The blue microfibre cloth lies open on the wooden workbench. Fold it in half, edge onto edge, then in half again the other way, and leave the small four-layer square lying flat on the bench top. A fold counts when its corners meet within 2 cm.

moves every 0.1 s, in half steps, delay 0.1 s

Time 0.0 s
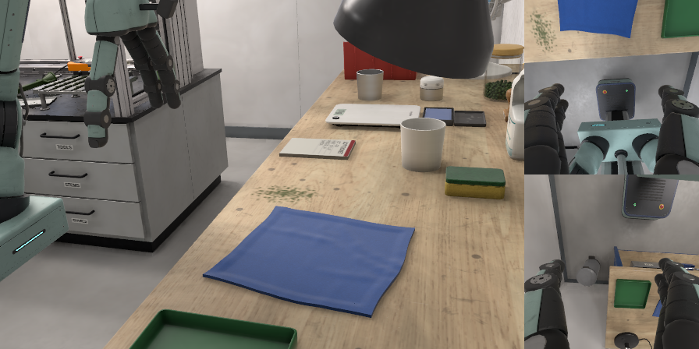C522 R412539350500600500529500596152t500408677i515590678m485590678e326476372 L453548436500600500471500404152t500592677i515409678m485409678e396478504

hold
L503504497t500496500i500504500m500504500
L510510493500502500500t500493500i500508500m500508500
L516516487t500490500i500510500m500510500
L519520485501504499500t500489500i500510500m500510500
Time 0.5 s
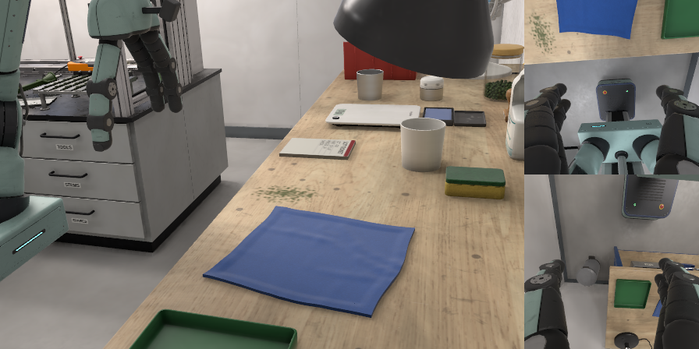C522 R412539350500600500529500596152t500408677i515590678m485590678e326476372 L455549435500600500470500405149t500587677i515415678m485415678e397478503

L521524482t500490500i500510500m500510500
L527528479501504499500t500492500i500511500m500511500
L530532476501506499500t500494500i500511500m500511500
L531534475501506499500t500495500i500511500m500511500
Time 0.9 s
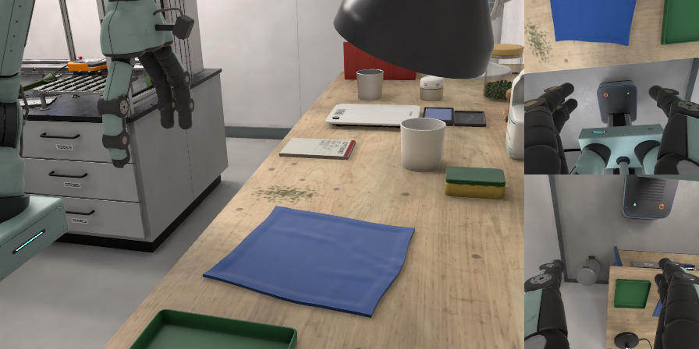C522 R412539350500600500529500596152t500408677i515590678m485590678e326475372 L460555431501600502467502405124t500575677i515428678m485428678e401481498

L531534475501506499500t500494500i500511500m500511500
L531534475501506499500t500493500i500511500m500511500
L531534475501504499500t500492500i500511500m500511500
L531536475501504499500t500492500i500511500m500511500
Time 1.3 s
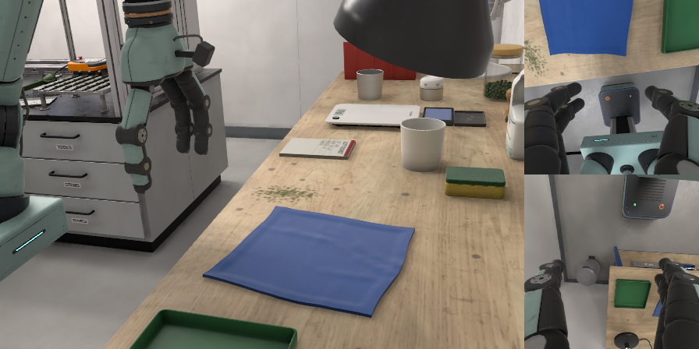C522 R412539350500600500529500596152t500408677i515590678m485590678e326475372 L467562425501600503463503407104t500568677i515441678m485441678e406486490

L530536476501506499500t500491500i500512500m500512500
L530536476501506499500t500491500i500512500m500512500
L529536478501506499500t500491500i500512500m500512500
L527538479501504499500t500491500i500512500m500512500
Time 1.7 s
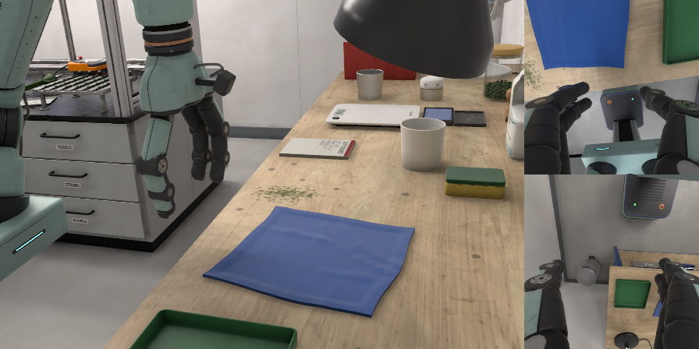C522 R412539350500600500529500596152t500408677i515590678m485590678e326475372 L473570420501600505460505409080t500557677i515455678m485455678e412493483

L524538482500504497500t500491500i500511500m500511500
L523538483500506497500t500490500i500505500m500505500
L519538485501506499500t500489500i500504500m500504500
L516540487501504499500t500489500
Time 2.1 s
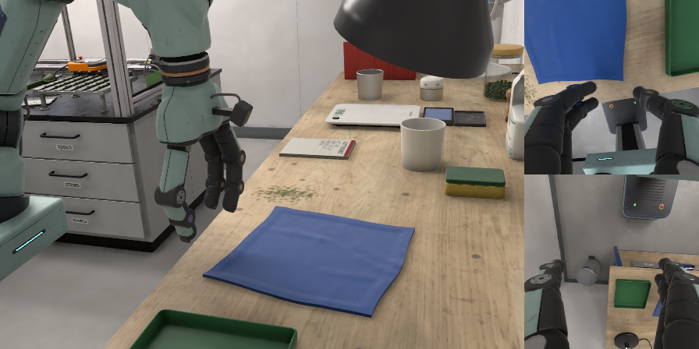C522 R412539350500600500529500596152t500408677i515590678m485590678e326475372 L478578416503600506456506410058t500546677i515465678m485465678e416499477

L513538490501504499500t500497500
L509534492501504499500t500494498i500507498m500507498
L507528493t500497500i500501500m500501500
L506522494501502499500t500498500i500501500m500501500
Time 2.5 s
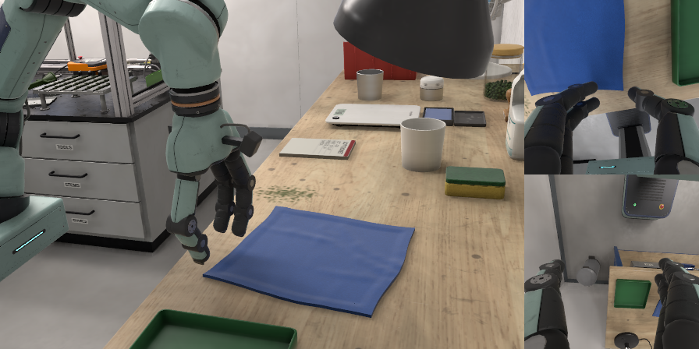C522 R412539350500600500529500596152t500408677i515590678m485590678e326476372 L481586414503600507454508412046t500538676i515469678m485469678e419504474

L504514496t500493499i500503500m500503500
Lt500497500i500498500m500498500
Lt500498500
hold
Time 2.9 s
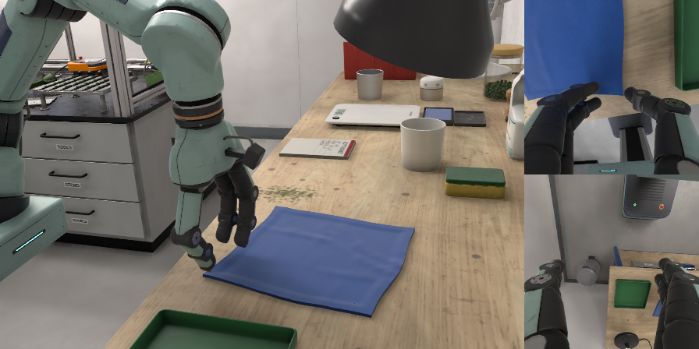C522 R412539350500600500529500596152t500408677i515590678m485590678e326476372 L482589413504600508453509412041t500533676i515470678m485470678e419506472

hold
L501502501
L501506501
L504508501497498500500
L504510501
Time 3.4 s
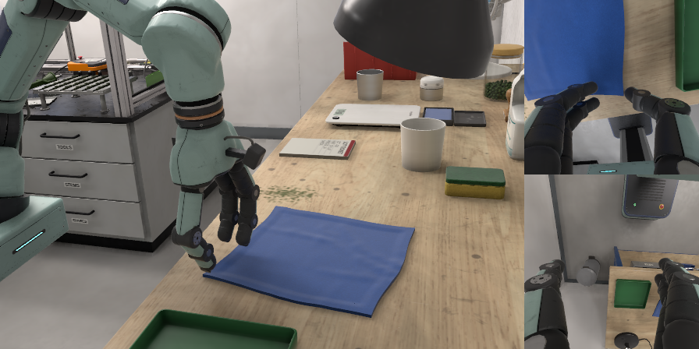C522 R412539350500600500529500596152t500408677i515590678m485590678e326476372 L482589413504600508453509412044t500534677i515467678m485467678e419506472

L504510501500498500500
L503510500500498500500
L503510500500496500500
L503510503
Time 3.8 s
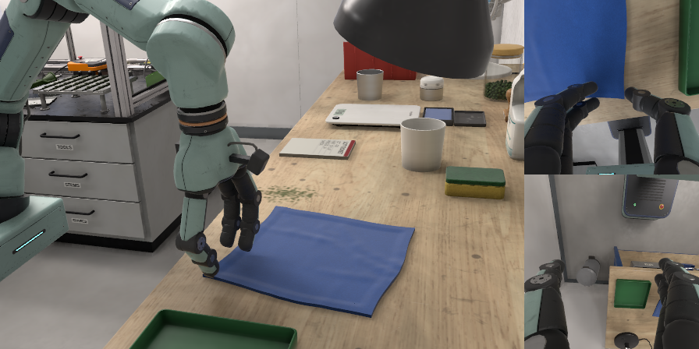C522 R412539350500600500529500596152t500408677i515590678m485590678e326476372 L483591413504600507455508411044t500534677i515467678m485467678e420506472

L503510503
L501510501
L500510500
L500508500
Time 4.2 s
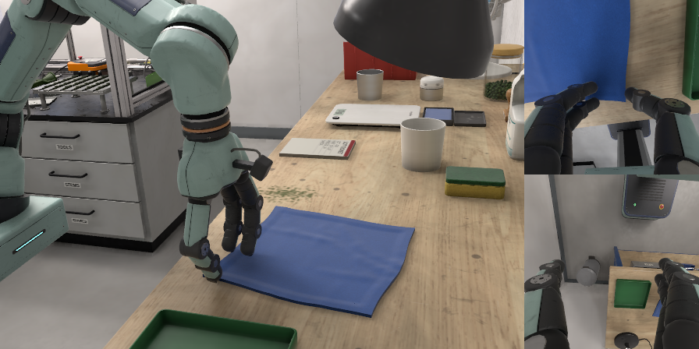C522 R412539350500600500529500596152t500408677i515590678m485590678e326476372 L483594414503600507456508411044t500534677i515467678m485467678e421507472

L500508500
L499508499
L499510499
L500500500
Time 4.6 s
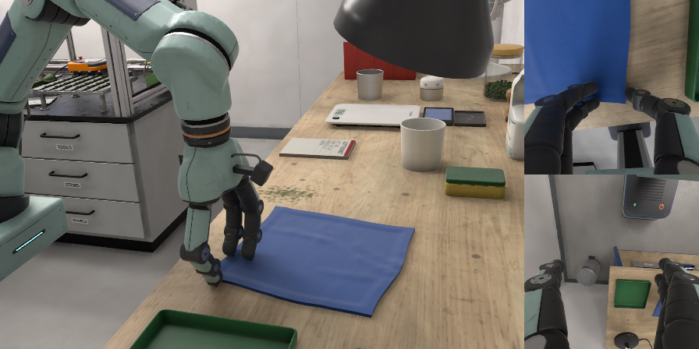C522 R412539350500600500529500596152t500408677i515590678m485590678e326475372 L483595414504600507456508411043t500533676i515467678m485467678e421507472

hold
Lt500502501
hold
L500500500
Lt500501500
Lt500496500i500503500m500503500
L501504501t500495500i500505500m500505500
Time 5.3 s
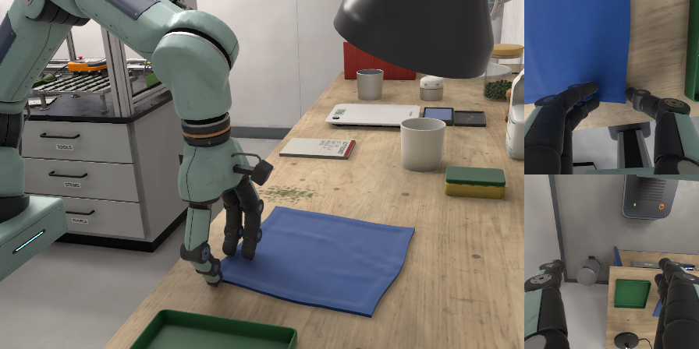C522 R412539350500600500529500596152t500408677i515590678m485590678e326476372 L483595414503600507456508411044t500534677i515467678m485467678e421507472

L503504506t500495500
L503504509t500495500i500505500m500505500
L504506507t500495500i500505500m500505500
L504506507t500495500i500505500m500505500
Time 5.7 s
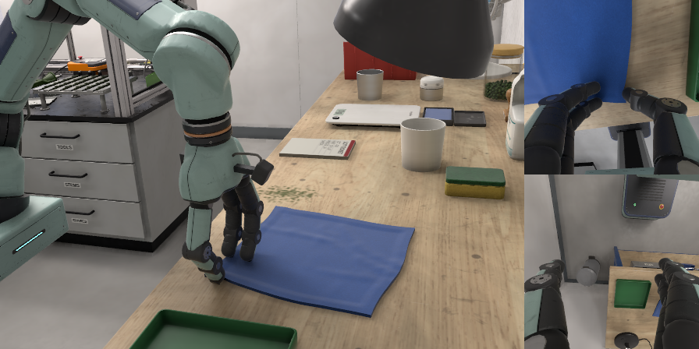C522 R412539350500600500529500596152t500408677i515590678m485590678e326475372 L483595414503600506456507411034t500529677i515473678m485473678e421507473

L504504507t500495500i500505500m500505500
L504506507t500495500i500505500m500505500
L504506507t500495500i500505500m500505500
L504506510t500495500i500505500m500505500
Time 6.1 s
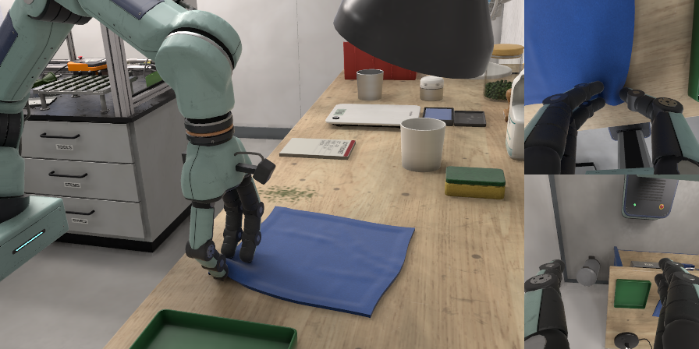C522 R412539350500600500529500596152t500408677i515590678m485590678e326476372 L484595415503600506456507411023t500524677i515478678m485478678e422507473

L504506510t500495500i500505500m500505500
L504504510t500495500i500505500m500505500
L504506507t500495500i500505500m500505500
L504506507t500495500i500505500m500505500
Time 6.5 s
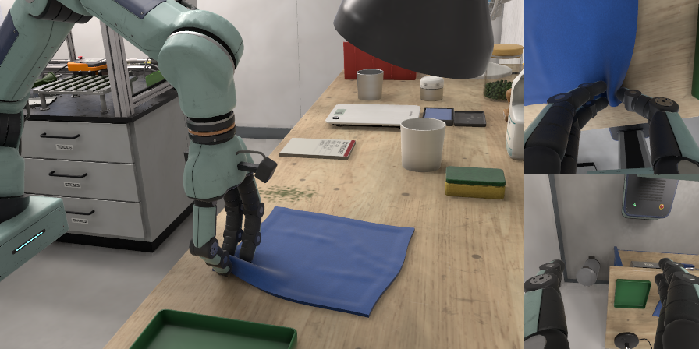C522 R412539350500600500529500596152t500408677i515590678m485590678e326476372 L485595416503600506456507411011t500518677i515485678m485484678e422507474

L503506509t500495500i500505500m500505500
L504506510t500495500i500505500m500505500
Lt500495500i500505500m500505500
L503506506t500495500i500505500m500506500
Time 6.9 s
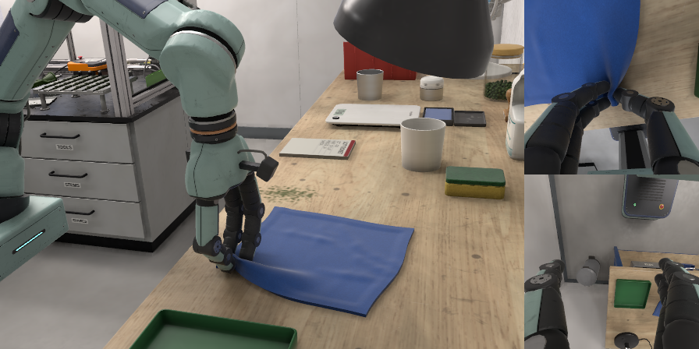C522 R412539350500600500529500596152t500408677i515590678m485590678e326475372 L485595417504600506456507411004t500515677i515489678m485488678e422507475

L503506506t500499500i500506500m500506500
Li500507499m500507499
Lt500497499i500504499m500505499
Lt500487495i500508496m500509496
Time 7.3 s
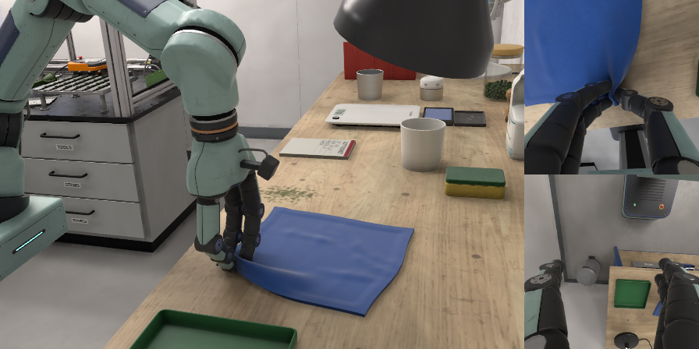C522 R412539350500600500529500596152t500408677i515590678m485590678e326475372 L485595418504600507456508411001t500515678i515492679m485491679e422506475

Lt500478490i500514492m500515492
L501490504t500472486i500520490m500521489
L503470509
L507456518
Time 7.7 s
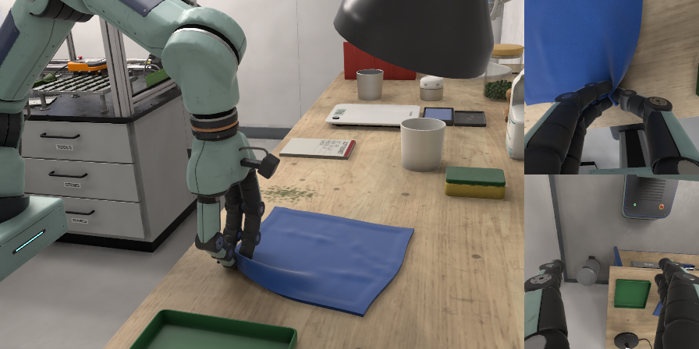C522 R412539350500600500529500596152t500408677i515590678m485590678e326476372 L485593418503600507456508411000t500512677i515493678m485492679e422506475

L511454528
L517460540
L519468548500502500500
L522478554
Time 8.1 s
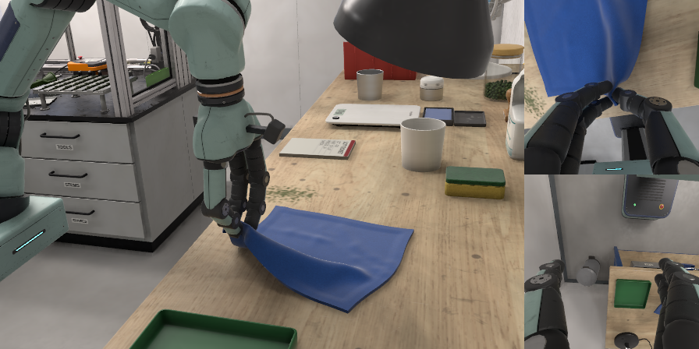C522 R412539350500600500529500596152t500408677i515590678m485590678e326476372 L488585425504600507456508411000t500512677i515493678m485492679e421503479

L523486558
L523498558
L522506554
L521516550
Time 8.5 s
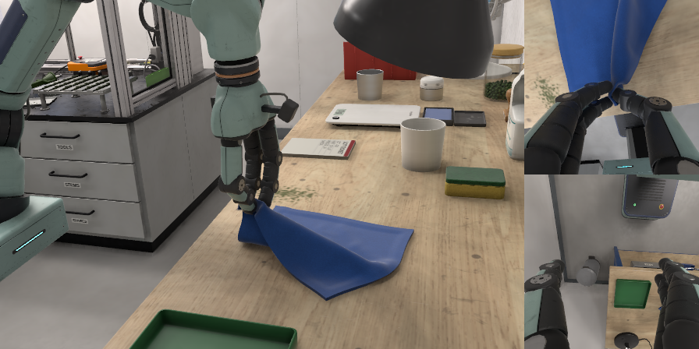C522 R412539350500600500529500596152t500408677i515590678m485590678e326476372 L493583437504600506455507411000t500512677i515493678m485492679e421500486

L518524544501502501500
L512530533
L508534523
L504528513
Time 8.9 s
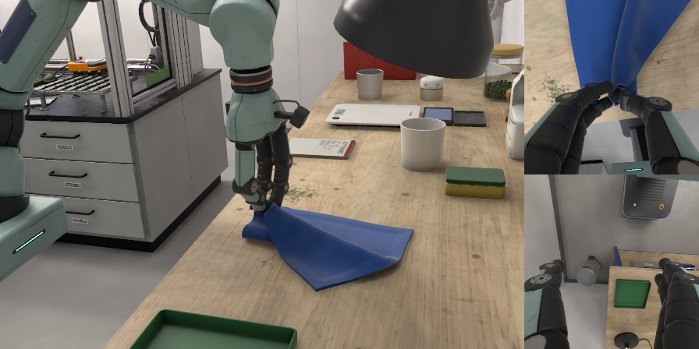C522 R412539350500600500529500596152t500408677i515590678m485590678e326476372 L496588445503600507454508411000t500512677i515493678m485492679e423500491

L500516506
hold
hold
hold
hold
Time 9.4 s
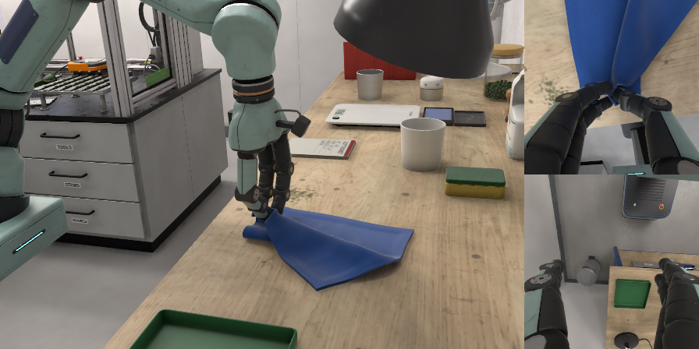C522 R412539350500600500529500596152t500408677i515590678m485590678e326476372 L497591446503600507454508411000t500512677i515493678m485492679e424500492

L500494500
L501488501497500500500
L504488504
L506492509
L504498507500502500500
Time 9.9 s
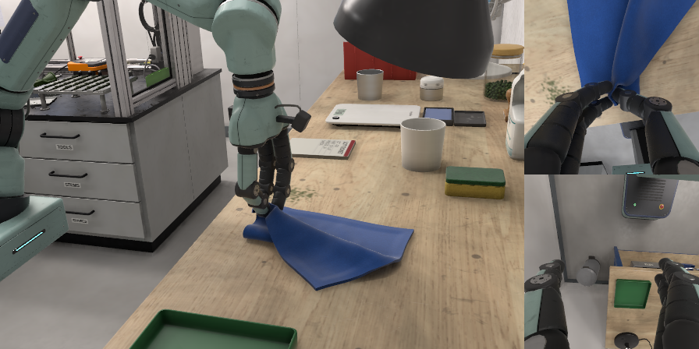C522 R412539350500600500529500596152t500408677i515590678m485590678e326476372 L497589447503600506454507411000t500512677i515493678m485492679e424500493

L504504507
L503508506
L501508501
L500506500
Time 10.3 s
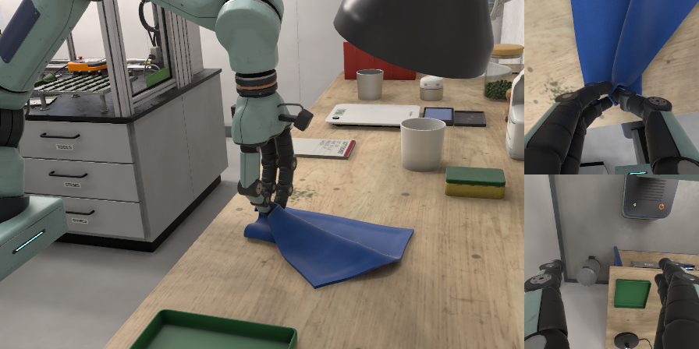C522 R412539350500600500529500596152t500408677i515590678m485590678e326476372 L498590448503600506453507412000t500512677i515493678m485492679e424500493

hold
hold
hold
L501498501t500479489i500516492m500517492
L501496504t500495495i500500497m500500496
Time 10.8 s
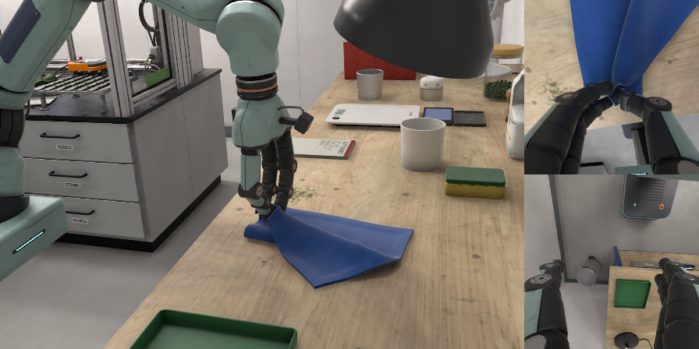C522 R412539350500600500529500596152t500408677i515590678m485590678e326476372 L498590448503600506453507412000t500512677i515493678m485492679e425500493

L503496506t500515499i500482499m500482499
L503496506t500522500i500479500m500476500
L503492506t500525502i500474501m500475501
L503486506t500513501i500485501m500487501
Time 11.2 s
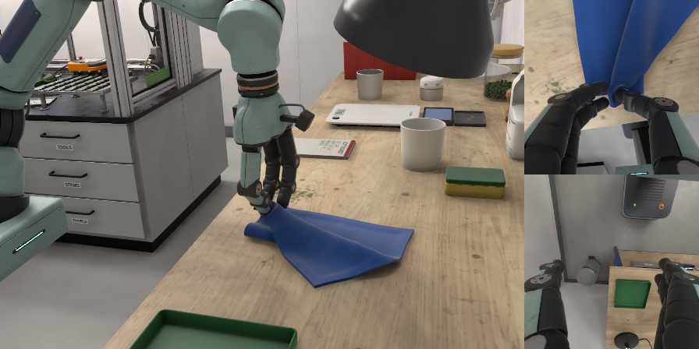C522 R412539350500600500529500596152t500408677i515590678m485590678e326476372 L498590449503600506453507412019t500522675i515481677m485480677e425500494

L506472497499508499500t500504500i500493500m500496500
L509462483496516496500i500499500
L513460465496524496500t500499500i500501500
L518466449494530494500
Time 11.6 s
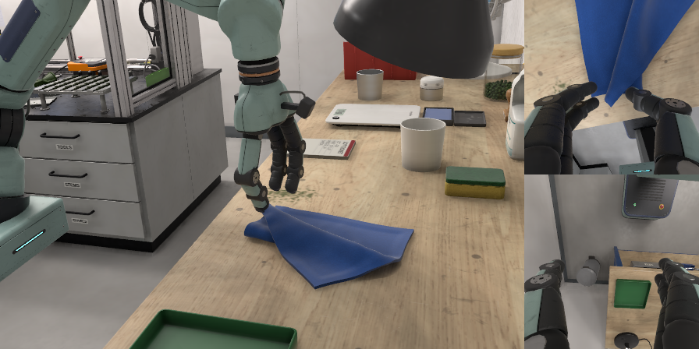C522 R412539350500600500529500596152t500408677i515590678m485590678e326476372 L500584448505600504449506414046t500535676i515467678m485467678e424499494

L523480435494534494500
L529490430494534494500
L530500425496532493500
L530502425494532491500
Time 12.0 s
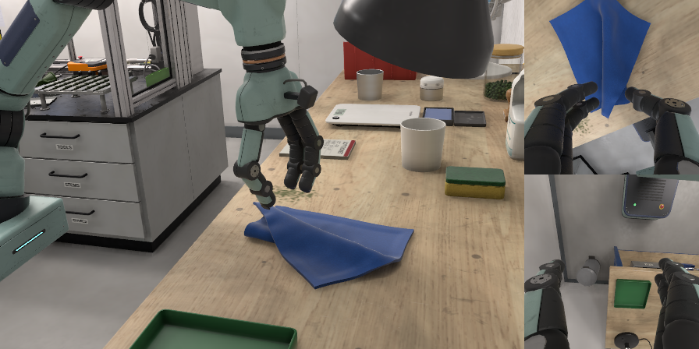C522 R412539350500600500529500596152t500408677i515590678m485590678e326475372 L505579435509600499430505429044t500534676i515467678m485467678e427504488

L528506425494532491500
L529510430496532490500
L528522437496532490500
L523532447496530490500
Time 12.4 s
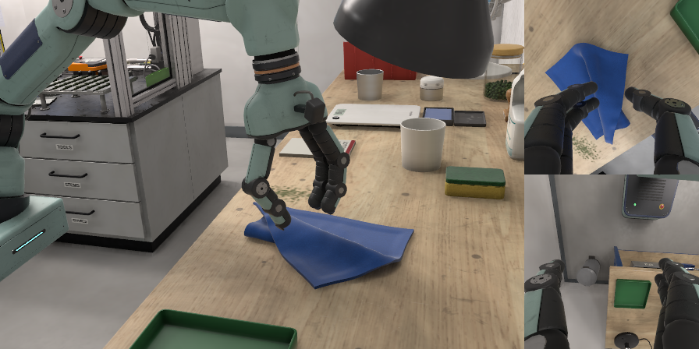C522 R412539350500600500529500596152t500408677i515590678m485590678e326475372 L511580419514599493415508447044t500534676i515467678m485467678e431515478

L517538461497524491500
L512534472497518491500
L506522486
hold
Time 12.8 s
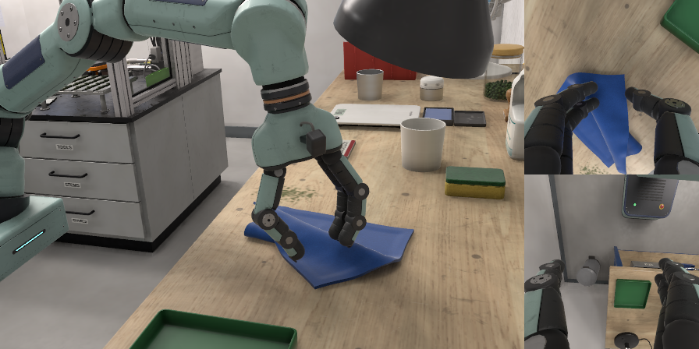C522 R412539350500600500529500596152t500408677i515590678m485590678e326476372 L515588410518598489408513464044t500534676i515467678m485467678e433523473

hold
hold
L500500500500502500500
L501504499
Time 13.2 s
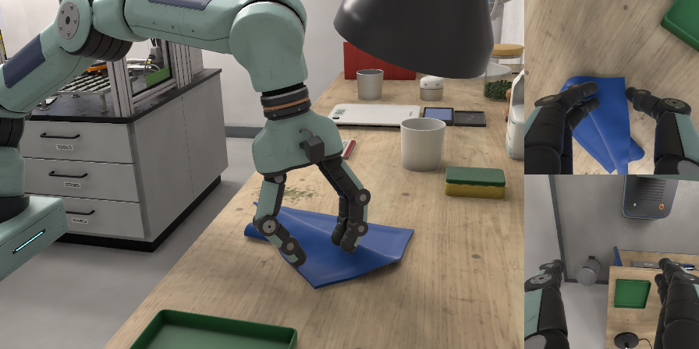C522 R412539350500600500529500596152t500408677i515590678m485590678e326476372 L515589409519598488408513464044t500534676i515467678m485467678e433522474

L501508499
L501512499
L500510500
L500510500500502500500
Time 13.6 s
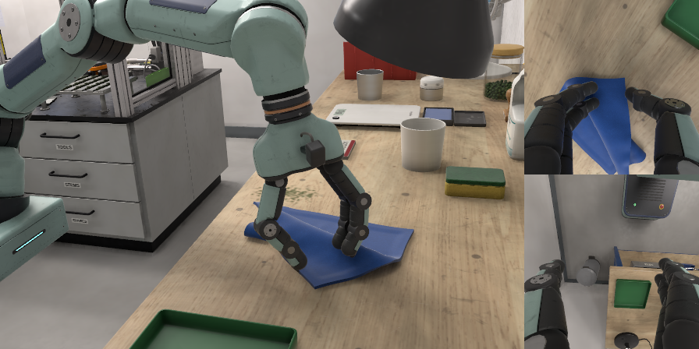C522 R412539350500600500529500596152t500408677i515590678m485590678e326476372 L515590409518598488407513465044t500534676i515467678m485467678e433523473

L503510500
L503510500
L500510500
L499510501
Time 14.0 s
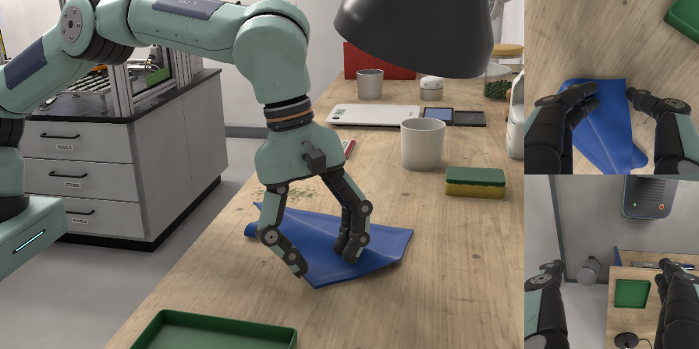C522 R412539350500600500529500596152t500408677i515590678m485590678e326476372 L516592409518598488407513466044t500534676i515467678m485467678e434524473

L500508500
L500508500
L500510500
L500500500
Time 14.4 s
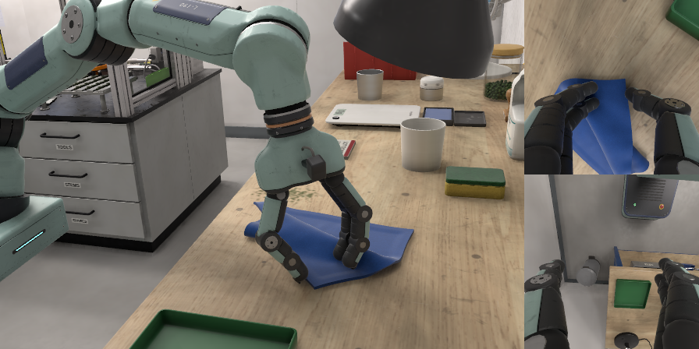C522 R412539350500600500529500596152t500408677i515590678m485590678e326476372 L515594409518598488407513466044t500534676i515467678m485467678e434524474

hold
hold
hold
hold
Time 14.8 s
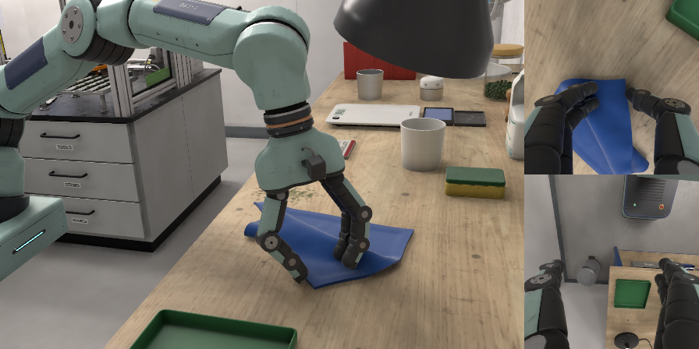C522 R412539350500600500529500596152t500408677i515590678m485590678e326476372 L515594409518598488407513466044t500534676i515467678m485467678e434524474

hold
L501500501t500499500i500501500m500502500
L503502503t500496500i500504500m500505500
L506504503t500495500m500505500
L507506501i500504500m500505500
L507506501t500496500i500504500m500505500
L507506501t500496500i500504500m500505500
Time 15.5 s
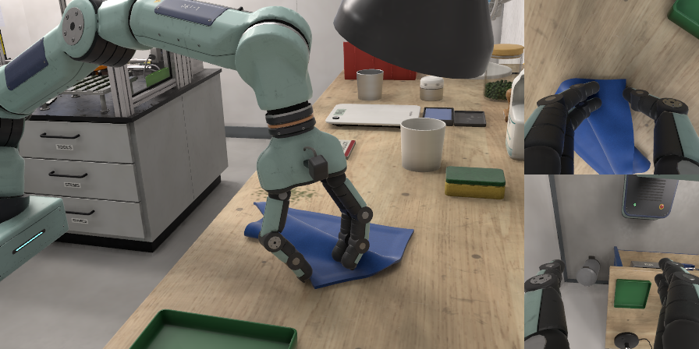C522 R412539350500600500529500596152t500408677i515590678m485590678e326475372 L516594409518598488407513466036t500530676i515471678m485472678e434525473

L507506504500500500500t500496500i500504500m500505500
L507506504t500496500i500504500m500505500
L508506503t500496500i500504500m500505500
L508506503i500504501m500505500
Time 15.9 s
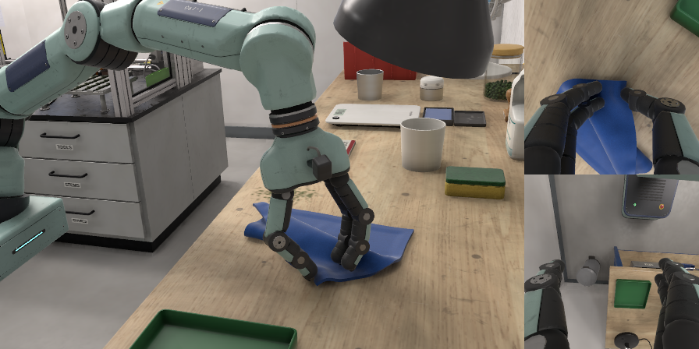C522 R412539350500600500529500596152t500408677i515590678m485590678e326475372 L517595410517598487407512466027t500526676i515475678m485477678e435526473

L508506503t500496501i500504501m500505500
L508504503i500505500m500505500
L508506503t500496501i500506500m500505500
L507506501t500495500i500506500m500505500
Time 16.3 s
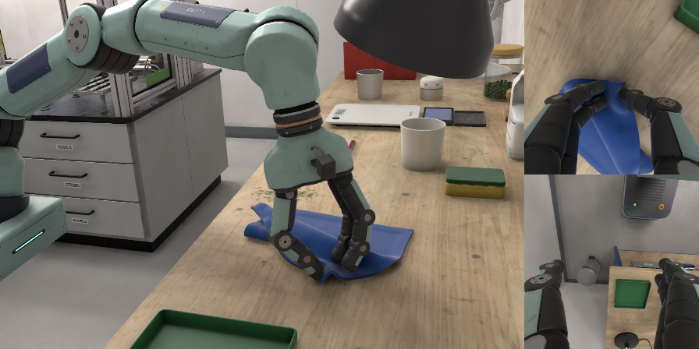C522 R412539350500600500529500596152t500408677i515590678m485590678e326476372 L518595410517598487407512466018t500522677i515480679m485483678e436528473

L506506503t500495500i500506500m500505500
L507506501t500494500i500506500m500506500
L507506501t500495500i500506500m500506500
L504506501t500495500i500506500m500505500
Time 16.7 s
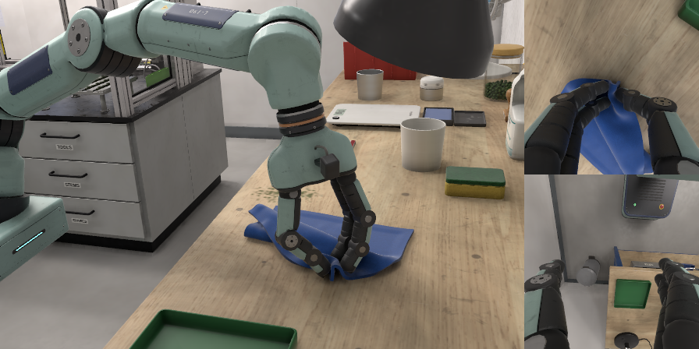C522 R412539350500600500529500596152t500408677i515590678m485590678e326476372 L519595410518598487407513466007t500517677i515487679m485488678e436529472

Lt500494500i500507499m500506500
L503508500i500508499m500506500
Lt500498499i500505499m500502499
Lt500488495i500510496m500509496
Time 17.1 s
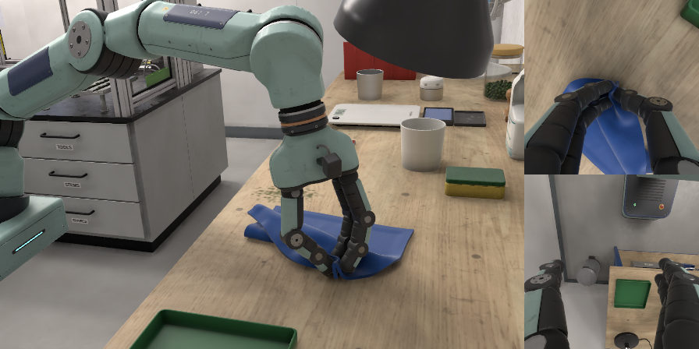C522 R412539350500600500529500596152t500408677i515590678m485590678e326475372 L520594411518598488407513466000t500514678i515491679m485492679e436529472

Lt500479490i500517492m500516493
L500508500t500471485i500522488m500522489
Li500522489m500521490
Lt500473486
hold
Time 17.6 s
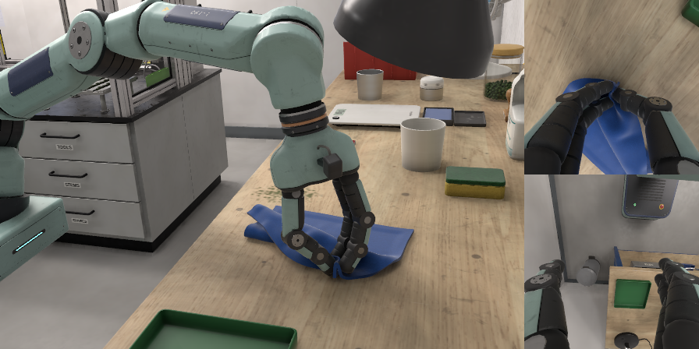C522 R412539350500600500529500596152t500408677i515590678m485590678e326476372 L520595411518598488407513466000t500512677i515493679m485493678e436530472

hold
L503482503497488500500
L506464506497478500500
L513456510496474499500t500476487i500520490m500519491
L517462514494472497500t500481491i500515493m500515494
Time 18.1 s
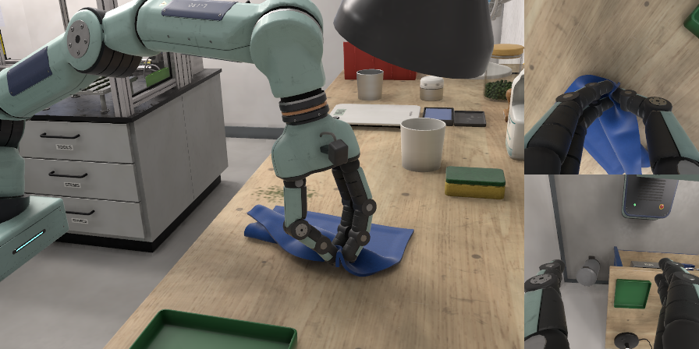C522 R412539350500600500529500596152t500408677i515590678m485590678e326476372 L521590412520597488411513456000t500512677i515493679m485493678e436529472

L524468521494472494500t500486494i500511495m500510496
L528474526494474494500
L531486529493474496500
L534496531493472496500t500486494
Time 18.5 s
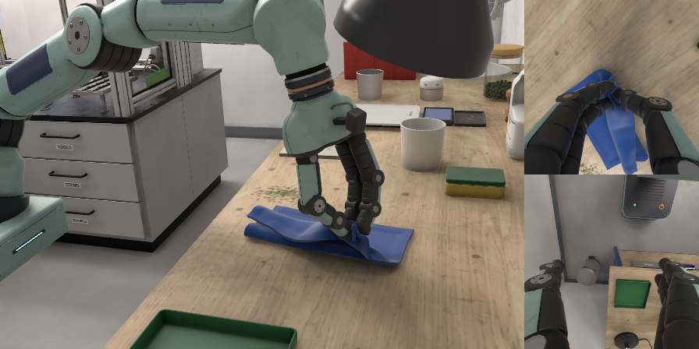C522 R412539350500600500529500596152t500408677i515590678m485590678e326476372 L527584416525596488422513439000t500513677i515493679m485493678e435527473

L532504530494474497500
L529510527494474497500
L527522524496474499500
L522528520494472500500
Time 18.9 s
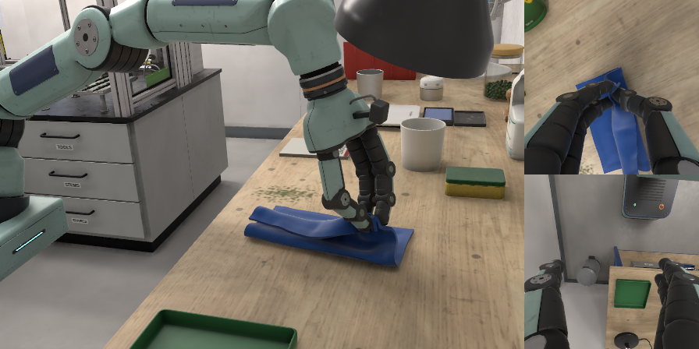C522 R412539350500600500529500596152t500408677i515590678m485590678e326476372 L533585423529595490436511424000t500513677i515493679m485493679e437528476

L515534513493474499500
L508534509494476497500
L504522504496484499500t500485494i500512495m500512495
Lt500486494i500511495m500511495
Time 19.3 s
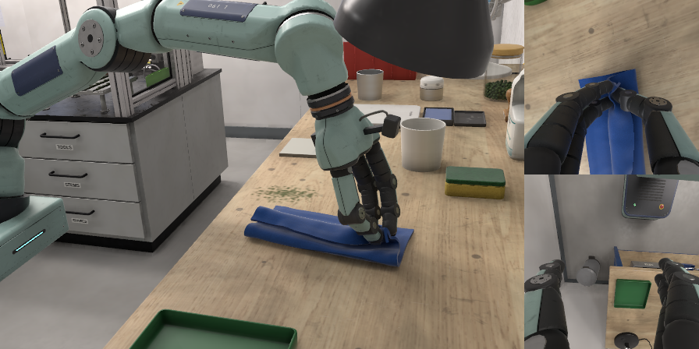C522 R412539350500600500529500596152t500408677i515590678m485590678e326476372 L536592426531595491451508413000t500512677i515493679m485493679e438528477

L500500500
hold
Lt500487494i500510495
L500498500t500497497i500499498m500500498
L500496500t500517500i500479500m500480500
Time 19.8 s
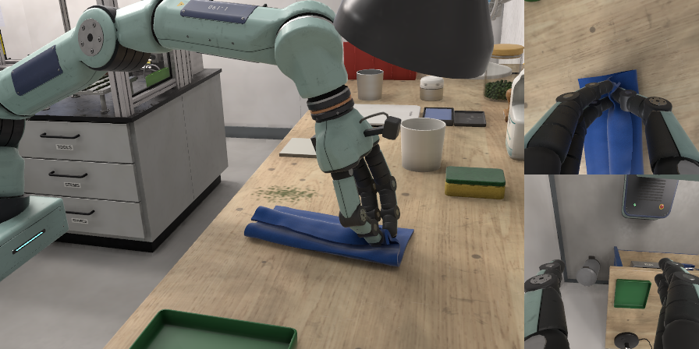C522 R412539350500600500529500596152t500408677i515590678m485590678e326476372 L536592425532594491452508413000t500512677i515493679m485492679e438528477

L500498500501500499500t500524500i500468500m500472500
L500500500506500497500t500529500i500471500m500473500
L500502503506500497500t500521500i500478500m500477500
L500500503506498497500t500511500i500490500m500487500
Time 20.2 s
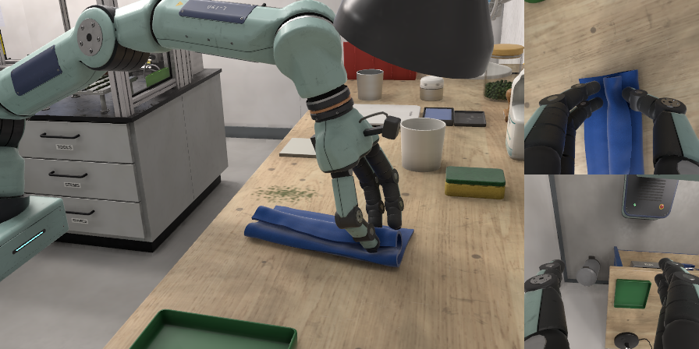C522 R412539350500600500529500596152t500408677i515590678m485590678e326476372 L536592426532594493452510413042t500533677i515467679m485470678e438528477

L506500511506498497500i500495500
L511500517506500497500t500501500
L515498527506500497500
L517496531506498497500
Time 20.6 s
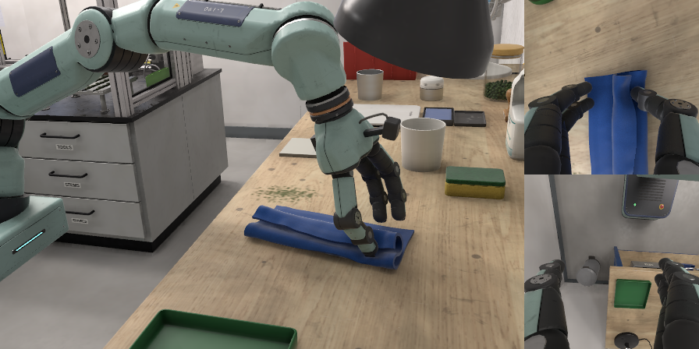C522 R412539350500600500529500596152t500408677i515590678m485590678e326476372 L538592428534594497453514413064t500544677i515457679m485457678e438528476

L517492534504498496500
L518490536506498494500
L521490538
L522494540503500497500
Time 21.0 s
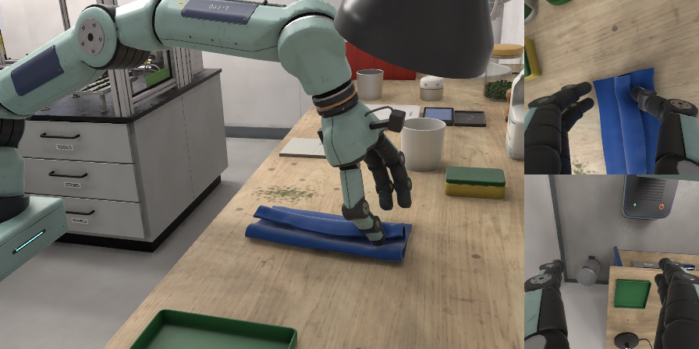C522 R412539350500600500529500596152t500408677i515590678m485590678e326476372 L541591435537593501454519413065t500544677i515457678m485457678e438527478

L521496538
L518492536503502497500
L514476526504512496500
L507460518509524497500
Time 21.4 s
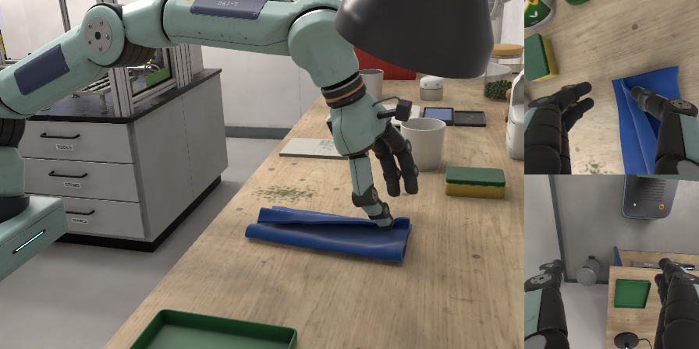C522 R412539350500600500529500596152t500408677i515590678m485590678e326476372 L546589443539592502454521414065t500544677i515457678m485457678e440527482

L493460515511532500500
L479472510513534502500
L466484505513534504500
L456492501513534507500
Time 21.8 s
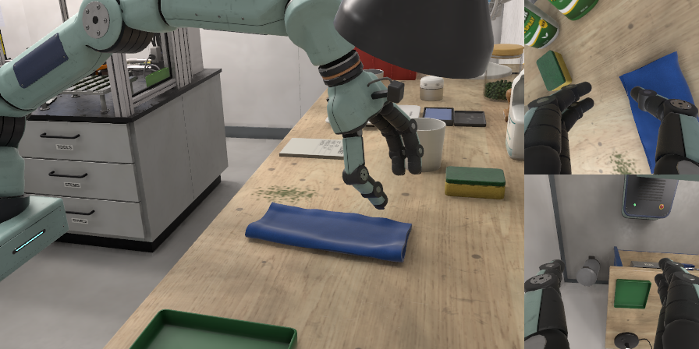C522 R412539350500600500529500596152t500408677i515590678m485590678e326476372 L545582446540592501437528427065t500544677i515457678m485457678e438521486

L452496502513534510500
L452496502511534511500
L450498501511532511500
L450498501511532511500
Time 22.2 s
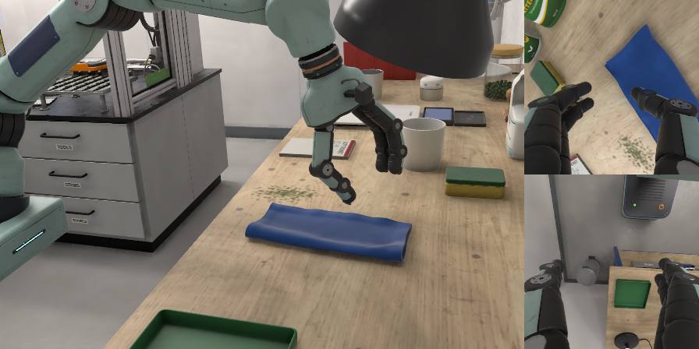C522 R412539350500600500529500596152t500408677i515590678m485590678e326476372 L535581447534594499419529448065t500544677i515457678m485457678e434512490

L453498501510534510500e490476524
L453498501508534511500
L453500504508534511500
L453500501507534510500
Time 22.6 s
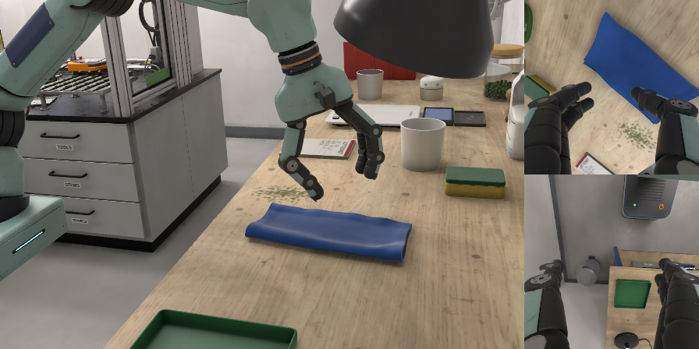C522 R412539350500600500529500596152t500408677i515590678m485590678e326475372 L525580447527596499407526472065t500544677i515457678m485457678e431506495

L453504501507536510500
L455506502507534510500
L455510502506534509500
L458512502506536509500
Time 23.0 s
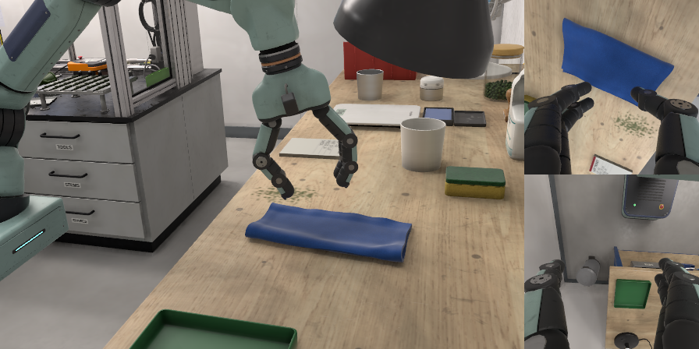C522 R412539350500600500529500596152t500408677i515590678m485590678e326475372 L514581447520598498402520499065t500544677i515457678m485457678e428502499

L459516501504536510500
L460522500504534510500
L462526501504532510500
L466522502503530509500
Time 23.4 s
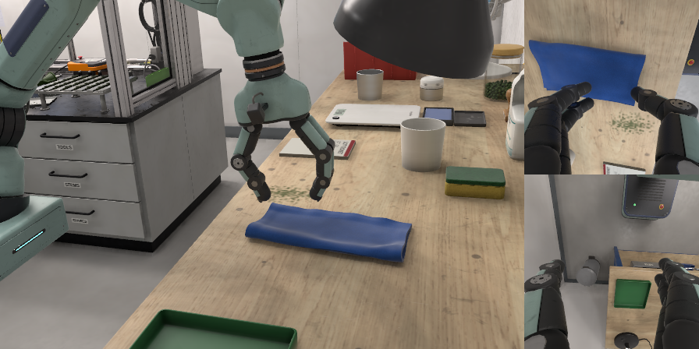C522 R412539350500600500529500596152t500408677i515590678m485590678e326475372 L505585447514599497404514525065t500544677i515457678m485457678e426499503

L480512503500518506500
L493504499500506503500
hold
L500500500
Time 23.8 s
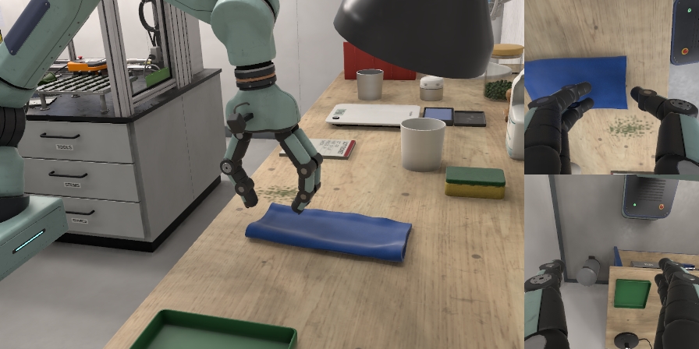C522 R412539350500600500529500596152t500408677i515590678m485590678e326475372 L500588448509599496408510539065t500544677i515457678m485457678e427499505

hold
L500504500
L503510497500502500500
L501512496
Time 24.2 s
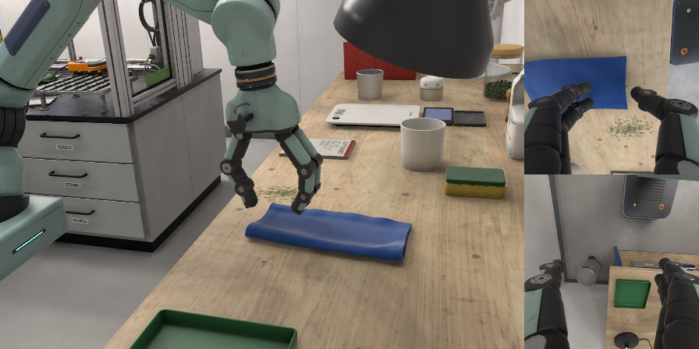C522 R412539350500600500529500596152t500408677i515590678m485590678e326475372 L500588448509600496408510539065t500544677i515457678m485457678e427499504

L501510496
L501510496500502500500
L501510496
L501512496
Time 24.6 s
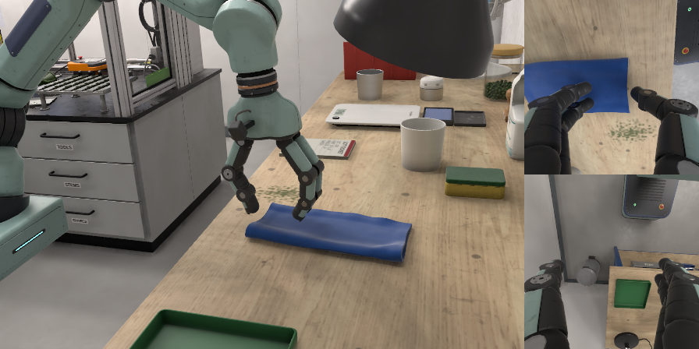C522 R412539350500600500529500596152t500408677i515590678m485590678e326475372 L501591447509600496409510540065t500544677i515457678m485457678e428500504

L501512499
L500510500
L500510500
L500510500
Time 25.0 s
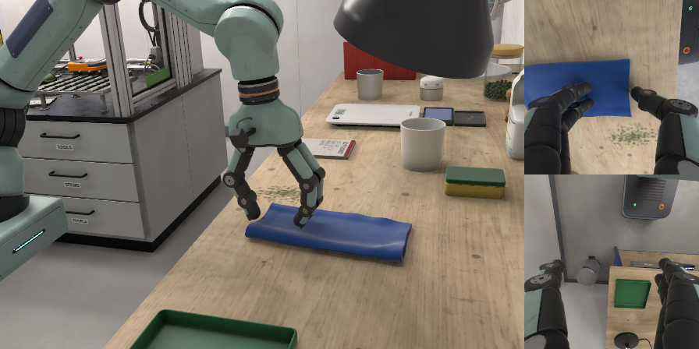C522 R412539350500600500529500596152t500408677i515590678m485590678e326475372 L501593446509600496409510541065t500544677i515457678m485457678e428501503

L500508500
L500508500
L500500500
hold
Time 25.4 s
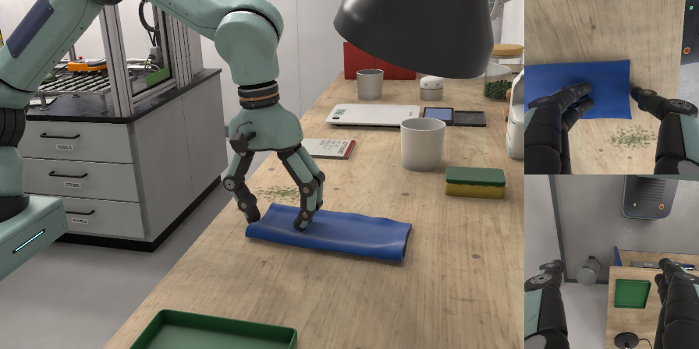C522 R412539350500600500529500596152t500408677i515590678m485590678e326475372 L501595446509600496409510541064t500544677i515457678m485457678e429502503

Lt500501500
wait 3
Lt500498500i500502500m500502500
L503502500499500499500t500495500i500505500m500505500
L506504500
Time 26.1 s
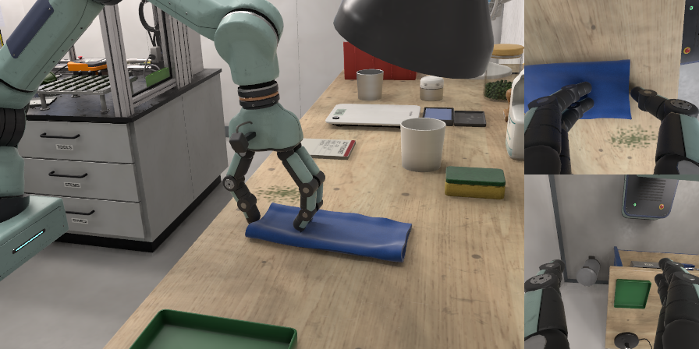C522 R412539350500600500529500596152t500408677i515590678m485590678e326475372 L501594446509600496409510541064t500544677i515457678m485457678e429502503

L507506499t500495500i500506500m500505500
L507506496t500495500i500506500m500506500
L506506497499500499500t500495500i500506500m500506500
L506506497t500495500i500506500m500506500
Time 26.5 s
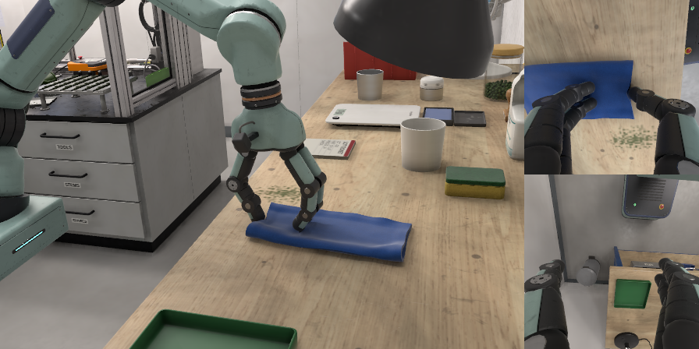C522 R412539350500600500529500596152t500408677i515590678m485590678e326475372 L502595445509599496409510540054t500540677i515464679m485464678e429502503

L507506499499502496500t500495500i500506500m500506500
L507506499t500495500i500506500m500506500
L507506499t500495500i500506500m500506500
L507506499t500495500i500506500m500506500
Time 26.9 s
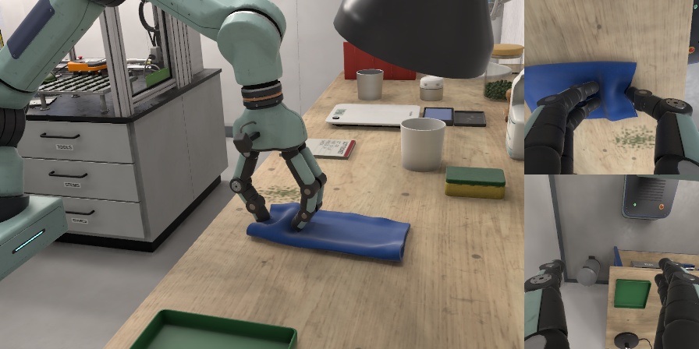C522 R412539350500600500529500596152t500408677i515590678m485590678e326475372 L503594445511599495410512541043t500536677i515470679m485470679e429502503

L507506496499500496500t500495500i500506500m500506500
L507506496t500495500i500506500m500506500
L506506497499500496500t500495500i500506500m500506500
L507506499t500495500i500506499m500506499
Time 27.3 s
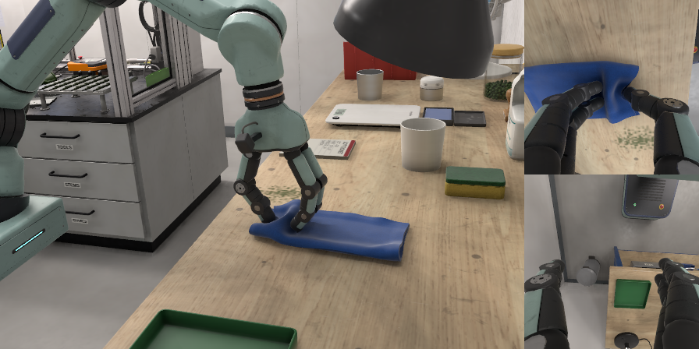C522 R412539350500600500529500596152t500408677i515590678m485590678e326475372 L504594444512599495410513541032t500531677i515476679m485476679e430503502

L507506499499500496500t500495500i500507499m500506499
L507506499t500495500i500506499m500506499
L506506497499500496500t500495500i500505500m500505500
L506506497497500494500t500495500i500505500m500504500
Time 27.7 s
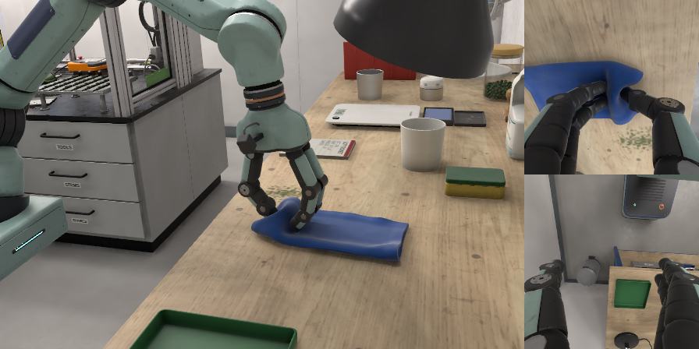C522 R412539350500600500529500596152t500408677i515590678m485590678e326475372 L506595444514599494410515541020t500526676i515483678m485483678e430503503

L506506497497500494500t500496500i500504500m500504500
L504506499t500496500i500505500m500505500
L507506499497500497500t500496500i500505500
L507506499499500499500t500496500i500505500m500505500
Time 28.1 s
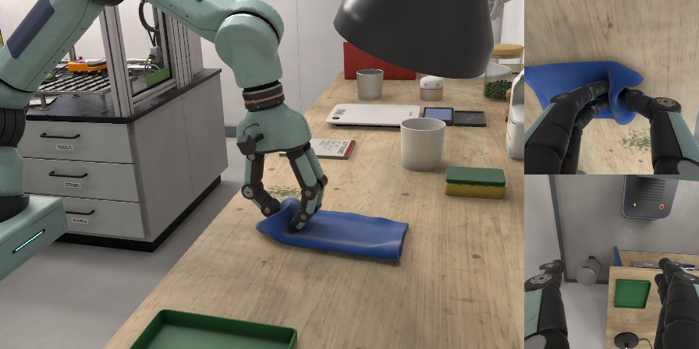C522 R412539350500600500529500596152t500408677i515590678m485590678e326475372 L507595443517598492410519540011t500521676i515488678m485487678e429502503

L504504499t500496500i500505500m500505500
Lt500496500i500505500m500505500
L501506499t500495500i500506500m500505500
Lt500499500i500506500m500506500
L500508500t500498499i500503499m500502499
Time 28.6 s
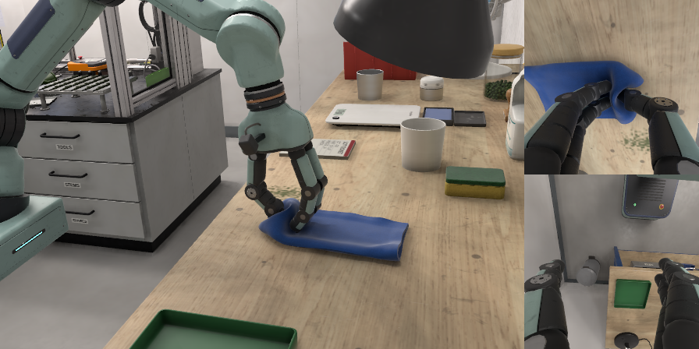C522 R412539350500600500529500596152t500408677i515590678m485590678e326475372 L507594443517598492411519540005t500519677i515492679m485491679e429502503

Lt500487495i500511495m500510495
Lt500477490i500517491m500517491
Lt500472487i500521489m500521490
hold
L500500500
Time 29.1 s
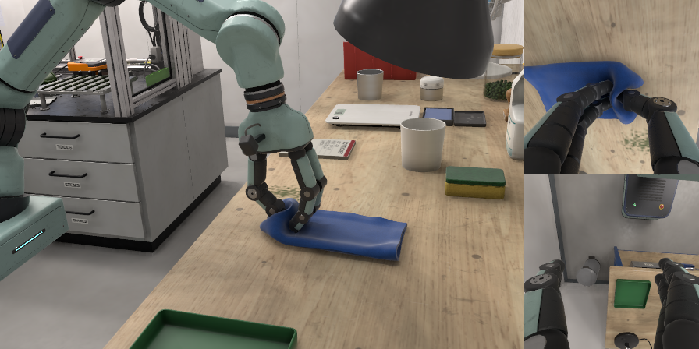C522 R412539350500600500529500596152t500408677i515590678m485590678e326475372 L508595443518598492411519540001t500517677i515494678m485494678e429502503

L503486500
L506470497
L513460493501500501500
L521460490
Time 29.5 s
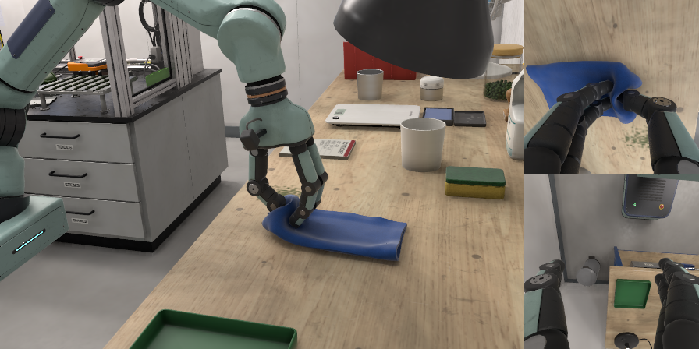C522 R412539350500600500529500596152t500408677i515590678m485590678e326475372 L508592443517598492411519540000t500517676i515494678m485494678e429502503

L527468488
L533474485
L537480483
L540488481501500501500
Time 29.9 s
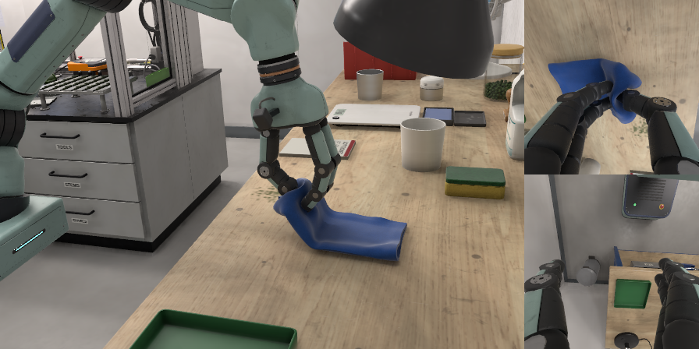C522 R412539350500600500529500596152t500408677i515590678m485590678e326475372 L515584440517598492410518540000t500517676i515494678m485494678e432507496

L538498482
L538506485
L534512486500500500500
L528520486
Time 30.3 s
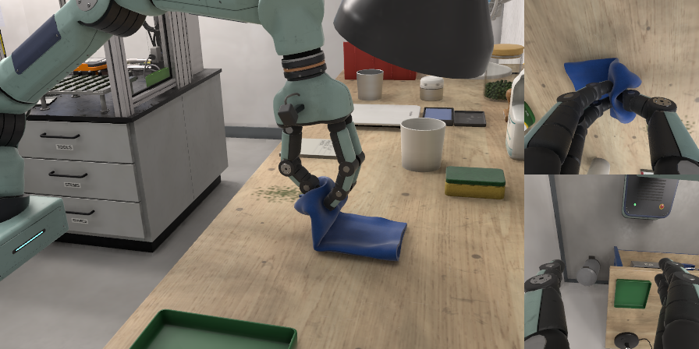C522 R412539350500600500529500596152t500408677i515590678m485590678e326475372 L522583437516599493410517541000t500517677i515494678m485494678e436516490

L521526490500500500500
L514530494
L509522497500500500500
hold
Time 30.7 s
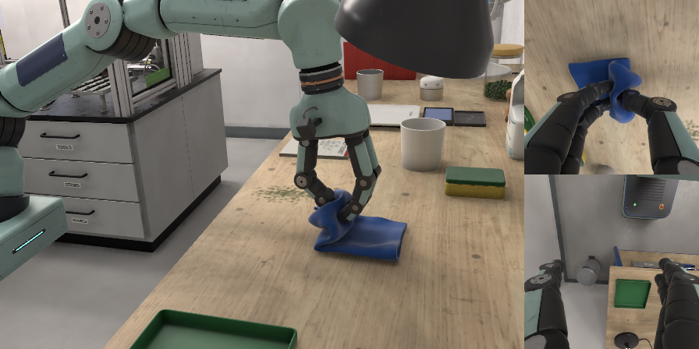C522 R412539350500600500529500596152t500408677i515590678m485590678e326475372 L526588435515599493410516541000t500517677i515494678m485494678e440525485

hold
hold
L500498500t500476488i500519490m500518491
L500494500501500501500t500486493i500507495m500506495
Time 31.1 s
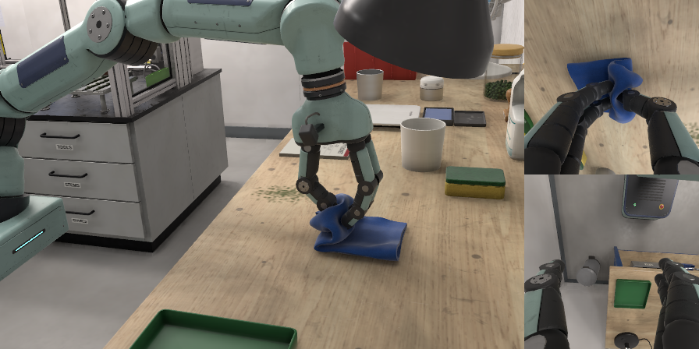C522 R412539350500600500529500596152t500408677i515590678m485590678e326475372 L527589434515599493410516541000t500517677i515494678m485494678e440526484

L499492501t500502498i500489499m500489499
L496494501500500500500t500511500i500480500m500480500
L497492503t500513501i500479500m500480501
L497492503t500512502i500483501m500484501
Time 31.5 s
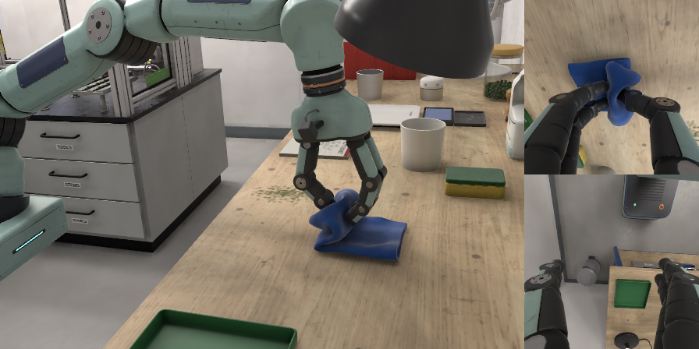C522 R412539350500600500529500596152t500408677i515590678m485590678e326475372 L526588435514599493410516541017t500522676i515482678m485482677e440526484

L496498501501500501500t500504500i500494500m500494500
L494500503m500499500
L494500503i500502500
L497500500t500499500
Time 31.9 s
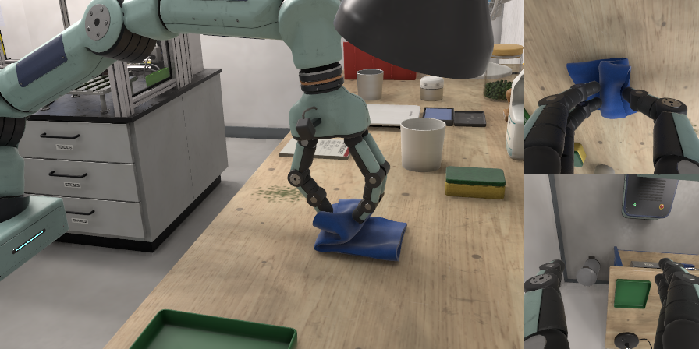C522 R412539350500600500529500596152t500408677i515590678m485590678e326475372 L526587435514599494410515541034t500529676i515472678m485472678e440525484

L507500496499500499500m500501500
L518500493497500494500
L527498490496500490500
L531496486493500487500
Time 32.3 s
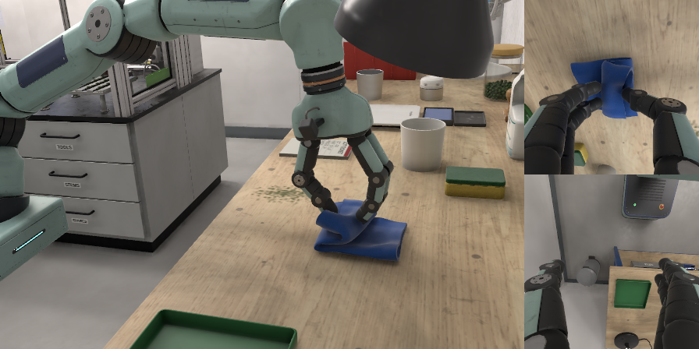C522 R412539350500600500529500596152t500408677i515590678m485590678e326475372 L528587434517598493410518541032t500528676i515473678m485473678e440525484

L534494483492500486500
L537492483492500483500
L538492482492500483500
L538490482492500483500
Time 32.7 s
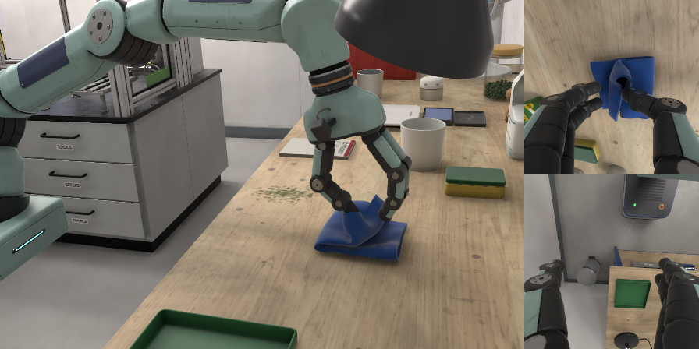C522 R412539350500600500529500596152t500408677i515590678m485590678e326475372 L536586431527596488413530539032t500528676i515474678m485473678e440527484

L540494483492500483500
L538496485492500483500
L537498483492500483500
L533494482492500483500
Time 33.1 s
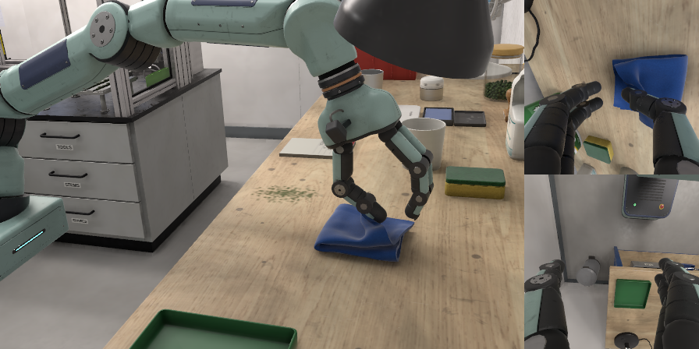C522 R412539350500600500529500596152t500408677i515590678m485590678e326475372 L544585427538591482417542537032t500528676i515474678m485473678e441528484

L523478483494500486500
L507462485496500490500
L485470476497500497500
L468490467499500504500
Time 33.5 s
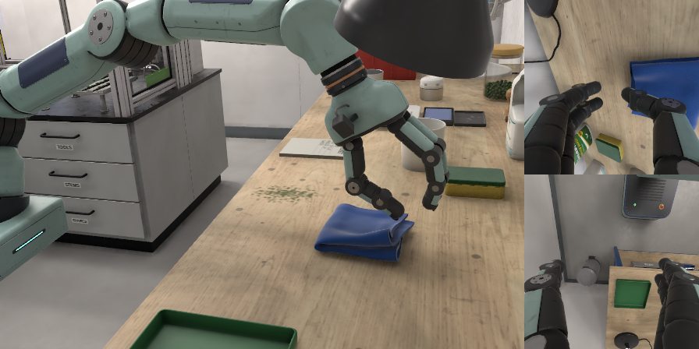C522 R412539350500600500529500596152t500408677i515590678m485590678e326475372 L548580423545587479421550535032t500528676i515474678m485473678e440527484

L469514471501500507500
L480530483504500507500
L492538494503502506500
L499536499501500504500
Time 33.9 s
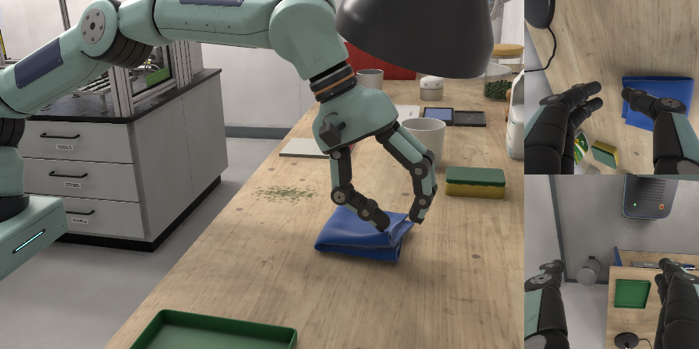C522 R412539350500600500529500596152t500408677i515590678m485590678e326475372 L542583418541589480419546536032t500528676i515474678m485473678e439526481

L500532500
L499528499501500501500
L500516500
hold
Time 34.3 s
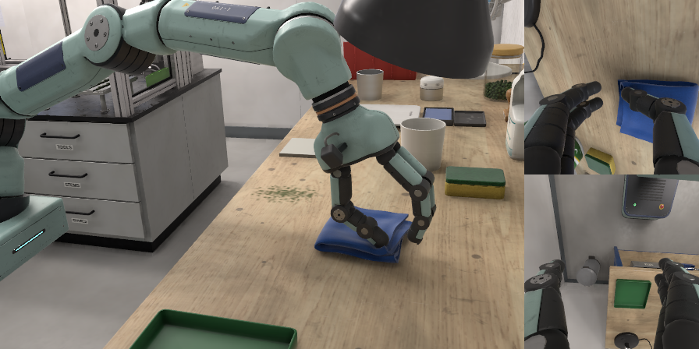C522 R412539350500600500529500596152t500408677i515590678m485590678e326475372 L542590418540590481418544536031t500527676i515474678m485473678e440529480

hold
L500480500499500499500t500501501
L499460501497500497500
L491444508t500501501
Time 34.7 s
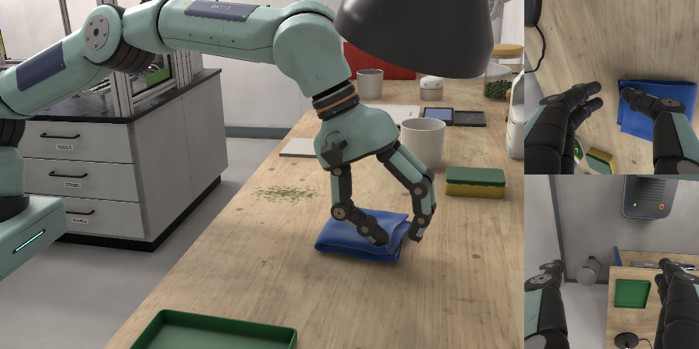C522 R412539350500600500529500596152t500408677i515590678m485590678e326475372 L542587418540589480418545536032t500528677i515474678m485473678e440529480

L483442517500500500500
L467444532504500507500
L451454548507500516500t500500499
L440460556508500520500
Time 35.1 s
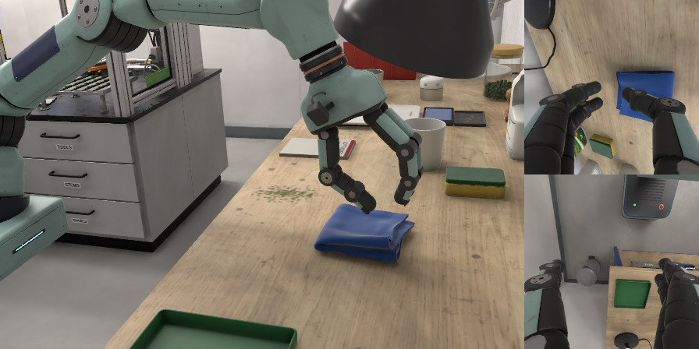C522 R412539350500600500529500596152t500408677i515590678m485590678e326475372 L537576423538591481417542537032t500528677i515474678m485473678e437520484

L436464560511500523500e483458537
L433466563511500523500e484462535
L433468563511500523500e483464531
L433468563512500524500
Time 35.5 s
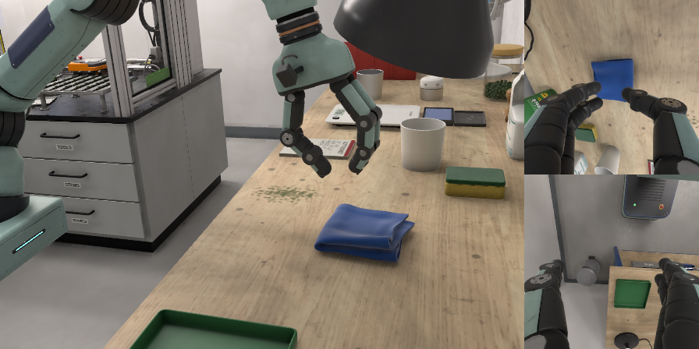C522 R412539350500600500529500596152t500408677i515590678m485590678e326475372 L523568436524596488412527539032t500528676i515474678m485473678e432509492

L433466563512500524500
L434468562512500524500
L437470559511500523500
L446474548508500520500
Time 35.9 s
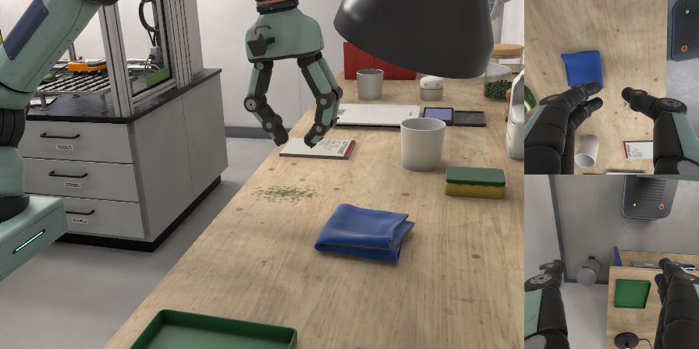C522 R412539350500600500529500596152t500408677i515590678m485590678e326475372 L509561449509599495409510541032t500528676i515474678m485473678e428502499

L460480536507500516500
L477490520506500511500
hold
L499502501
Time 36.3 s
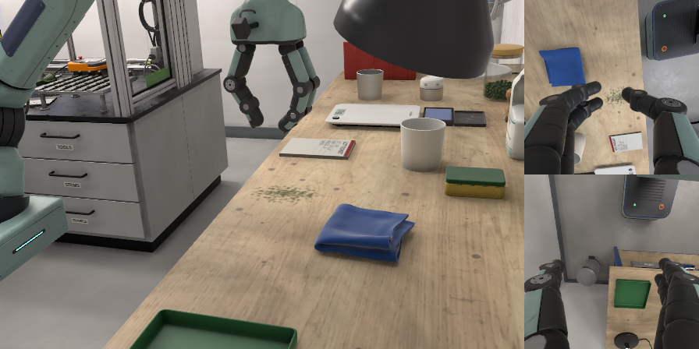C522 R412539350500600500529500596152t500408677i515590678m485590678e326475372 L501557456500600499409501541032t500528676i515474678m485473678e425498501

hold
hold
hold
hold
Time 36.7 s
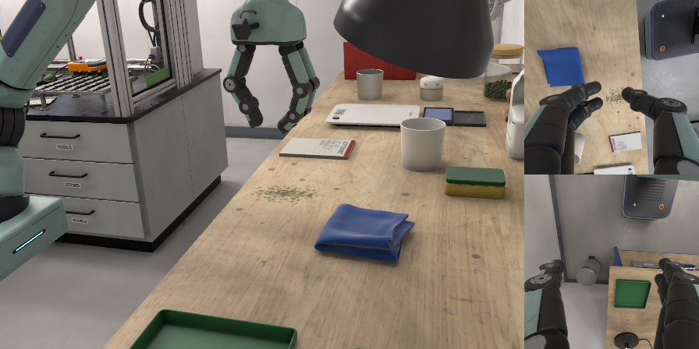C522 R412539350500600500529500596152t500408677i515590678m485590678e326475372 L501558456499600500409500541032t500528676i515474678m485473678e425498501

hold
hold
hold
hold
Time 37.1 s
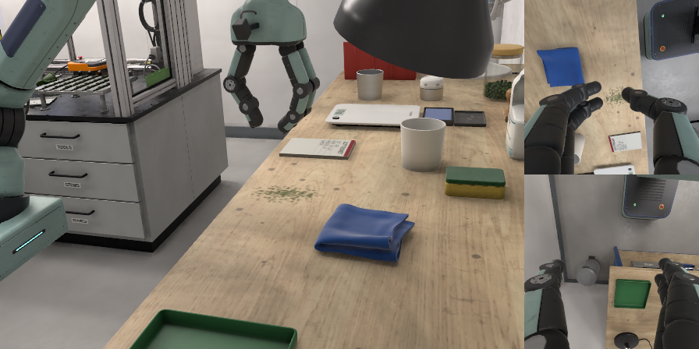C522 R412539350500600500529500596152t500408677i515590678m485590678e326475372 L501558456499600500409500541032t500528676i515474678m485473678e425499501

done
